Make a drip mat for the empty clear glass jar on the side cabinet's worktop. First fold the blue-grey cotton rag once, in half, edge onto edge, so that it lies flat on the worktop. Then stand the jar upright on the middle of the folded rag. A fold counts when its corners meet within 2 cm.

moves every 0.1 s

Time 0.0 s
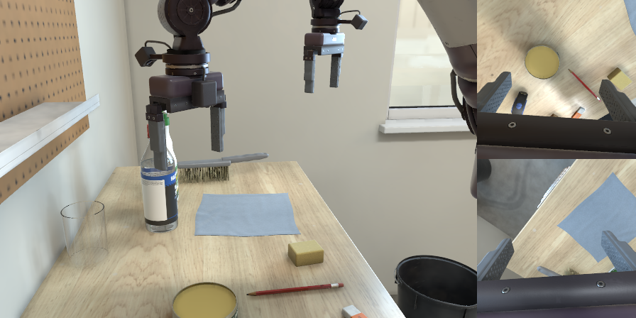C518 R547538496500600500435500424110e624465490 L477552401500600500565500576110e530472347

R502500500 L502499500
R502502500 L502501500
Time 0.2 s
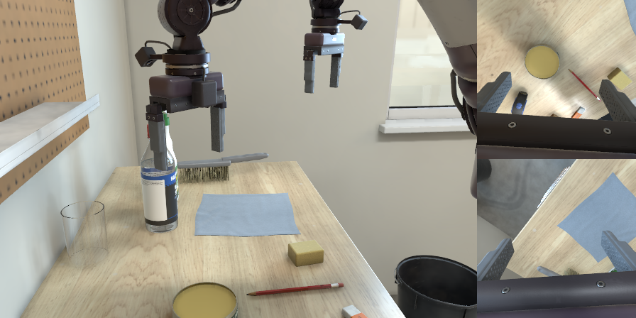C518 R547539496500600500435500424110e624465490 L477552401500600500565500576110e530472347

R502508500e497510499 L502508500e498509504
R502516500e497519499 L502516500e498518504
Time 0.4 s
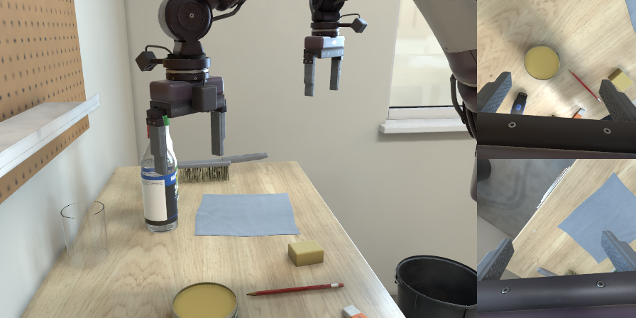C518 R547541496500600500435500424110e624467491 L477555401500600500565500576110e530473347

R502523500e497524500 L502522500e498523503
R501526500e497525502 L501526500e497524502
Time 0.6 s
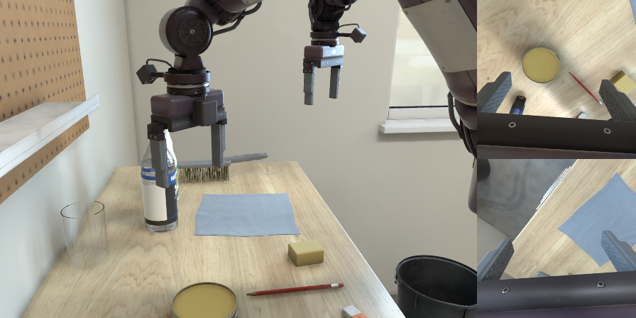C518 R547547496500600500435500424110e624472491 L477560401500600500565500576110e530478347

R502524500e497523501 L501524500e497522503
R502520500e497521499 L502519500e499520503
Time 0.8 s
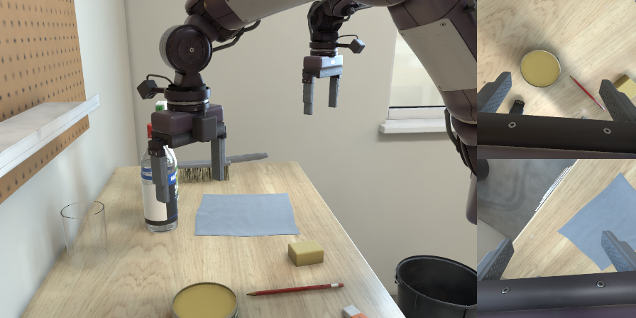C518 R546552496500600500435500424110e624477491 L477566401500600500565500576110e530483347

R502518500e497521499 L502517500e499520503
R502517500e497521498 L502516500e499520504
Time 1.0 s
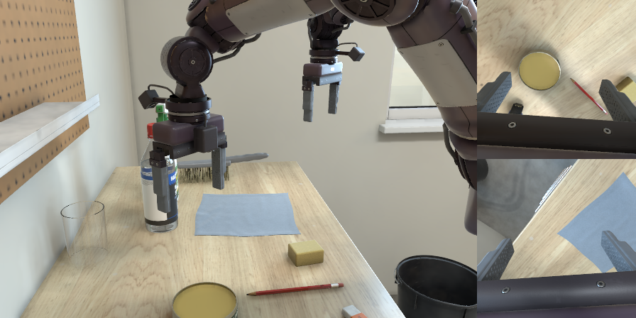C518 R547556496500600500435500424110e624481491 L477570401500600500565500576110e530488347

R502512500e497517495 L502511500e501516505
L502504500
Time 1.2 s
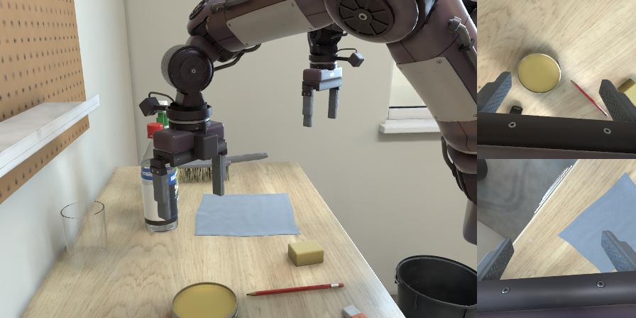C518 R547559496500600500435500424110e624485491 L477572401500600500565500576110e530492347

hold
hold
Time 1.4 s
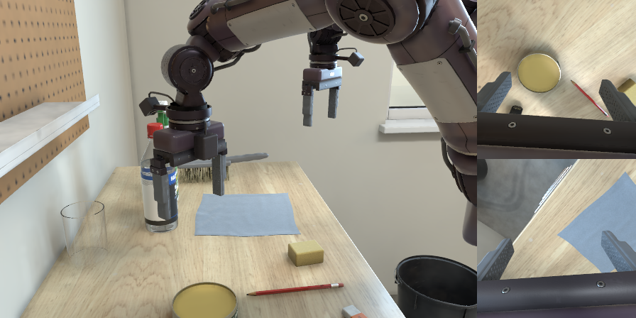C518 R547558496500600500435500424110e624485490 L477572401500600500565500576110e531492347

hold
hold
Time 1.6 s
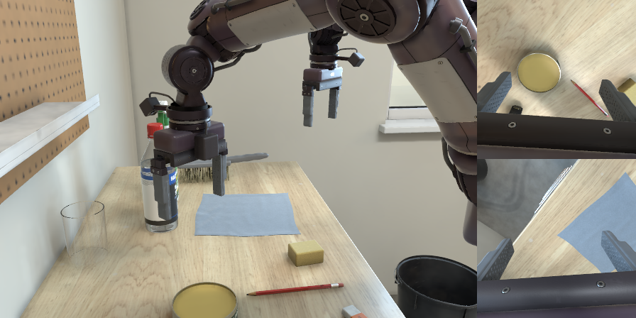C518 R547558496500600500435500424110e624485490 L477572401500600500565500576110e530492347

R500501500501494501497
R499502501501488501489
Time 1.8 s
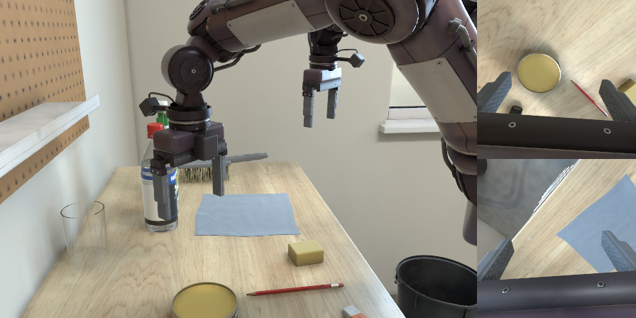C518 R546559496499600501440500420110e624485490 L477572401500600500565500576110e530492347

R498504501502480502500
R497506502503473503478
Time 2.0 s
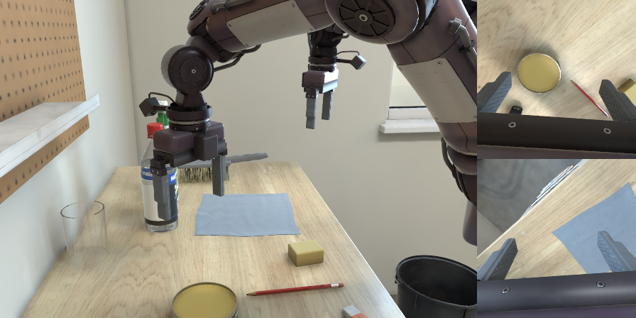C518 R545560496498600502454501411093e625485490 L477572401500600500565500576110e530492347

R496507502505467503500
R495508502506463502490
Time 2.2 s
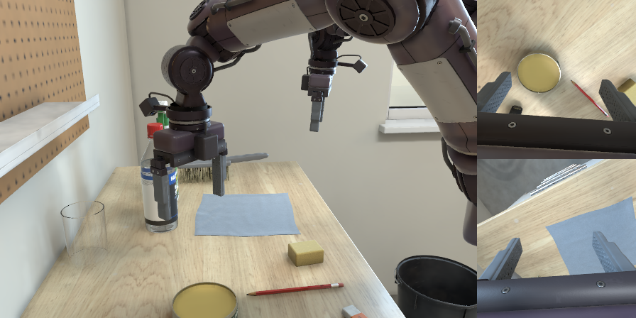C518 R544562497495600505479504402081e626485490 L477572401500600500565500576110e530492347

R495510502506460501500e498502501
R495510502507460501489e497506507
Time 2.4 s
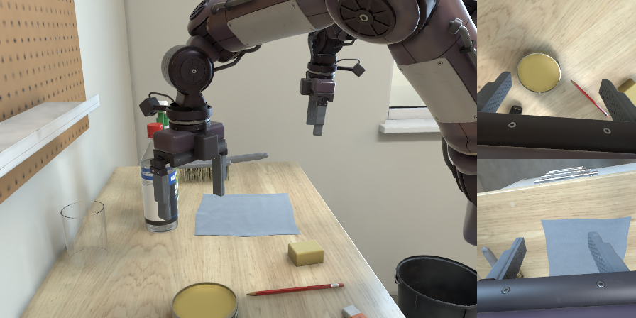C518 R542564497492599508510509401071e626485490 L477572401500600500565500576110e530492347

R495511503508461501500
R495512503508461500490
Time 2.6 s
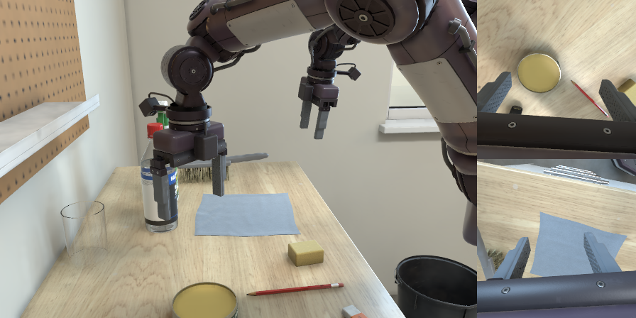C518 R541567498489599511538515409060e626485492 L477572401500600500565500576110e530492347

R495512502509461499500e496504502
R494512501509461499489e495507506
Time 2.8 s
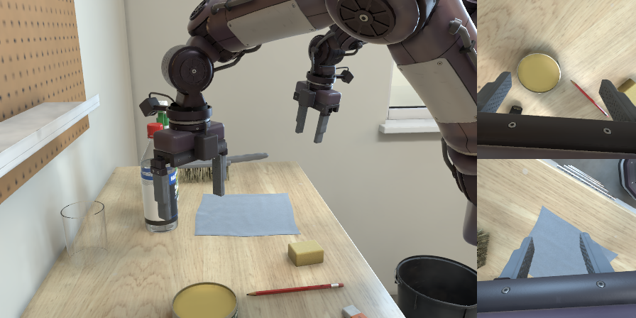C518 R539569498486598514564520425050e625486492 L477572401500600500565500576110e530492347

R494513502510461498500
R494514503511461498490e494505504
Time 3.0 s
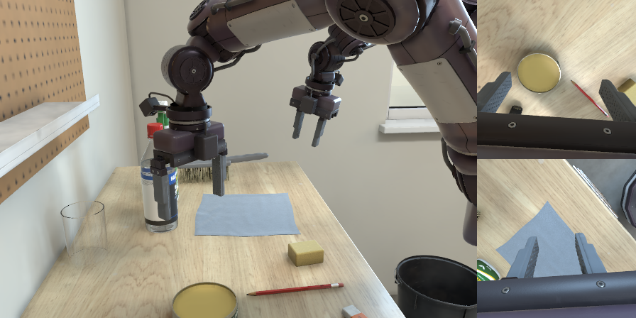C518 R538573499483597517583523449039e625487492 L477572401500600500565500576110e530492347

R495515502511462497500e494506504
R495516503511462497500e493508505
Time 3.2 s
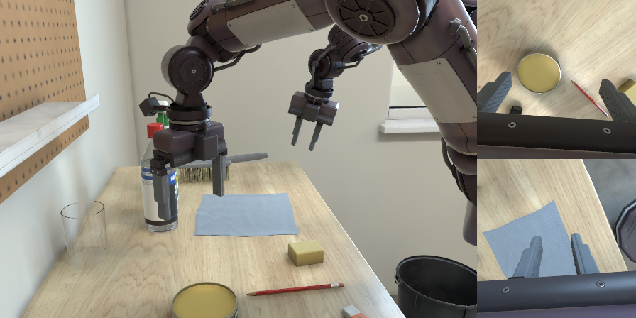C518 R536576499480596520594524477036e624488494 L477572401500600500565500576110e530492347

R494516503512462496500e492506503
R494516502513463496500e491508505
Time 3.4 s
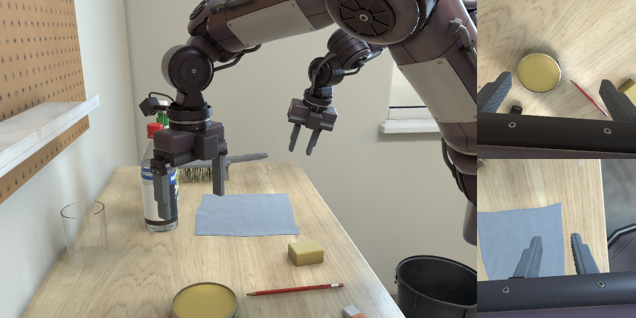C518 R534580500477595523597522507036e622489494 L477572401500600500565500576110e530492347

R495517501514463495500e491510505
R495517502514464494500e491511505
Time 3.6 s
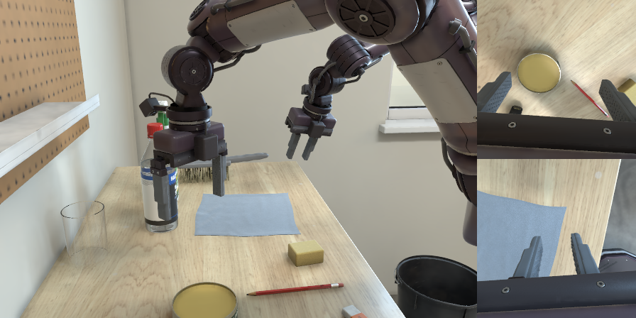C518 R533584500474593526592515536036e621491496 L477572401500600500565500576110e530492347

R495515502513468495500e491511506
R497513502511473495500e492510506
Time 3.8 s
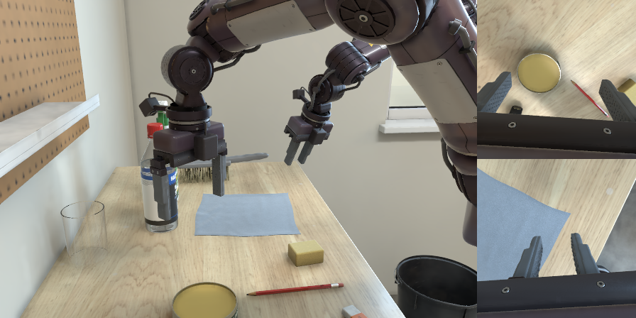C518 R531587501472592528581507557036e619493497 L477572401500600500565500576110e531492347

R498510502508480496500
R499507501505487498500
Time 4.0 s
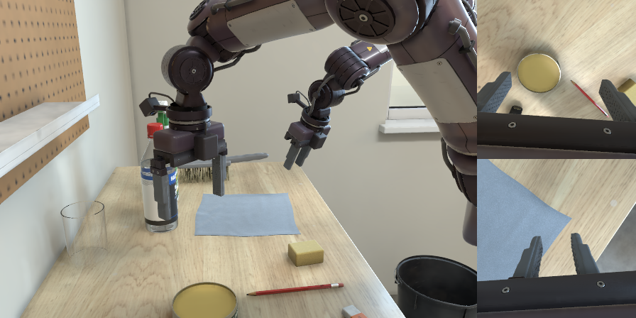C518 R531589501471591529573502568036e618494497 L477572401500600500565500576110e530492347

R501503500503494499500
hold
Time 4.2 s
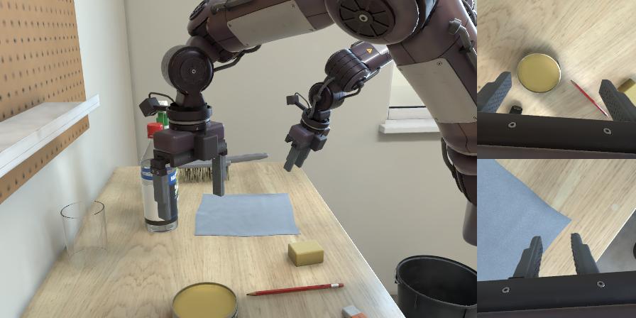C518 R531590501470591530571500571036e618494497 L477572401500600500565500576110e530492347

hold
R501499500
R501500501
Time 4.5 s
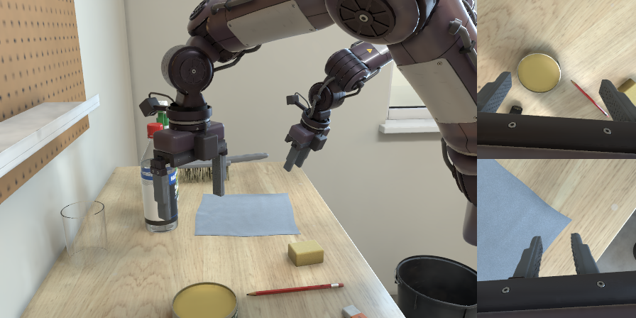C518 R531590501470591530571500570036e618494497 L477572401500600500565500576110e530492347

R499506503
R496514506
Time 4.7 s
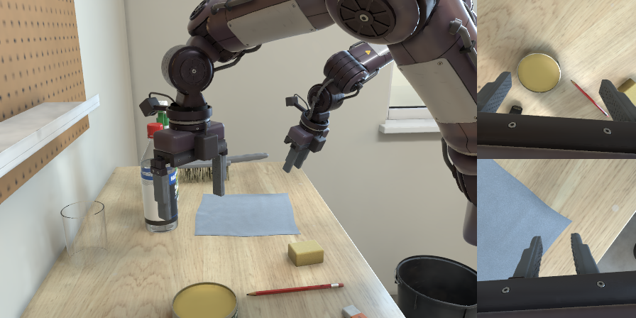C518 R530592502470591530571500570036e617495497 L477572401500600500565500576110e530492347

R492524510
R490530513e484527512
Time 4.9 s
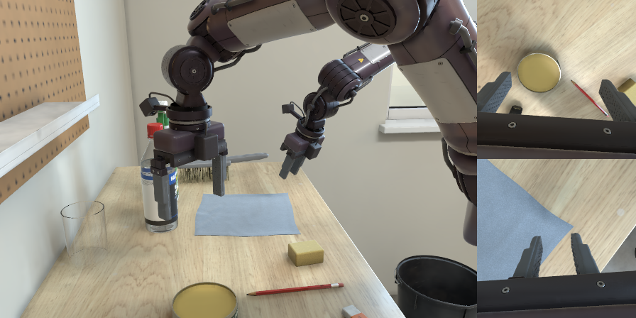C518 R528598505471591530571500570036e614498498 L477572401500600500565500576110e530492347

R491529512e486528513
R493525511e489525511
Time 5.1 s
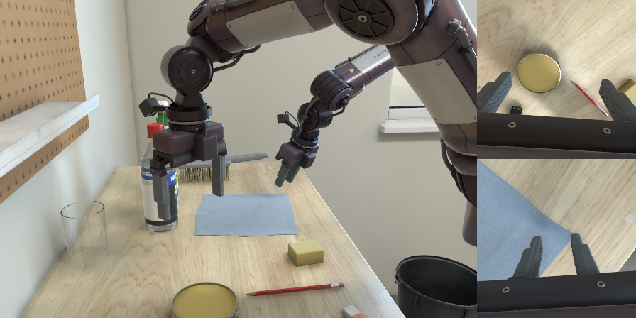C518 R525604507471591530571500570036e611504501 L477572401500600500565500576110e530492347

R495520508e491522509
R497517505e492519506
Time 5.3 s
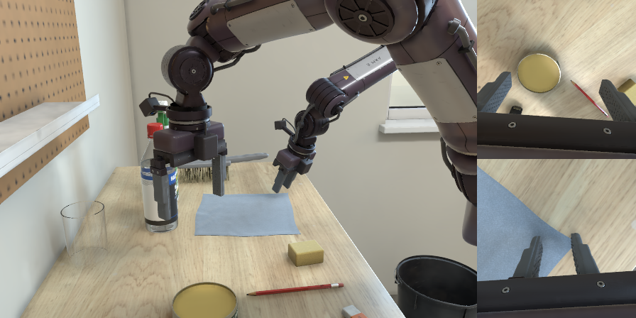C518 R524609509471591530571500570036e609509503 L477572401500600500565500576110e530492347

R499514503
R500510501500500501490
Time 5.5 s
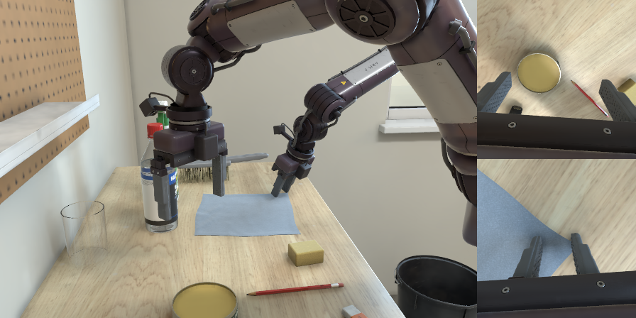C518 R524611509470591530571500570036e608512504 L477572401500600500565500576110e531492347

R500505499
R500503498500500500490
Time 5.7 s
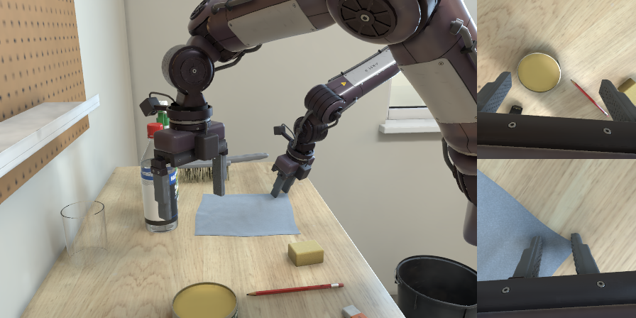C518 R523612509470590531571500570036e608512504 L477572401500600500565500576110e531492347

R499504498
R499504497499500500490
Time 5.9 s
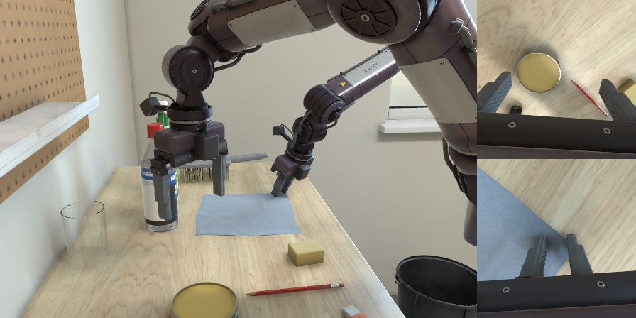C518 R523612509470590531571500570026e607512504 L477572401500600500565500576110e530492347

R499503497499499500490
R499503497499499500490
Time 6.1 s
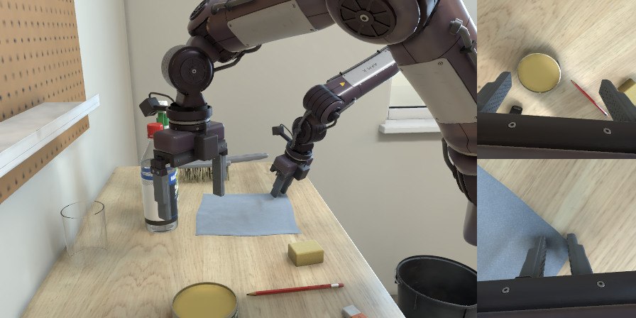C518 R522612508470590530571500571021e607512503 L477572401500600500565500576110e530492347

R500504497499500500490
R502504498499500500492
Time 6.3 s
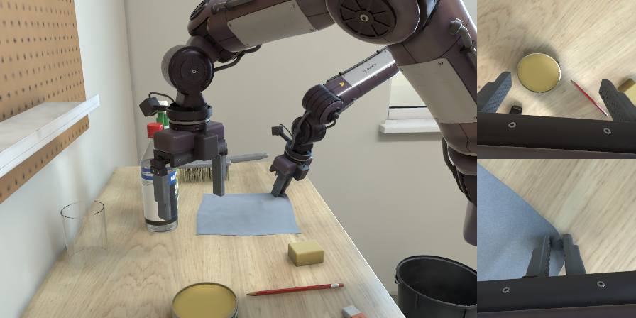C518 R522612508470590530571500570016e607513503 L477572401500600500565500576110e530492347

R502503498499500499492
R502503499499500499493
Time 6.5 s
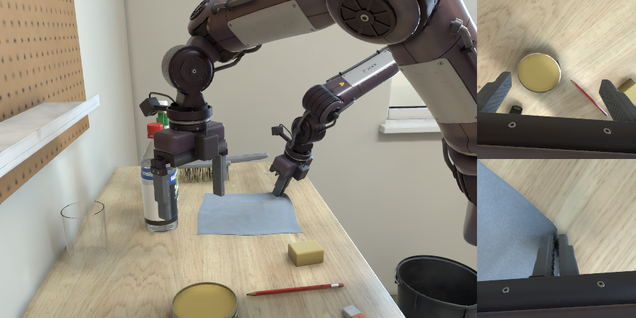C518 R522612508470591530571500570006e607513503 L477572401500600500565500576110e530492347

hold
R502503499
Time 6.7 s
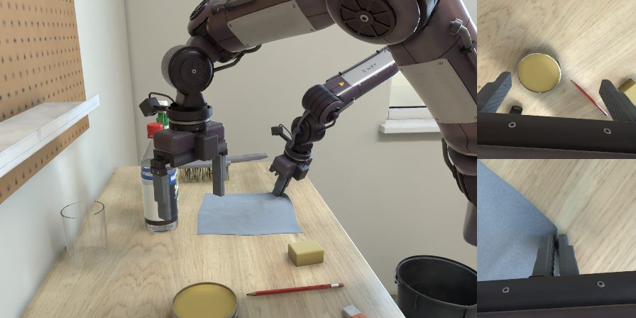C518 R522612508470591530571500570006e607513503 L477572401500600500565500576110e530492347

R502503499500500500500
hold
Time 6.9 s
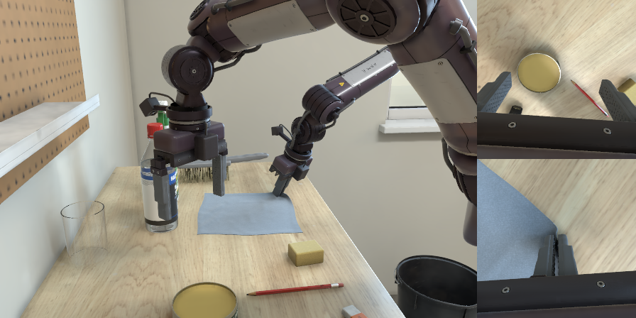C518 R522612508470590530571500570004e607513503 L477572401500600500565500576110e530492347

R502503499500500500495
hold
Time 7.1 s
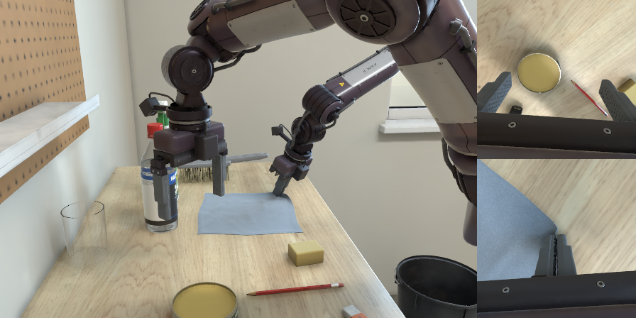C518 R522612508470590531571500570002e607513503 L477572401500600500565500576110e530492347

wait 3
R502502499
R501496499
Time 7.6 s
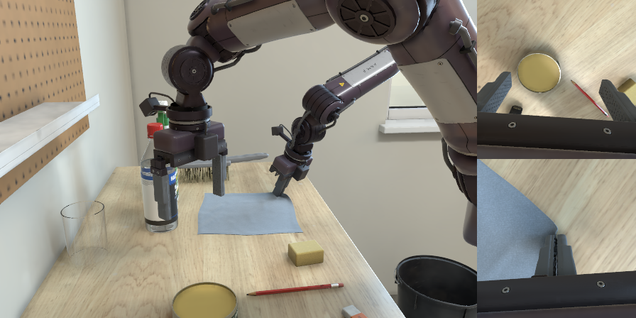C518 R522611508470590531571500570002e607513503 L477572401500600500565500576110e530492347

R500489498
R498479496
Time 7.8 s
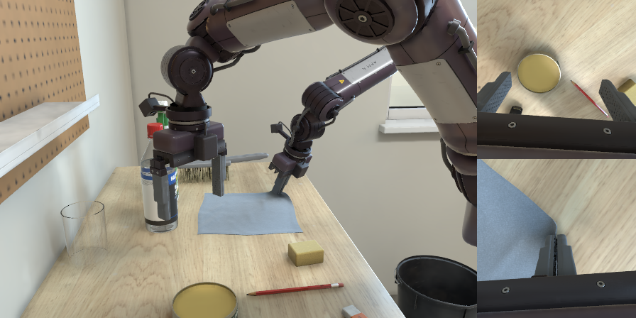C518 R521609507470591530571500570002e607512503 L477572401500600500565500576110e531492347

R498475495
R498478495
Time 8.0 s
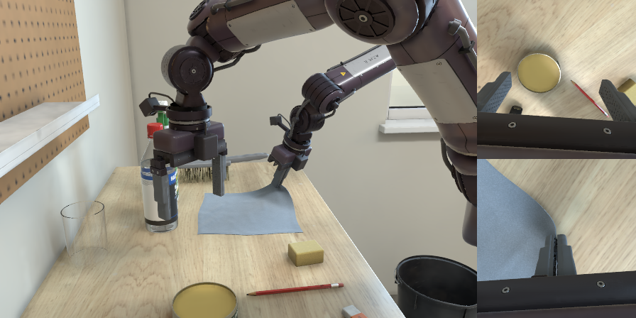C518 R520603506470590530571500570002e608509502 L477572401500600500565500576110e531492347

R498486495
R499493498
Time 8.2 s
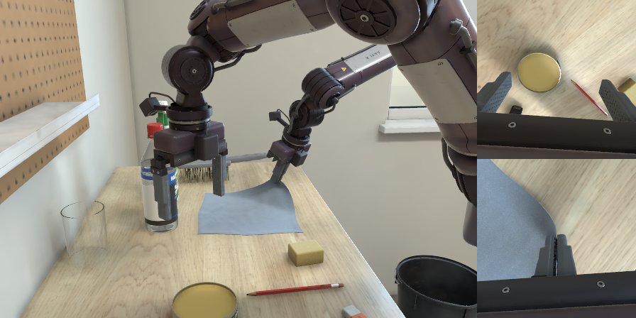C518 R520601505470590530571500570002e608508501 L477572401500600500565500576110e531492347

hold
R501499500
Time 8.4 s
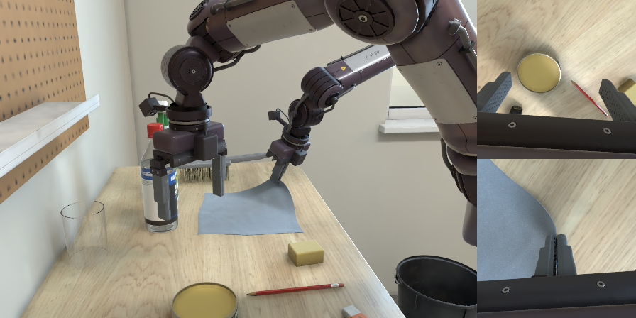C518 R520601505470591530571500570002e607508501 L477572401500600500565500576110e531492347

hold
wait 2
R502499500
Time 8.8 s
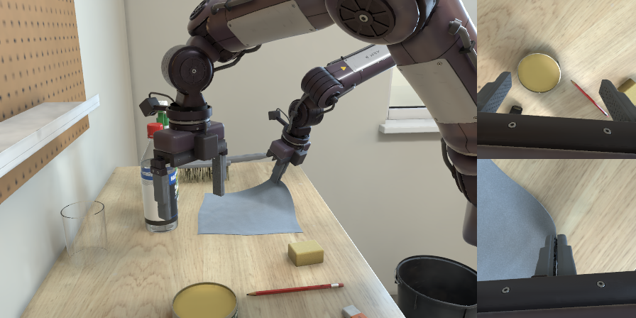C518 R520600505470590530571500570002e607508500 L477572401500600500565500576110e531492347

R503499500
hold
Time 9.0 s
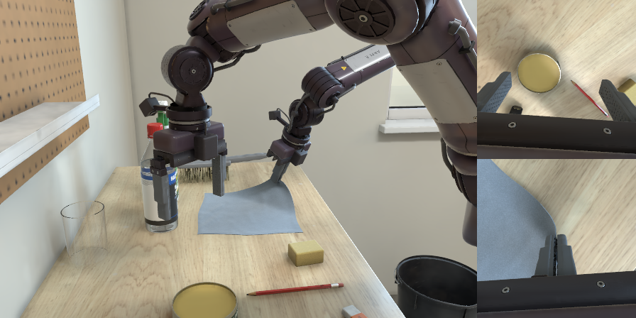C518 R520600505470591530571500570002e608508501 L477572401500600500565500576110e531492347

hold
hold
R497493495
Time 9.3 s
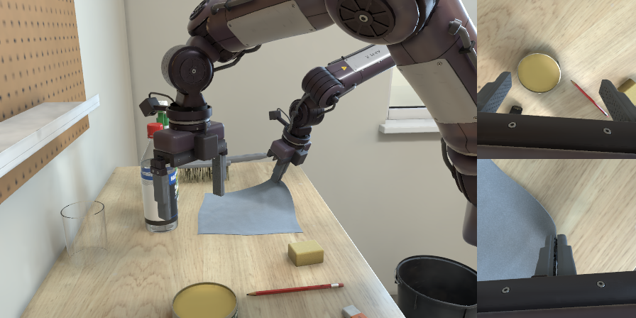C518 R520600505470590530571500570002e608508501 L477572401500600500565500576110e531492347

R492487489499499500500
R488484481500498500500e489495484
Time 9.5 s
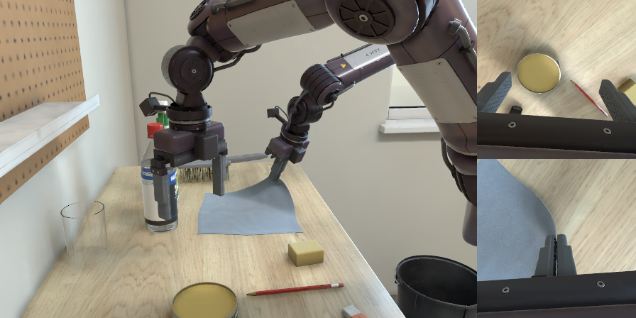C518 R518598503470591529571500571002e607507499 L477572401500600500565500576110e531492347

R484486475500497500500e485496480
R481490472500495500500
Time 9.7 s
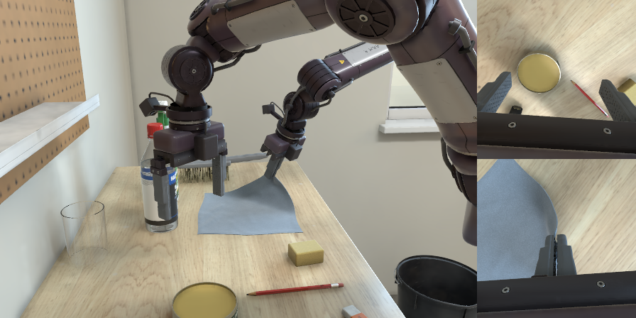C518 R514595498469591529569500572002e604505495 L477572401500600500565500576110e531492347

R480494471500494500500
R480499471500493501500
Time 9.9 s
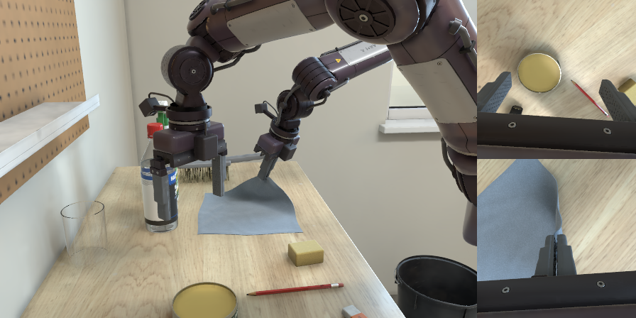C518 R509593491469591528566500575002e600506490 L477572401500600500565500576110e530492347

R479502472500491501500
R479505472500488501500
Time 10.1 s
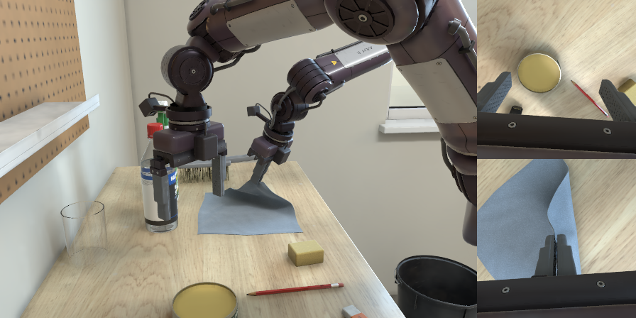C518 R504594485466591526561500579002e597507487 L477572401500600500565500576110e530492347

R480507471500486500500
R484509471500484500500
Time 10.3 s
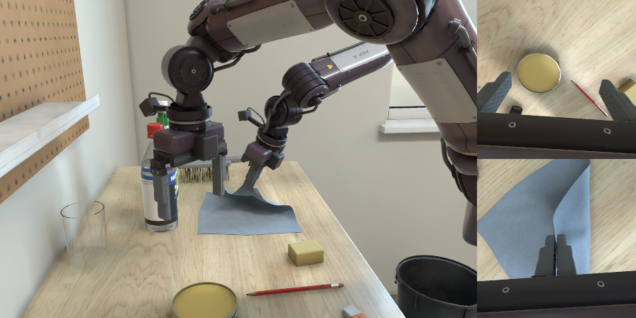C518 R500596479464591522552500585002e594509483 L477572401500600500565500576110e531492347

R488510472500483501500
R493509474500482501500
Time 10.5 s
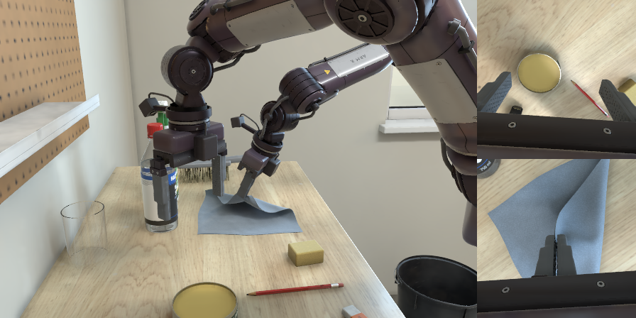C518 R496598472461591517541500591002e592511482 L477572401500600500565500576110e531492347

R498509475499481501500e497502497
R502508477499482500500e499501499
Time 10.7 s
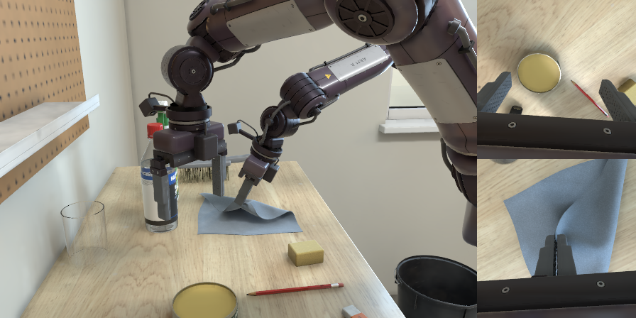C518 R495600467459591511527500596002e592511481 L477572401500600500565500576110e531492347

R505507479500482500500
R507506481500482500500
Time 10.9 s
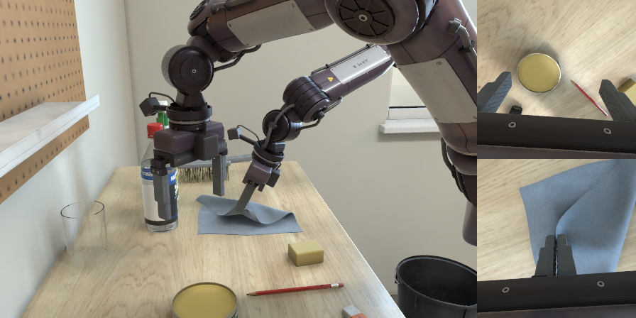C518 R496602462458591506514500599002e592511482 L477572401500600500565500576110e531492347

R510506483500482501500
R513505485500482500500
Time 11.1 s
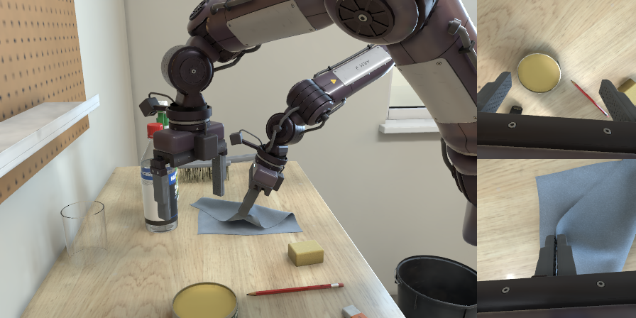C518 R498604458457590500500500600002e593510483 L477572401500600500565500576110e531492347

R516504487500482500500
R519503490499482500500
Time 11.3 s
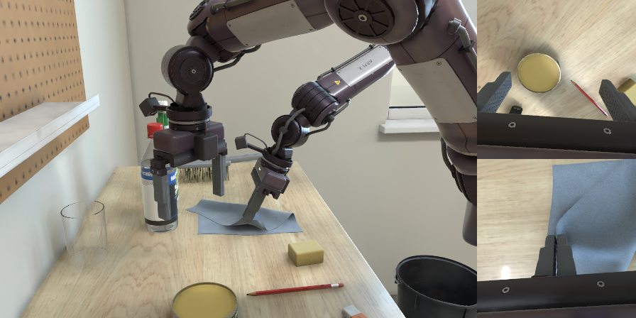C518 R501605455458591495486500599002e595510485 L477572401500600500565500576110e531492347

R521502493499482500500
R522501496500481500500
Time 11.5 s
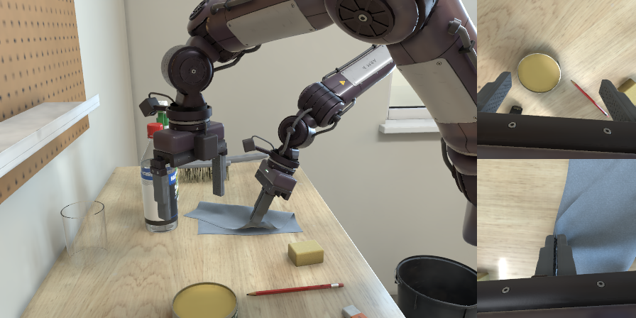C518 R505605453459590488473500596002e597508488 L477572401500600500565500576110e530492347

R523502499500482500500
R523502503500482500500
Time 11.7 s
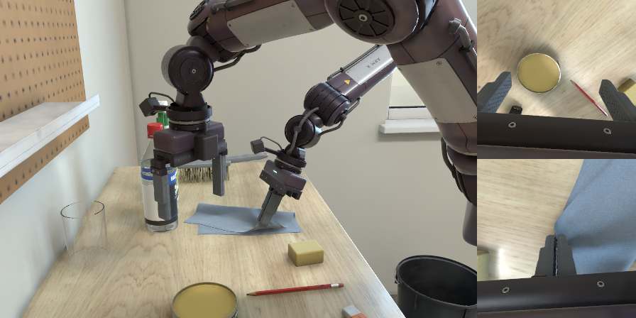C518 R510606453461591483460500592002e600507491 L477572401500600500565500576110e530492347

R522501507500482500500e512495511
R521501510500482500500
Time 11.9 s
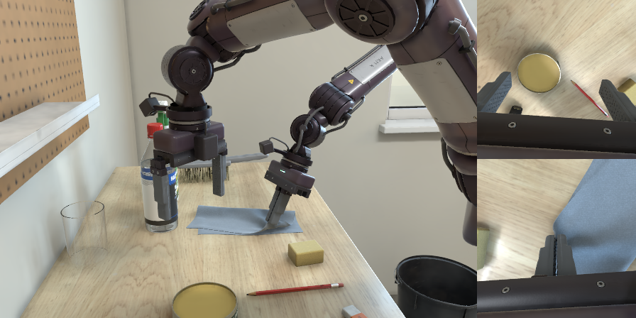C518 R514606454464590478448500585002e603506494 L477572401500600500565500576110e530492347

R519501512500483500500e510502514
R514501512500486500500e508506514
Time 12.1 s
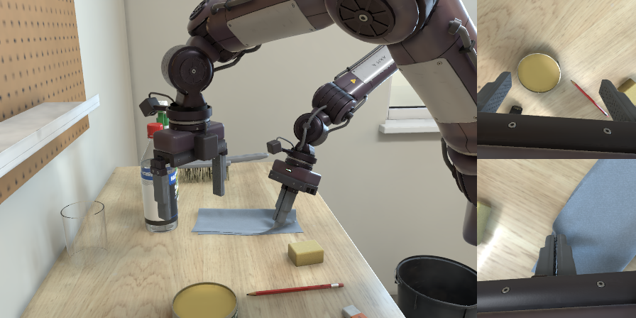C518 R518607457467590474437499578002e606505497 L477572401500600500565500576110e530492347

R510501510499489500500e505506510
R506501506e501504504
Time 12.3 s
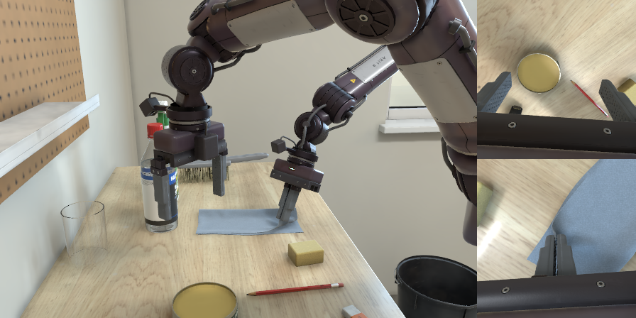C518 R520607459469590470430500572002e607506500 L477572401500600500565500576110e530492347

Re499503501
hold
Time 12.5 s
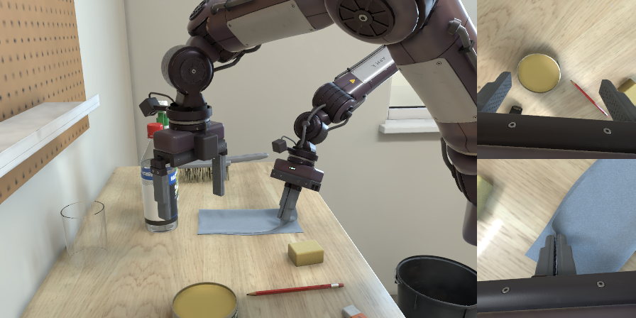C518 R521607460469590470430500571002e608507500 L477572401500600500565500576110e530492347

R502499499
hold
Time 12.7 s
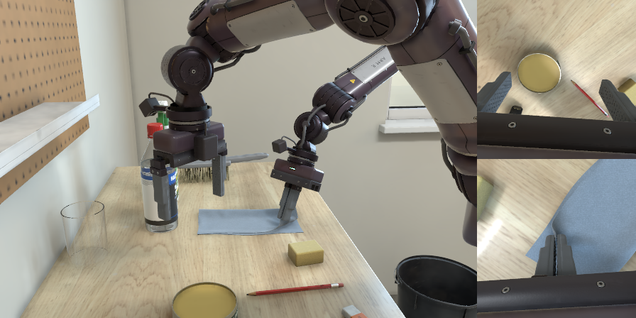C518 R521607460469590470430500571002e608507500 L477572401500600500565500576110e531492347

R503502501
R504506502
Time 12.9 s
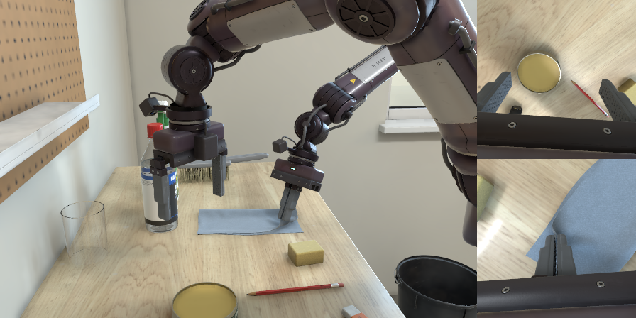C518 R521608460469590470430500571002e608507500 L477572401500600500565500576110e531492347

R504507502
R503506501501500500528e497509504
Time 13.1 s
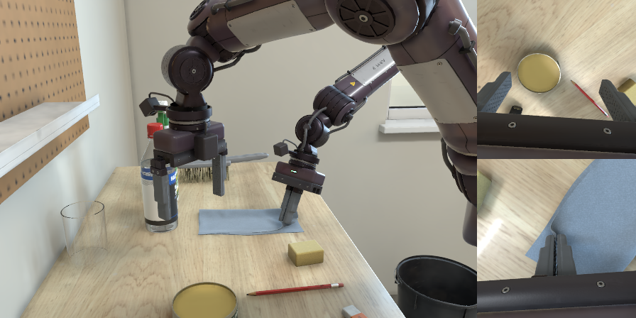C518 R522610460469590470430500571002e608508501 L477572401500600500565500576110e531492347

hold
R502501501
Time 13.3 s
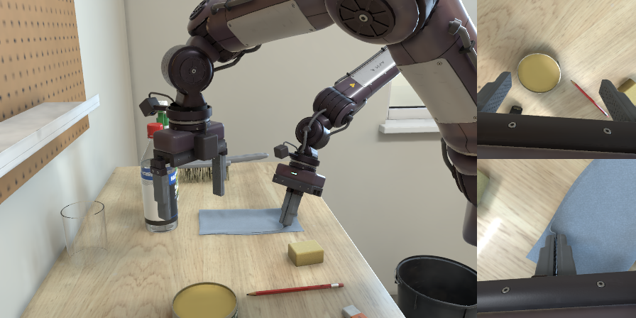C518 R522611460470591470430500571002e608509502 L477572401500600500565500576110e531492347

hold
hold
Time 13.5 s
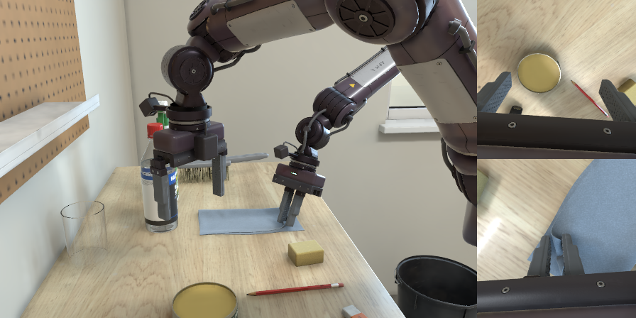C518 R522611460470591470430500571021e608509502 L477572401500600500565500576110e531492347

hold
R502499499
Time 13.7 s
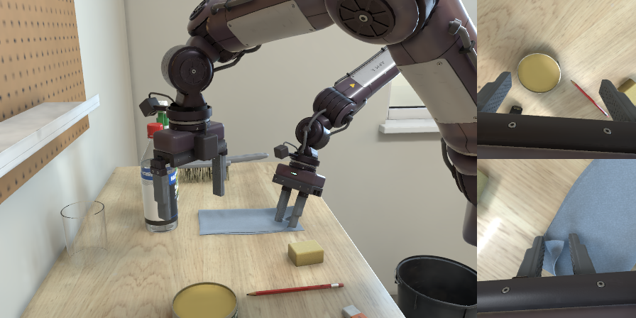C518 R522611460470591470430500571030e608509502 L477572401500600500565500576110e531492347

R506499495
R511499490
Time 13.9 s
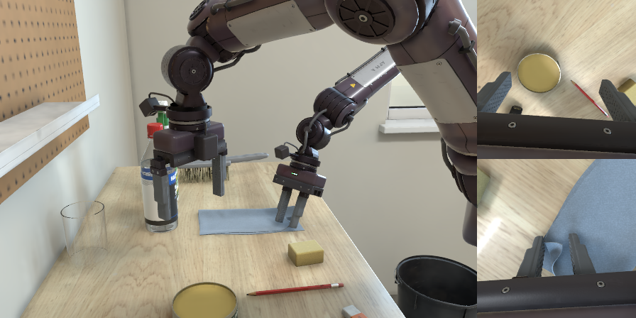C518 R523611460470591470430500571030e608509502 L477572401500600500565500576110e531492347

R514499487
R516500486
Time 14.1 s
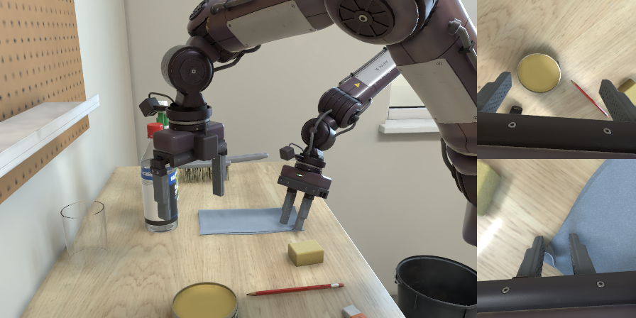C518 R525611457470591470430499571030e609508502 L477572401500600500565500576110e531492347

R515501487
R512501489
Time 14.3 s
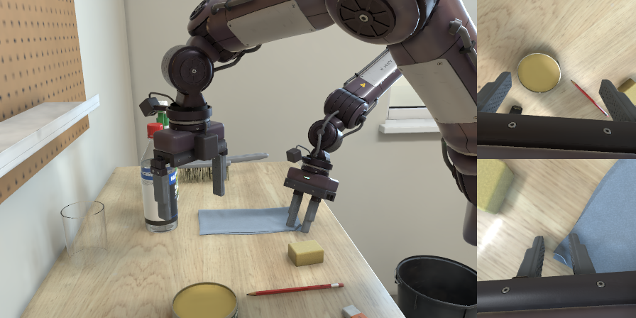C518 R528611454469591471430499571030e609508502 L477572401500600500565500576110e531492347

R509503493
R506504495
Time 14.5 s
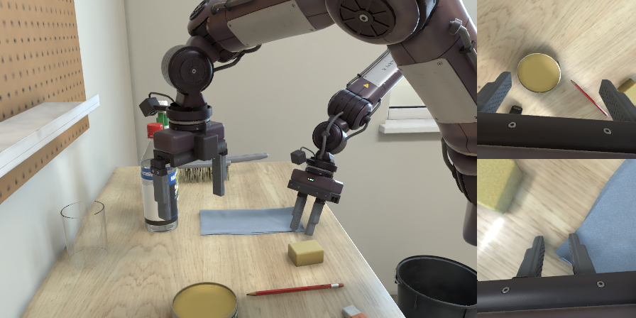C518 R530611452469591471430499571030e610508502 L477572401500600500565500576110e530492347

R504503497
hold
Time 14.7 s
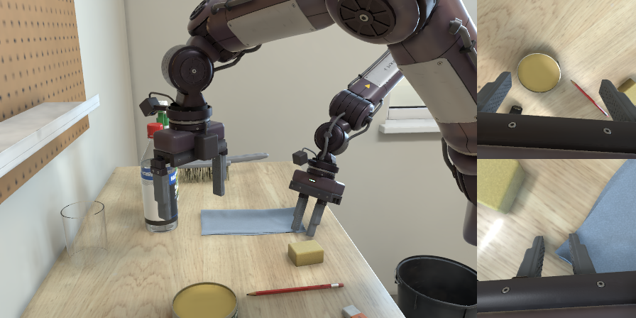C518 R530611451469590471430499571030e610508502 L477572401500600500565500576110e530492347

R503498500
R503492500
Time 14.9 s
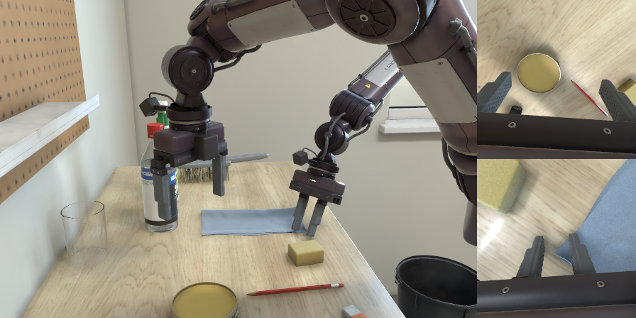C518 R531611451469591471430499571030e610507502 L477572401500600500565500576110e530492347

R504483498
R506479495
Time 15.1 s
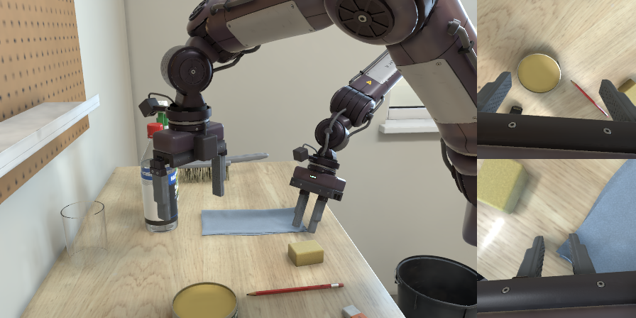C518 R531608451469591471430499571030e611506502 L477572401500600500565500576110e530492347

R507482495
R506488496
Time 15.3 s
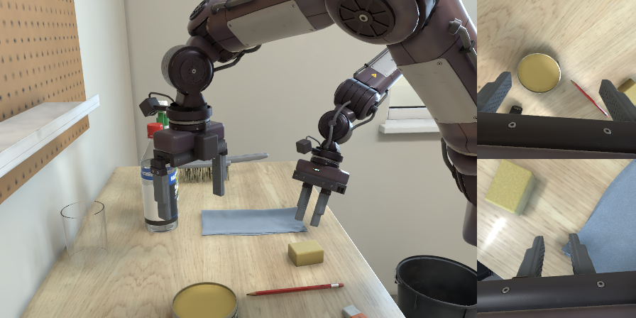C518 R532604450469591471430499571030e613504502 L477572401500600500565500576110e531492347

R503494497
R501497499
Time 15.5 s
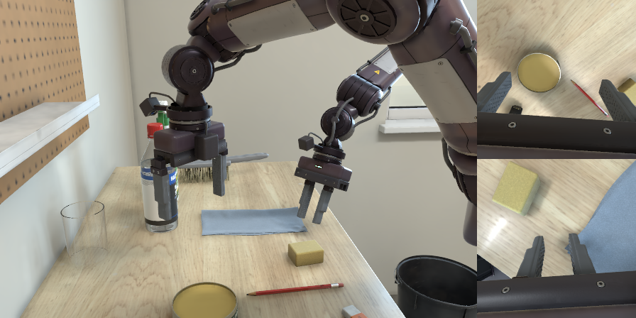C518 R533603449470591471430499571030e614503502 L477572401500600500565500576110e530492347

hold
hold
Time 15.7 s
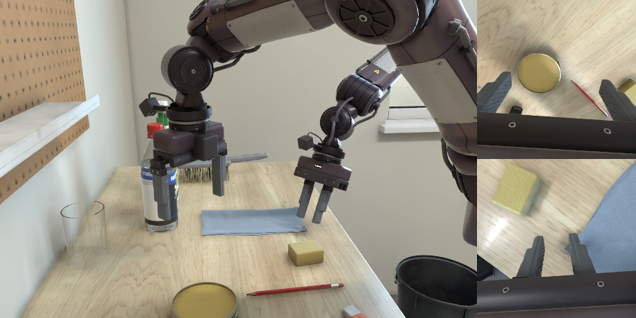C518 R533602449470591470430500571030e614503502 L477572401500600500565500576110e530492347

R504492505500503499500e504495499 L495498505501497504500
R506484510500506498500e510490500 L486496510501494509500
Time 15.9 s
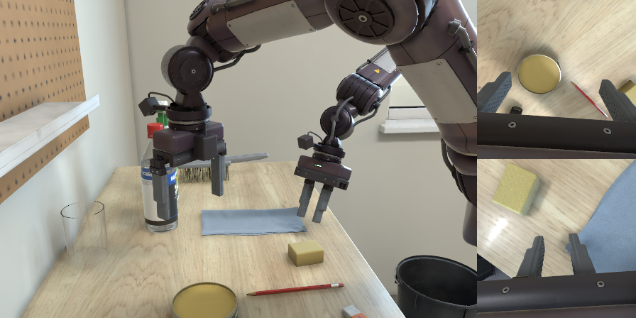C518 R533601450470591471431500572030e615502502 L476572402498600500564501577110e530492347

R509474518501510498500 L476495516502490514500
R512467526501515497500 L466496522504487518500
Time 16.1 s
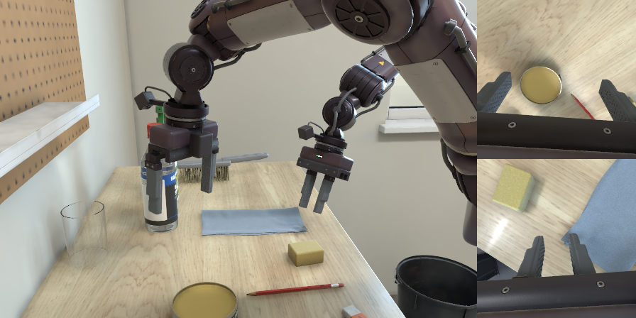C518 R535596454469591474436501577030e619499503 L470571405488599501558506582110e530492349

R516464536501519496500 L458497528507484523500e487510510
R519464543501522496500 L452499532509482526500e480519510
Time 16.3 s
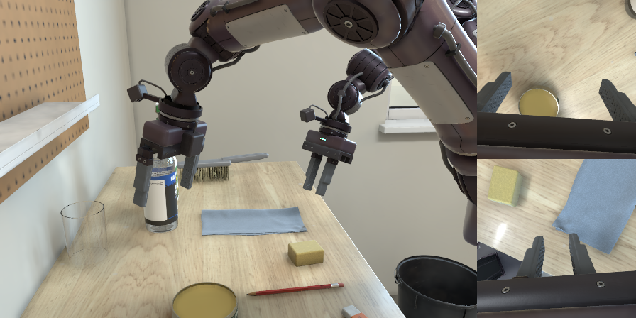C518 R538588461468592479448502586030e626495504 L461570411472596503546511588110e527494350

R521468548502522497500 L449503533511482527500e475526511
R523474551502522497500 L450506531512484526500e475529513
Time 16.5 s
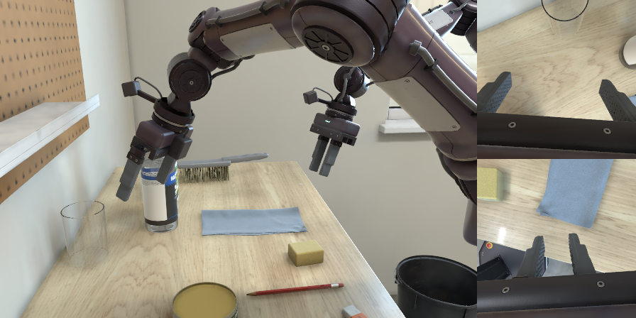C518 R542581472467593485463502593030e635493505 L450571419453588505532511594110e522499353

R524481554501522498500 L457507527513486524500e478529512
R524488555501521499500 L466507522512489520500e482526512
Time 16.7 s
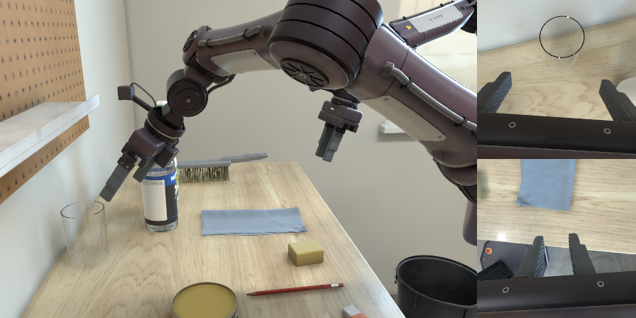C518 R547576483466594491480502598030e643492507 L439573425438578507519507598110e517505355

R524494551501518500500e525512514 L476506516509493514500e488518511
R521497544501515500500e519517517 L485504509506495509500e493510510
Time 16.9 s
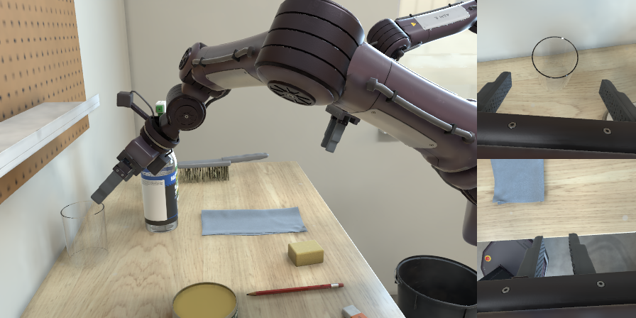C518 R552575495466594497494501600030e650494510 L433575428429570508513502599110e515509357

R515500532501511500500e511516514 L494501505503498505500e496505507
R510501520501507500500e505510508
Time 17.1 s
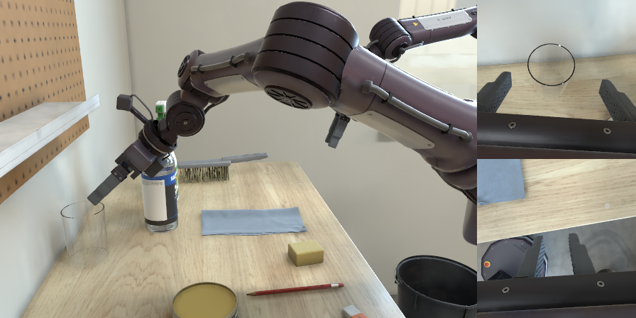C518 R555575502465594500503501600030e654498513 L432575430427567508511500599110e514510358

R505500509e501504503 L501499499500500501500
hold
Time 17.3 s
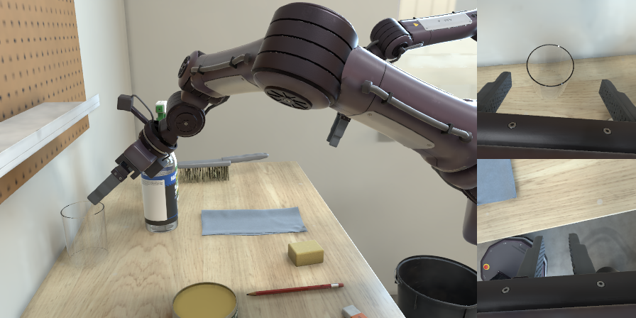C518 R556575505465594501505501600030e655499514 L432575430426567508511500599110e514510358

R501500500
hold
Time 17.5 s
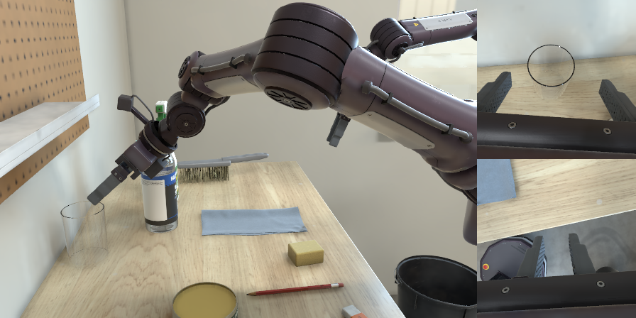C518 R556575505465594501505500600030e655499514 L432575430426567508511500599110e514510358

R501500500500501500500
hold
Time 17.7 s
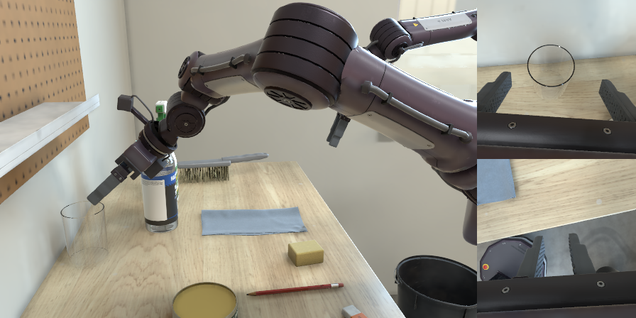C518 R556575505466594502506500600030e655499514 L432575430426567508511500599110e514510358

L502499499
L503498499
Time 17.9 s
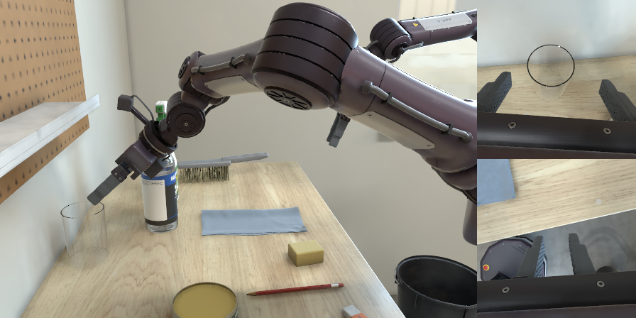C518 R556575505466594502506500600030e655499514 L432575430426567508511500599110e514510358

hold
hold
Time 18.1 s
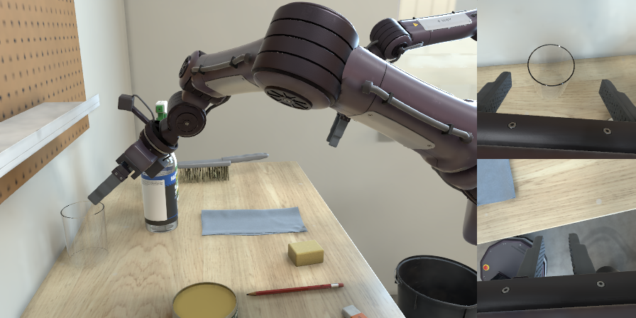C518 R556575505466594502506500600030e655499514 L432575430426567508511500599110e514510358

hold
L496506499
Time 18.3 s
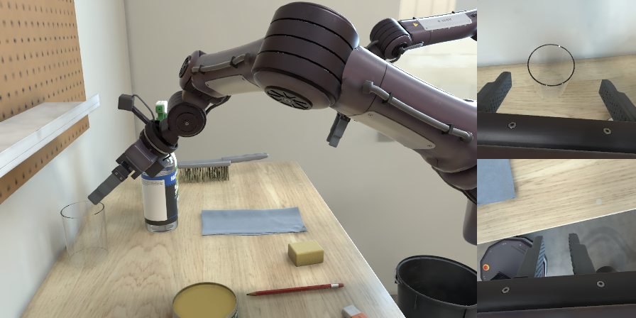C518 R556575505466594502506500600030e655499514 L432575430426567508511500599110e514510358

L490514499
L483522498
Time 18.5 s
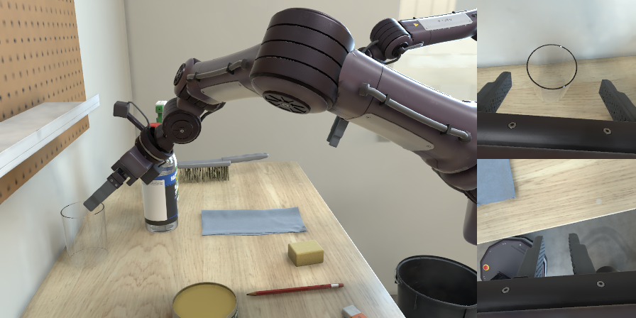C518 R556575505466594502506500600030e655499514 L429579429426567508511500599110e513511359

L480527498
L481526499500499500500
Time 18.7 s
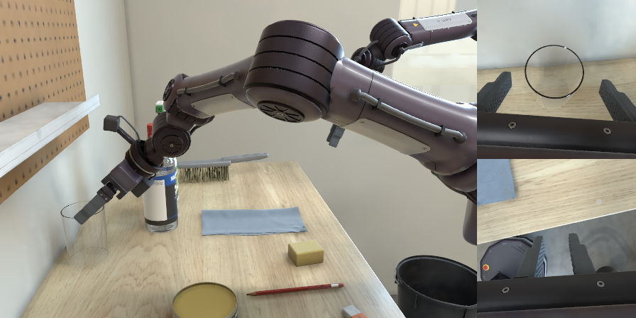C518 R556575505466594502506500600030e655499514 L424586429426567508510500599110e512514361

L484521500
L486516500
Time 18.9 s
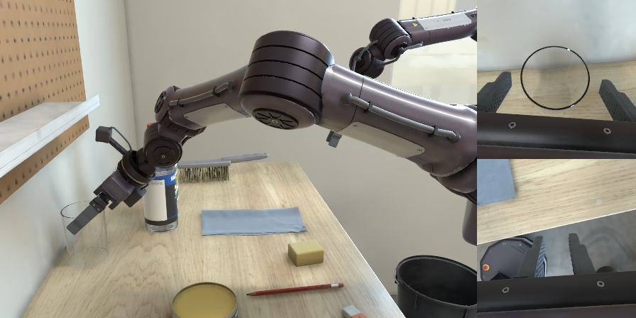C518 R556575505466594502506500600030e655499514 L420590429426567507510500600110e510517364

L486514500
L488512500
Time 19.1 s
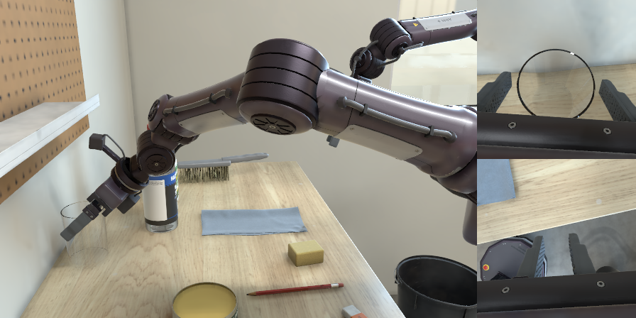C518 R556575505466594502506500600030e655499514 L417593429426567507510500600110e510519366

L490510500
L494505500
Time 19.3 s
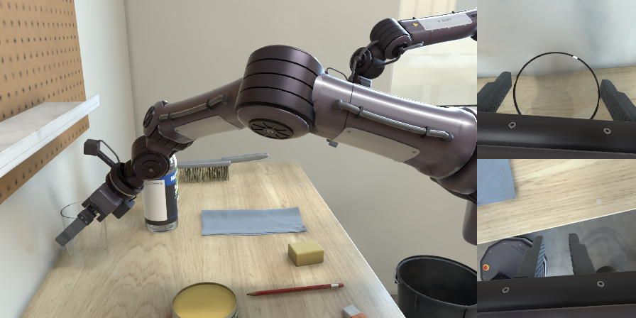C518 R556575505466594502506500600030e655499514 L414596429426567507510500600110e509521368

hold
hold
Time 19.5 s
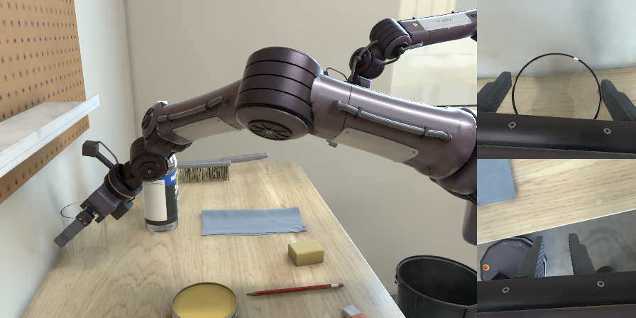C518 R556575505466594502506500600030e655499514 L414596429426567507510500600110e509521369

L503498500500500500494
L502498500
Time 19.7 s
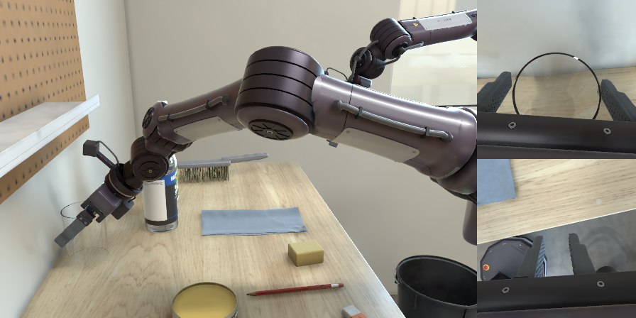C518 R556575505466594502506500600030e655499514 L414596429426567507510500600110e509521369

L501499500500500501494
L501499500500500501494
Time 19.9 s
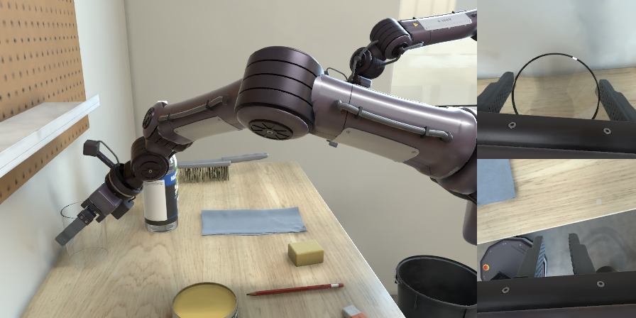C518 R556575505466594502506500600030e655499514 L414596429426567507510500600104e509521369

hold
hold
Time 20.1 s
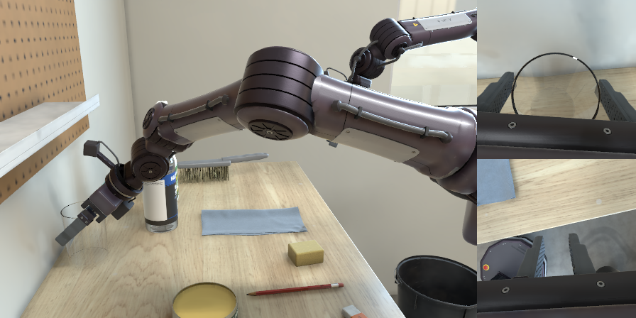C518 R556575505466594502506500600030e655499514 L414596429426567507510500600098e509521369

hold
L502499499500500500494
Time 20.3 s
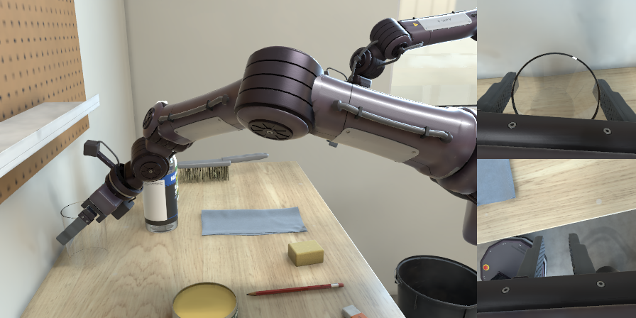C518 R556575505466594502506500600030e655499514 L414596430426567507510500600092e509521369

hold
L501498499500500500494
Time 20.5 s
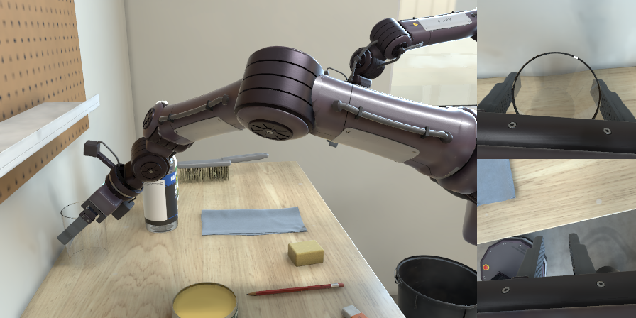C518 R556575505466594502506500600030e655499514 L414596429426567507510500600086e509521368

L501498500
L501499500500500500494
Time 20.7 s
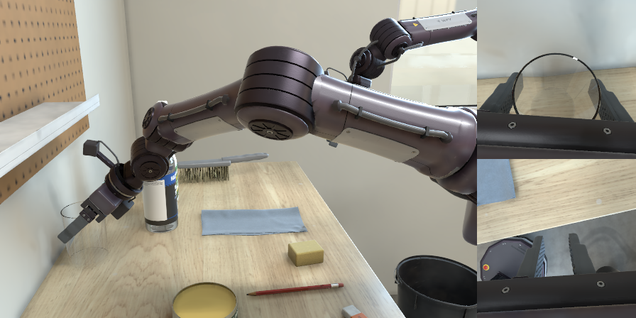C518 R556575505466594502506500600030e655499514 L414596429426567507510500600080e509521369

L502499500
L502499500500500500494
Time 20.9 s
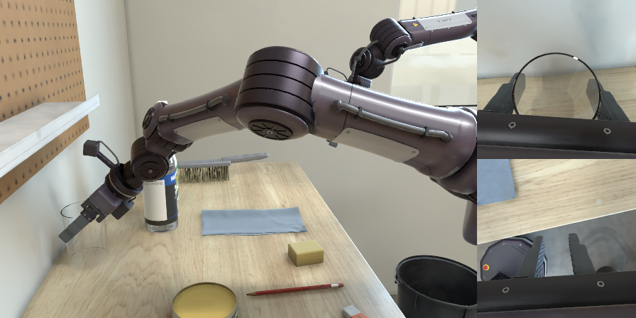C518 R556575505466594502506500600030e655499514 L414596429426567507510500600079e509521369

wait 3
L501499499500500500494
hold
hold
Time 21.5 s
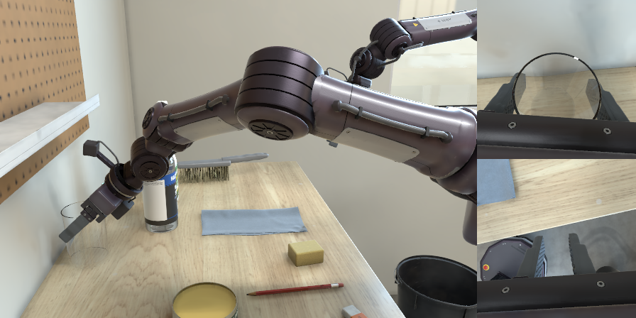C518 R556575505466594502506500600030e655499514 L414596429426567507510500600079e509521369

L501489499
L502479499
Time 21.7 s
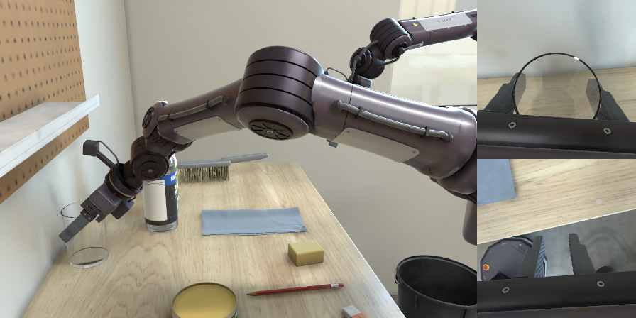C518 R556575505466594502506500600030e655499514 L414595429426567507510500600079e509521368

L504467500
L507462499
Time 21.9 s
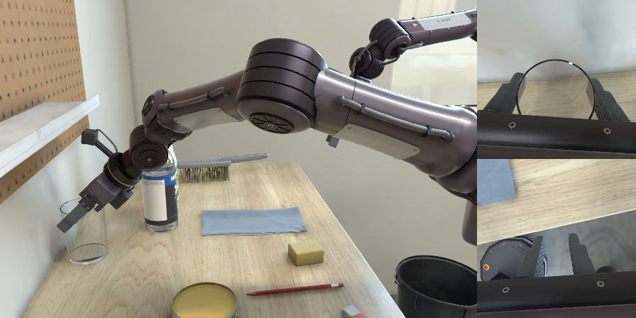C518 R556575505466594502506500600030e655499514 L414588429426567507510500600080e510518367

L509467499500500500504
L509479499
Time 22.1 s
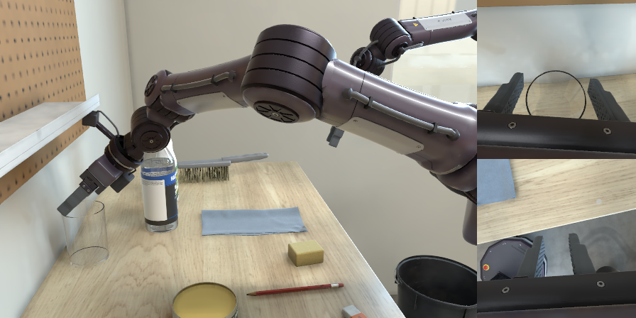C518 R556575505466594502506500600030e655499514 L416582429426567507510500600080e511515365

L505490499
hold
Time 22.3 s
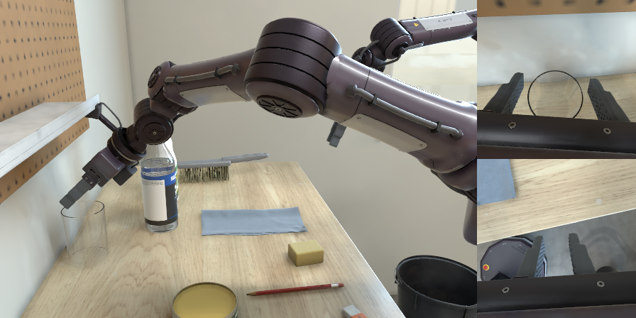C518 R556575505466594502506500600030e655499514 L417578429426567507510500600080e512514365

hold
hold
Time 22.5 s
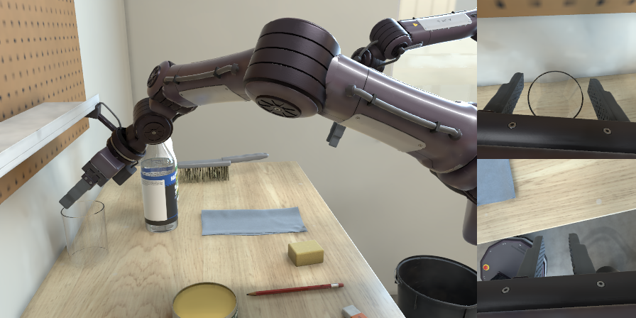C518 R556575505466594502506500600030e655499514 L417578429426567507510500600080e512514365

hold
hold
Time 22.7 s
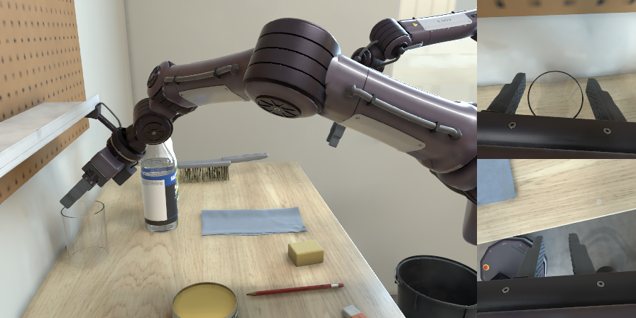C518 R556575505466594502506500600030e655499514 L417578429426567507510500600074e512514365

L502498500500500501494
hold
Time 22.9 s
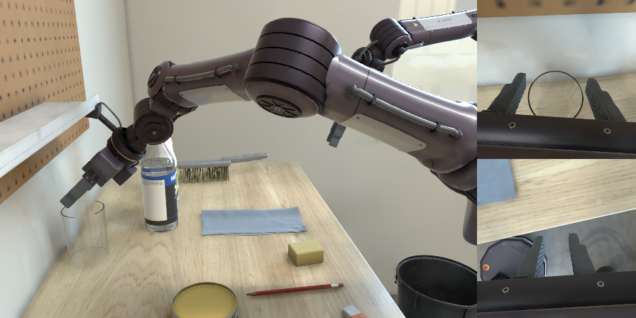C518 R556575505466594502506500600030e655499514 L417578429426567507510500600074e512513365

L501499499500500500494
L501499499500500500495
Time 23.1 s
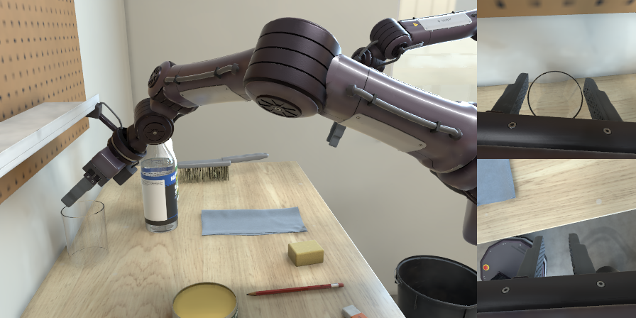C518 R556575505466594502506500600030e655499514 L417578429426567507510500600068e512513365

L502499499500500500540
L502499500500500500540
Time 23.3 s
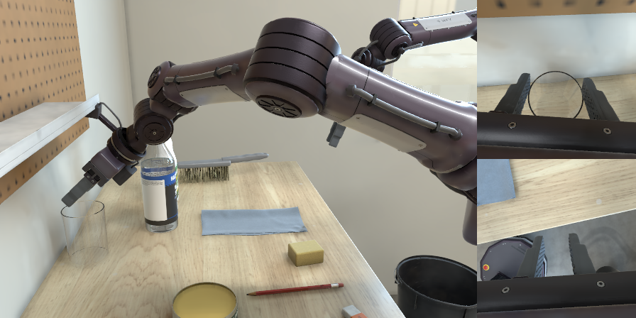C518 R556575505466594502506500600030e655499514 L417578429426567507510500600064e512513365

L502499500500500500540
L502499500500500500540
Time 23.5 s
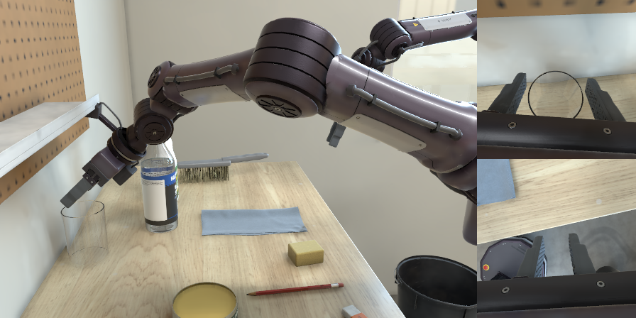C518 R556575505466594502506500600030e655499514 L417578429426567507510500600081e512513365

L501499500500500500529
hold
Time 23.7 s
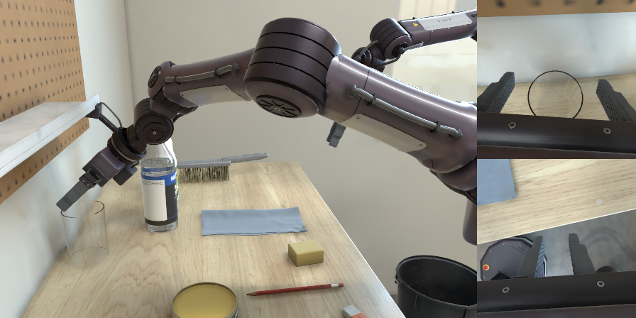C518 R556575505466594502506500600030e655499514 L417578429426567507510500600110e512514365

hold
hold
hold
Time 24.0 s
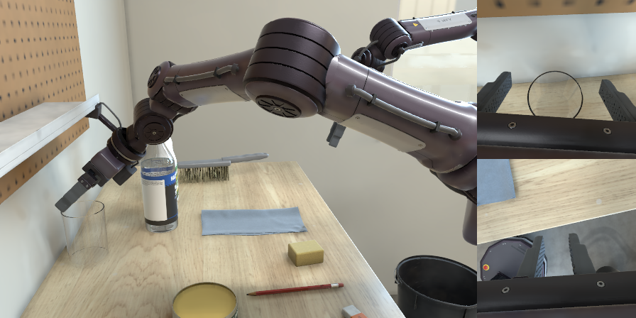C518 R556575505466594502506500600030e655499514 L417578429426567507510500600110e512514365

L498503500
L494509502
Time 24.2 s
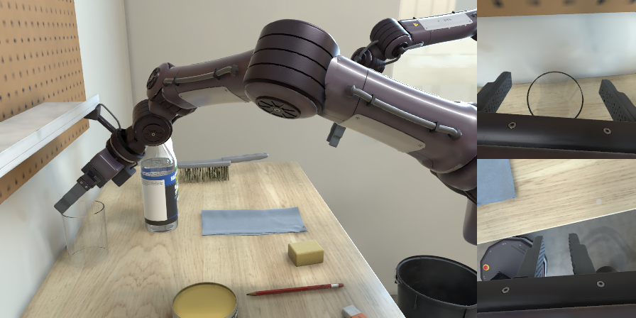C518 R556575505466594502506500600030e655499514 L416580429426567507510500600110e512514365

L494516502
L497522501
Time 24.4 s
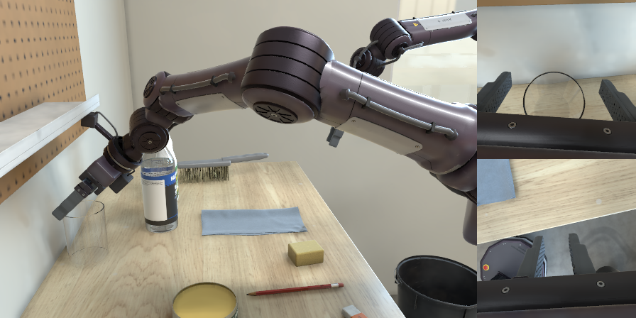C518 R556575505466594502506500600030e655499514 L415584430426567507510500600110e511516367

L499525500
R502499499 L501525499
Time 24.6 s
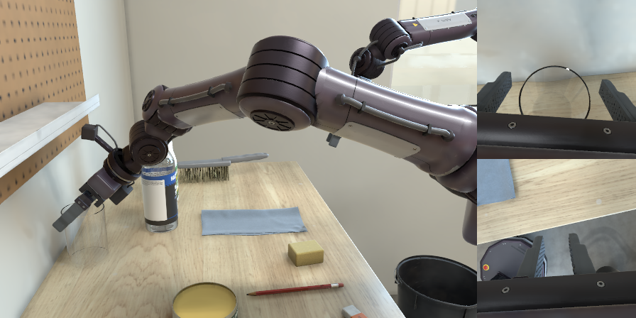C518 R556575505466594502506500600030e655499514 L414590430426567507510500600110e510518368

L502521500
L502515500
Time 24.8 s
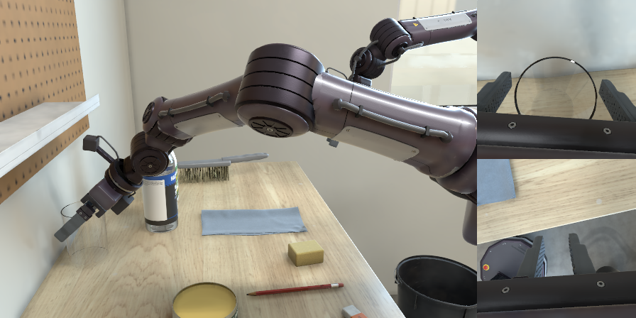C518 R556575505466594502506500600030e655499514 L414594430426567507510500600110e509520369

L501507500
L501501499
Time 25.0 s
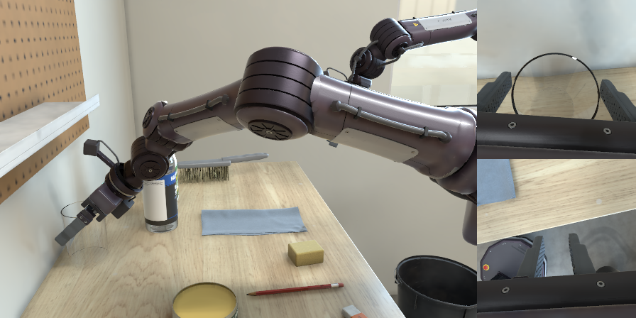C518 R556575505466594502506500600030e655499514 L414596430426567507510500600110e509521369

L502499499
L502499499500500500494
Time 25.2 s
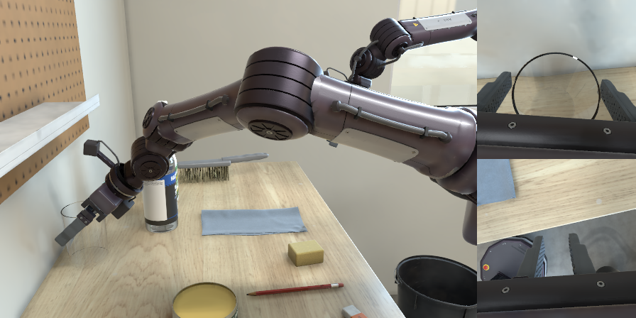C518 R556575505466594502506500600030e655499514 L414596430426567507510500600110e509521369

hold
L502499500500500500494
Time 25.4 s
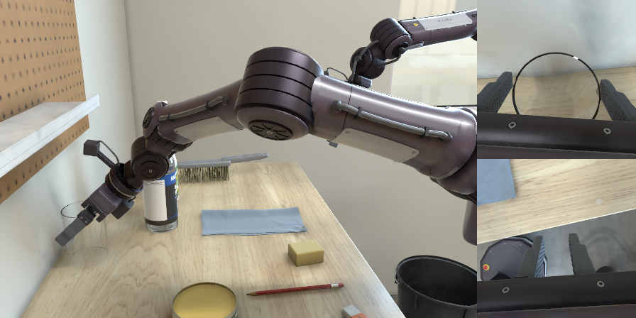C518 R556575505466594502506500600030e655499514 L414596430426567507510500600104e509521369

L502499500500500500494
L501498500500500500494
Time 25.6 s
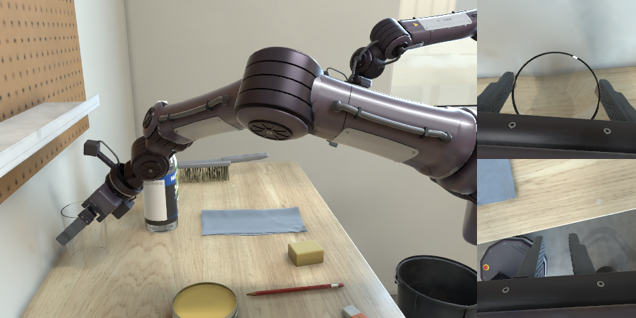C518 R556575505466594502506500600030e655499514 L414596430426567507510500600104e509521369

hold
L502499499500500500494
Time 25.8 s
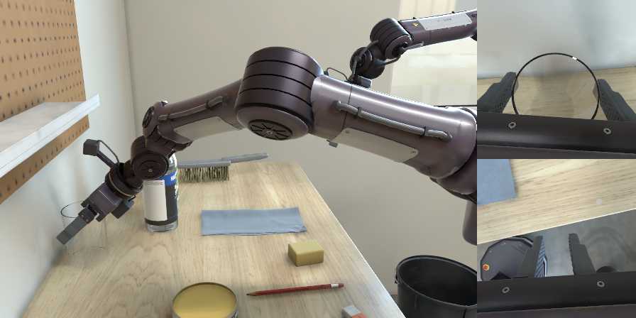C518 R556575505466594502506500600030e655499514 L414596430426567507510500600098e509521369

L502499499500500500494
hold
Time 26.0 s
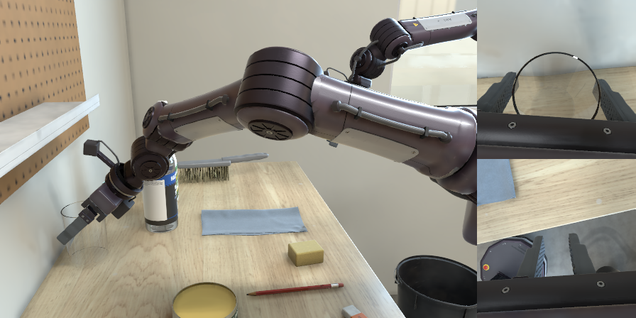C518 R556575505466594502506500600030e655499514 L414596430426567507510500600098e509521369

L501499500500500501494
hold
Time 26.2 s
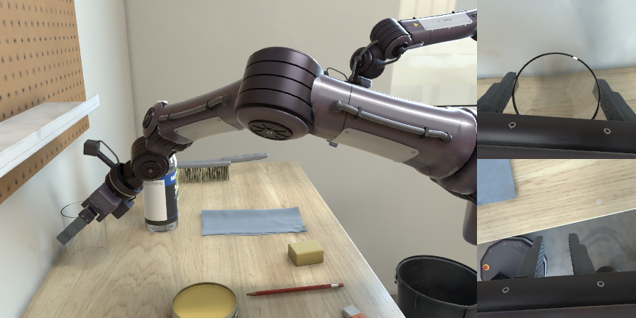C518 R556575505466594502506500600030e655499514 L414596430426567507510500600094e509521369

hold
L502499500500500500494
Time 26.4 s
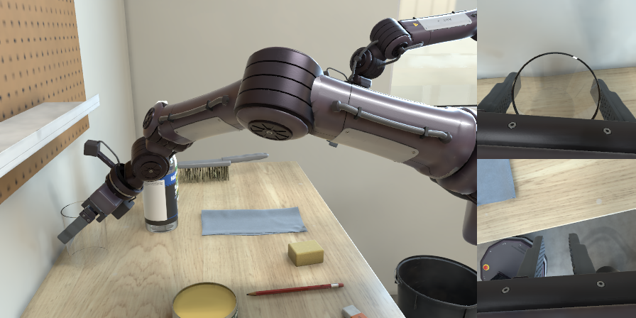C518 R556575505466594502506500600030e655499514 L414596430426567507510500600086e509521369

hold
L502498499500500500494
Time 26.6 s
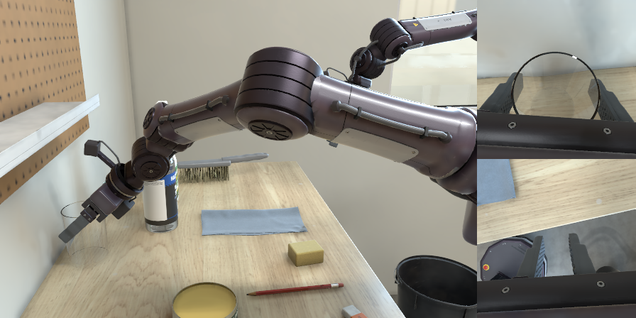C518 R556575505466594502506500600030e655499514 L414596430426567507510500600080e509521369

hold
L501499499500500500494
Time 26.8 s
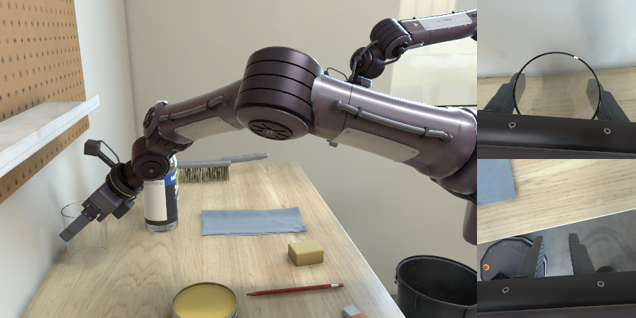C518 R556575505466594502506500600030e655499514 L414596430426567507510500600078e509521369

L501499500
L501499500500500500494
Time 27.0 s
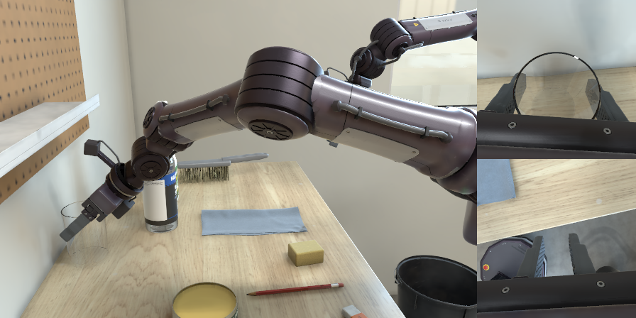C518 R556575505466594502506500600030e655499514 L414596430426567507510500600078e509521369

hold
L501499500500500500494
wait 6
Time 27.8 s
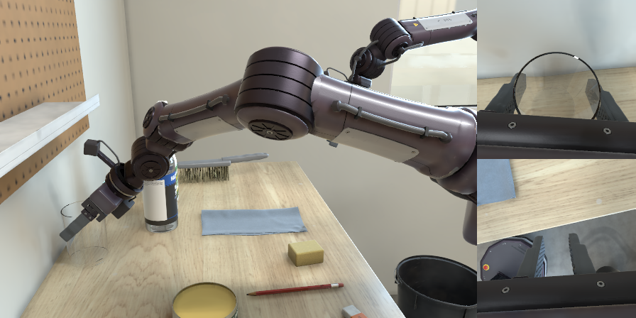C518 R556575505466594502506500600030e655499514 L414596430426567507510500600078e509521369

L502490499
L502480499
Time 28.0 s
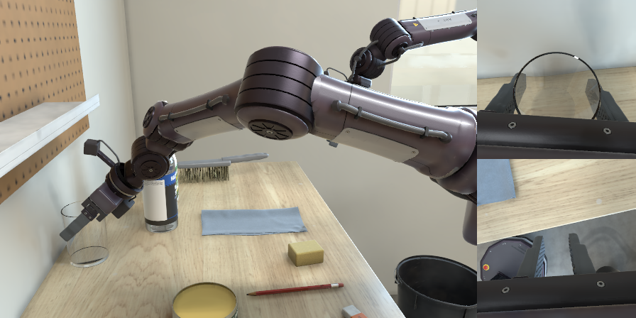C518 R556575505466594502506500600030e655499514 L414595430426567507510500600078e509521369

L503467500
L506461500
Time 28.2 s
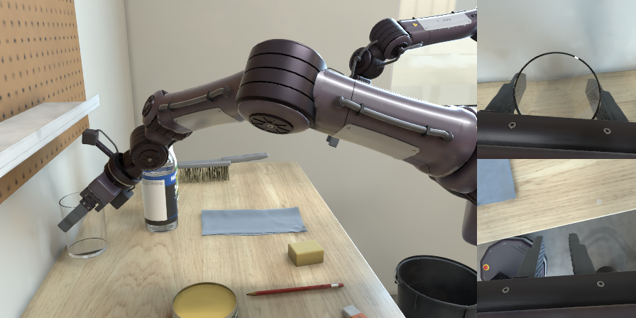C518 R556575505466594502506500600030e655499514 L414589430426567507510500600078e510518368

L509465499
L509477498
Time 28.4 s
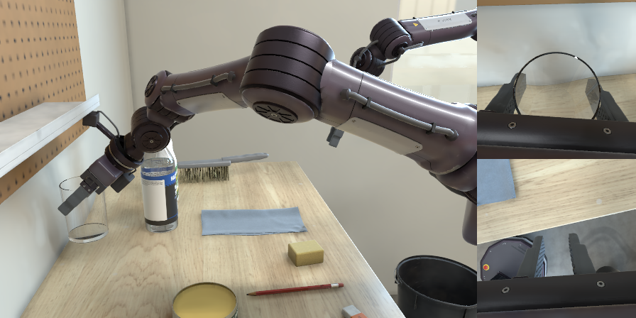C518 R556575505466594502506500600030e655499514 L416581430426567507510500600078e511515366

L506489499
hold
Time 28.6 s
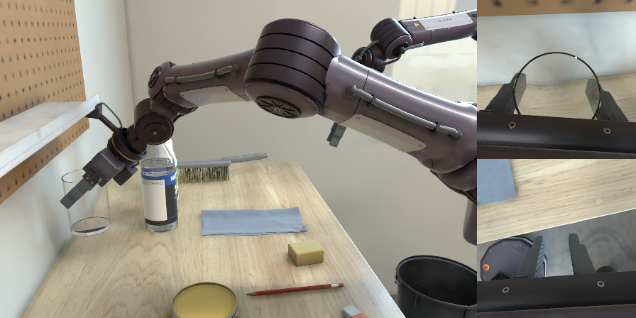C518 R556575505466594502506500600030e655499514 L417578430426567507510500600078e512514365

hold
hold
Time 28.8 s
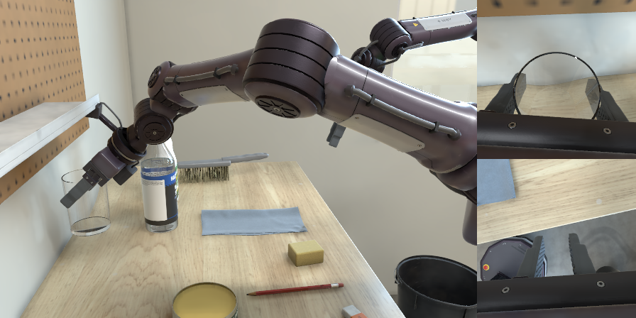C518 R556575505466594502506500600030e655499514 L417578430426567507510500600078e512514365

L510497499500502500500
L520497498500504500500
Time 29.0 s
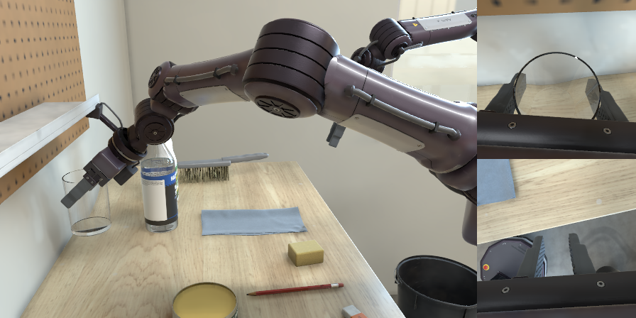C518 R556575505466594502506500600030e655499514 L418578430426567508511500599078e512513364

L532498497500506500500
L541498497500508500500
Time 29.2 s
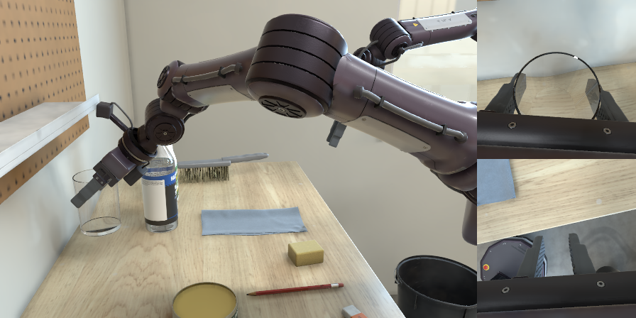C518 R556575505466594502506500600030e655499514 L425578429427567511515500599078e513512358

L548498499500510500500
L552499501500510500500
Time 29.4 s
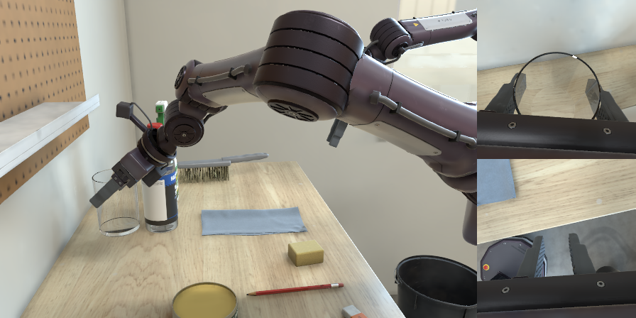C518 R556575504466594502506500600030e655499514 L435578429427567517523500597078e515512350

L553500505500511500500
L553500509500512500500
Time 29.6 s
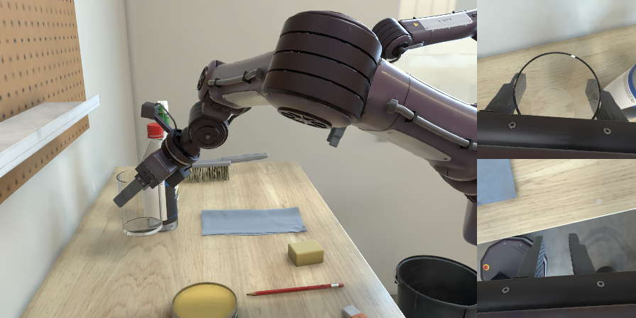C518 R556575504466594502506500600030e655499514 L446578430429567523531500595078e516512344

L552501514500512500500
L552501518500512499500
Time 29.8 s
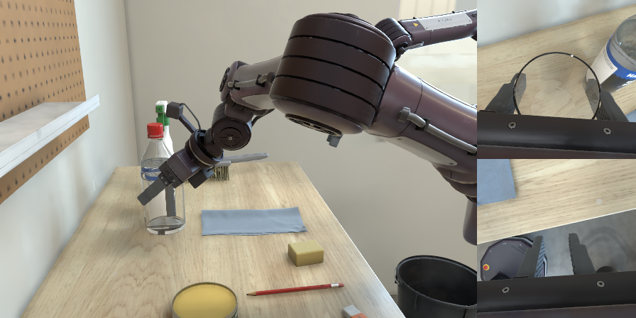C518 R556575504466594502506500600030e655499514 L457578432431566529539500592078e518513341

L550501524500514499500
L547501530500516500500
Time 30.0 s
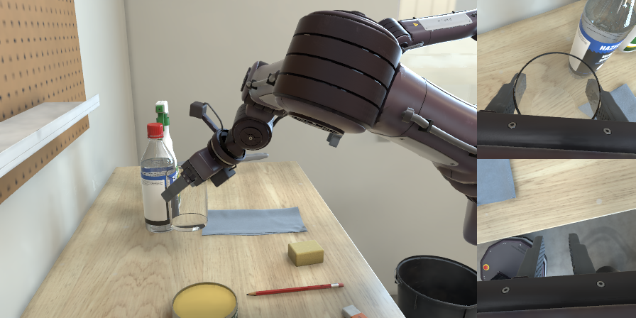C518 R556575505466594502506500600030e655499514 L468579437435567536548500588078e518512340

L543502535500516500500
L540502538500515500500
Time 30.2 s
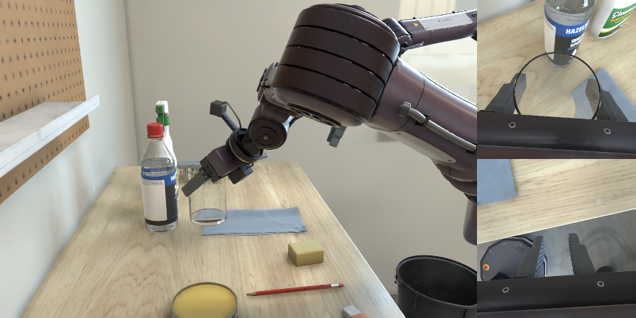C518 R556575505466594502506500600030e655499514 L477579445440567543558500581078e518510343

L538502541500514500500
L536502541500513500500
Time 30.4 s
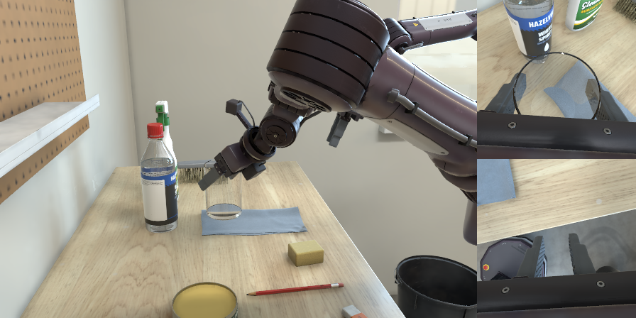C518 R556575505466594502506500600030e655499514 L485580454444567549567500575078e517508349

L532503536500513500500
L527503530500513500500e496501519
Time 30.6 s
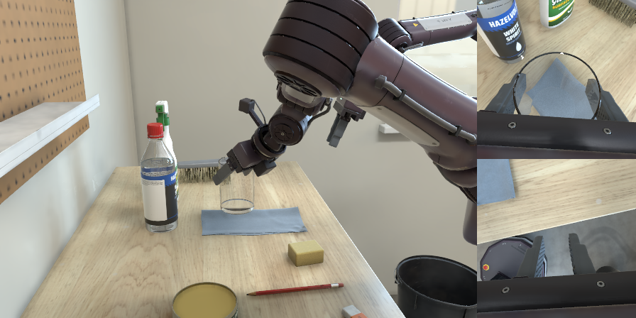C518 R556575505466594502506500600030e655499514 L492581462449567554574501568078e517506355

L522506523501509500500
L517510518
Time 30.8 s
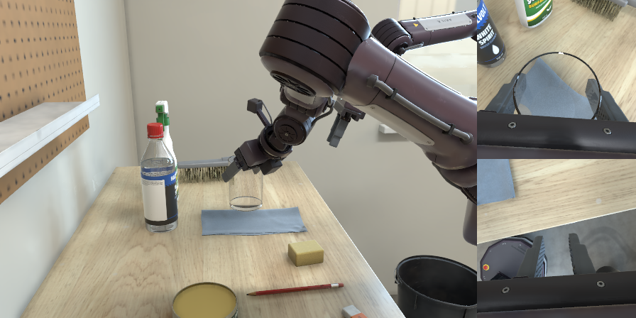C518 R556575505466594502506500600030e655499514 L497583468454567558578500562078e516507359

L511516512500501500500
L506522506
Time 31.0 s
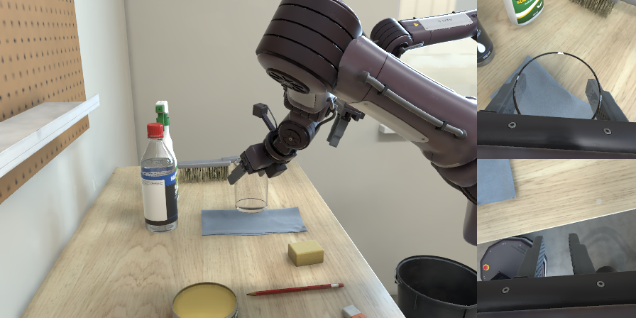C518 R556575505466594502506500600030e655499514 L500586471454567559579500561078e515507364

L503521501
L501516499
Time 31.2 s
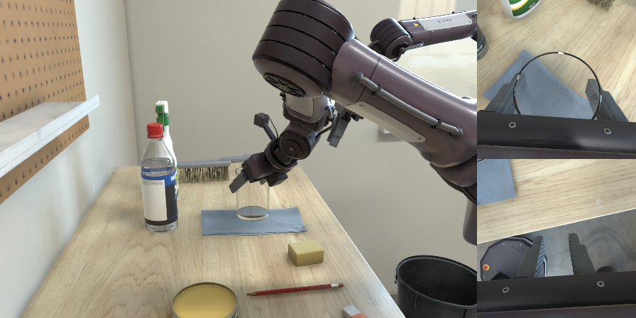C518 R556575505466594502506500600030e655499514 L500591472454567558579500561078e514508366

L501511498
L501508498
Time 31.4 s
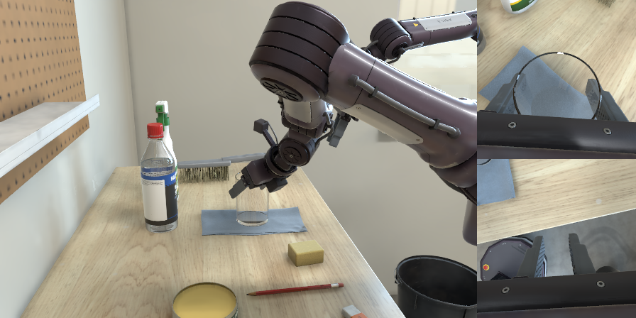C518 R556575505466594502506500600030e655499514 L500594472454567559579500561078e514510367

L501503499
hold
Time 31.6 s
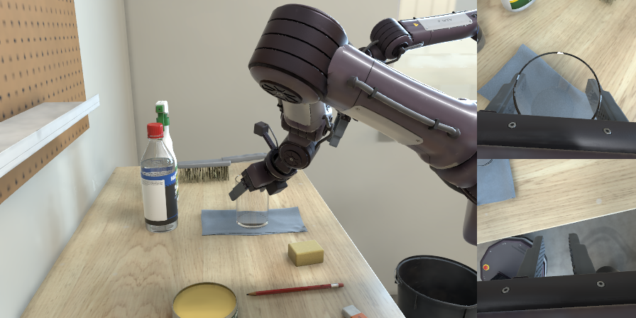C518 R556575505466594502506500600030e655499514 L500595472454567559579500561078e514510368

hold
L501500500500500500532
hold
L501500499
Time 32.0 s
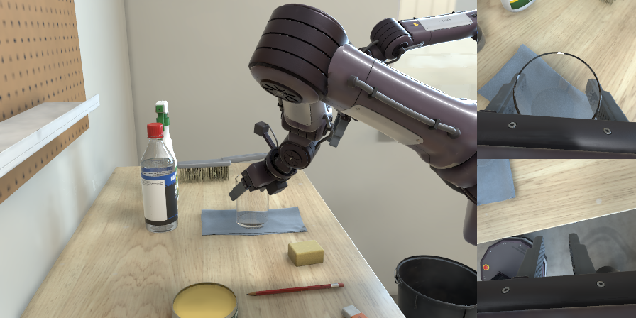C518 R556575505466594502506500600030e655499514 L500595472454567559579500561078e514510368

hold
hold
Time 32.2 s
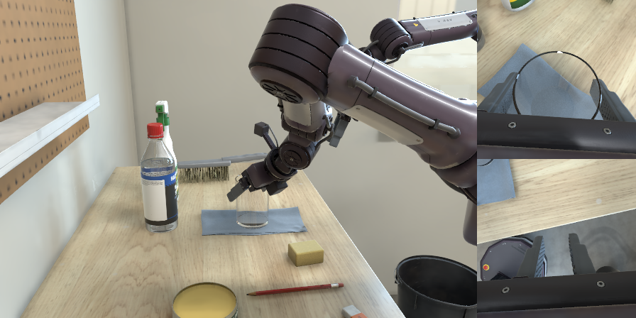C518 R556575505466594502506500600030e655499514 L500595472454567559579500561098e514510368

hold
L501498499
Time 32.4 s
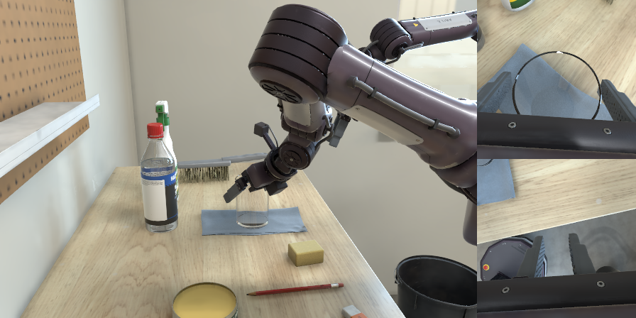C518 R556575505466594502506500600030e655499514 L500595472454567559579500561110e514510368

L504493495
L508486490
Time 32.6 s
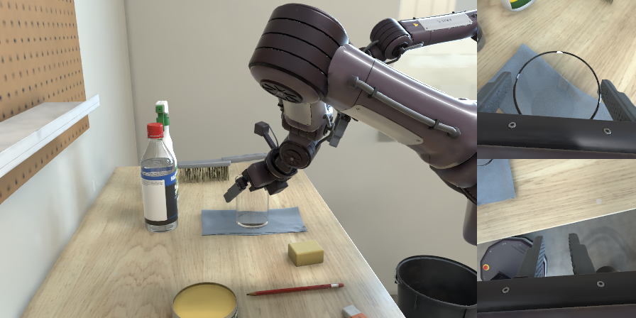C518 R556575505466594502506500600030e655499514 L501594471454567559579500561110e514510367

L512479485
L514475482
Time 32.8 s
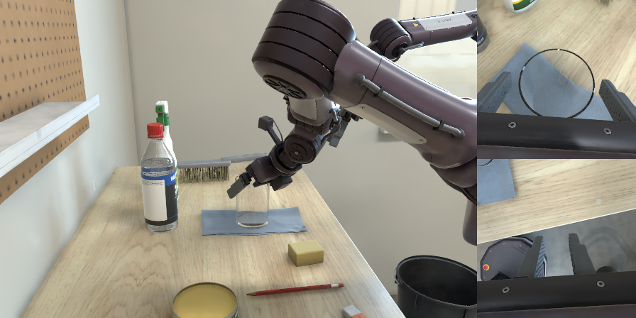C518 R556575505466594502506500600030e655499514 L503590468454567559579500561110e515508363

L514473482
L514471482
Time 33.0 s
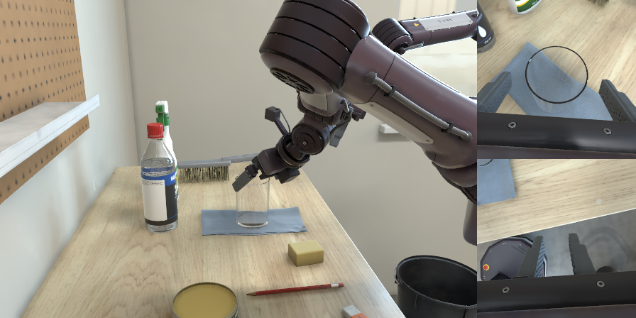C518 R556575505466594502506500600030e655499514 L506584464454567559579500561110e517505358

L516465481
L517460479
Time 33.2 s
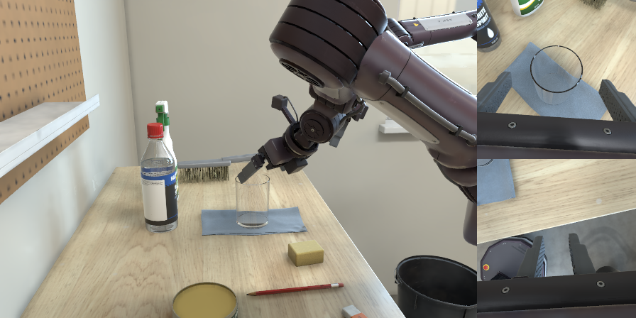C518 R556575505466594502506500600030e655499514 L509577460454567559579500561110e519503353

L517460479
L515463481
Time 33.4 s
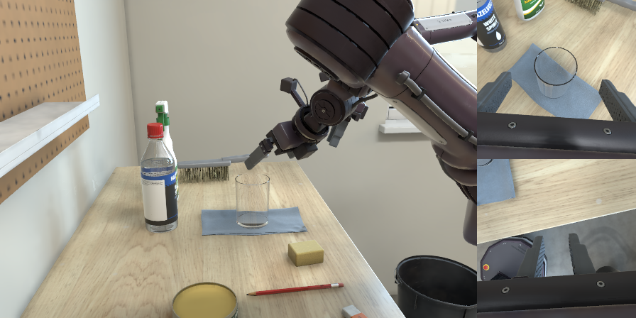C518 R556575505466594502506500600030e655499514 L513568455454567559579500561110e523501347

L511472486e507498484
L507482491
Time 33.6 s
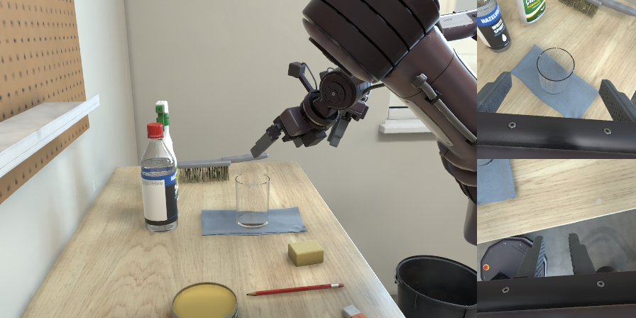C518 R557575504466594502506500600030e655499514 L516562452454567559579500561110e525500342

L503491496
hold
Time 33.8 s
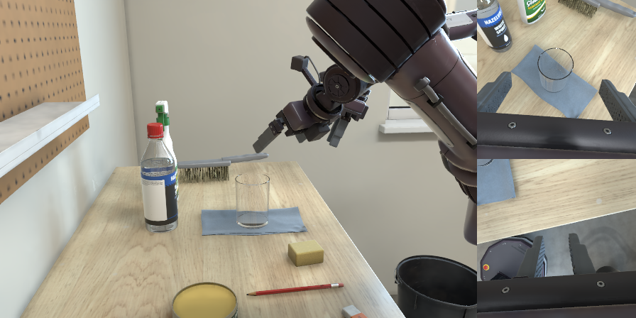C518 R556575505466594502506500600030e655499514 L516560451454567559579500561110e526500341

hold
hold
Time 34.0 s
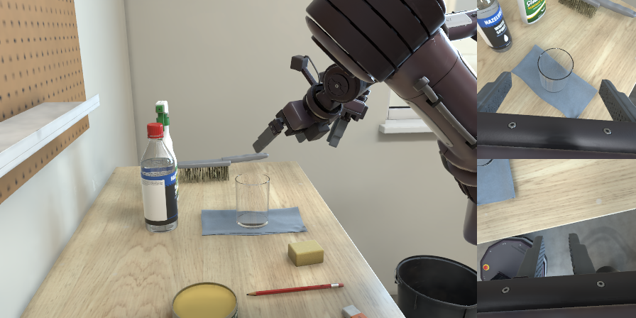C518 R556575505466594502506500600030e655499514 L516560451454567559579500561110e526500341

L502499499
hold
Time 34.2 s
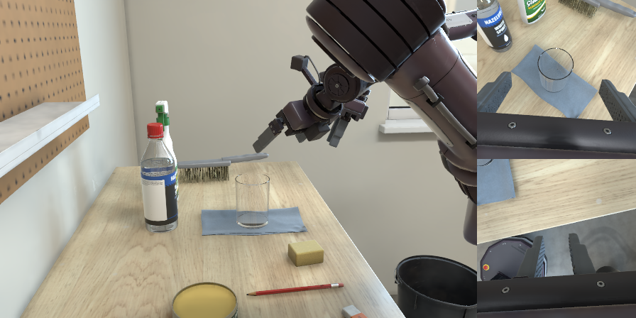C518 R556575505466594502506500600030e655499514 L516560451454567559579500561110e526500341

hold
hold
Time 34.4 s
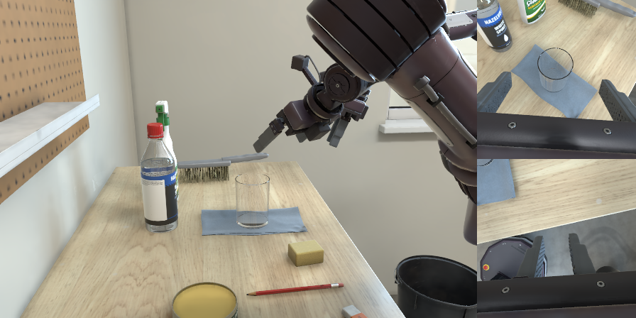C518 R556575505466594502506500600030e655499514 L516560451454567559579500561110e526500341

hold
hold
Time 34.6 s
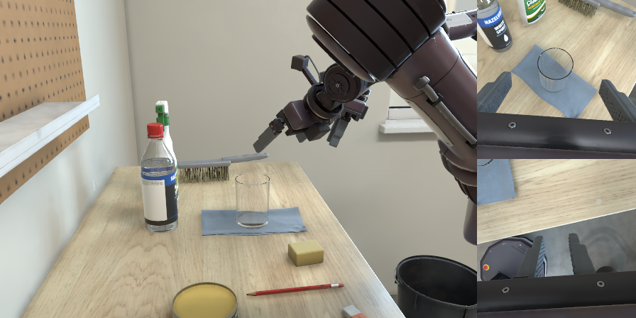C518 R556575505466594502506500600030e655499514 L516560451454567559579500561110e526500341

hold
hold
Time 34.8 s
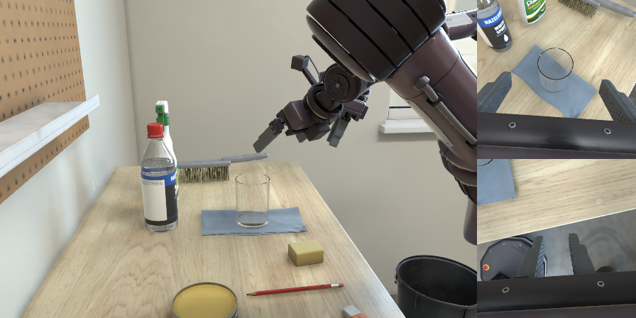C518 R556575505466594502506500600030e655499514 L516560451454567559579500561110e526500341

hold
hold
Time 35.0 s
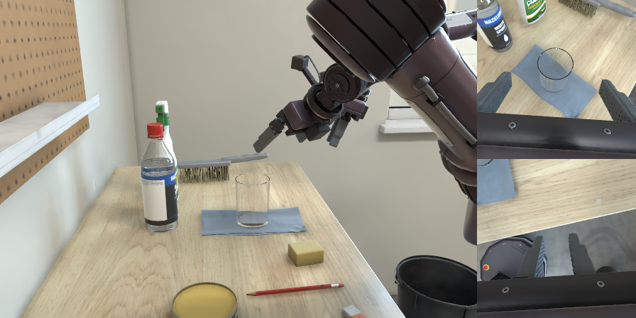C518 R556575505466594502506500600030e655499514 L516560451454567559579500561110e526500341

done
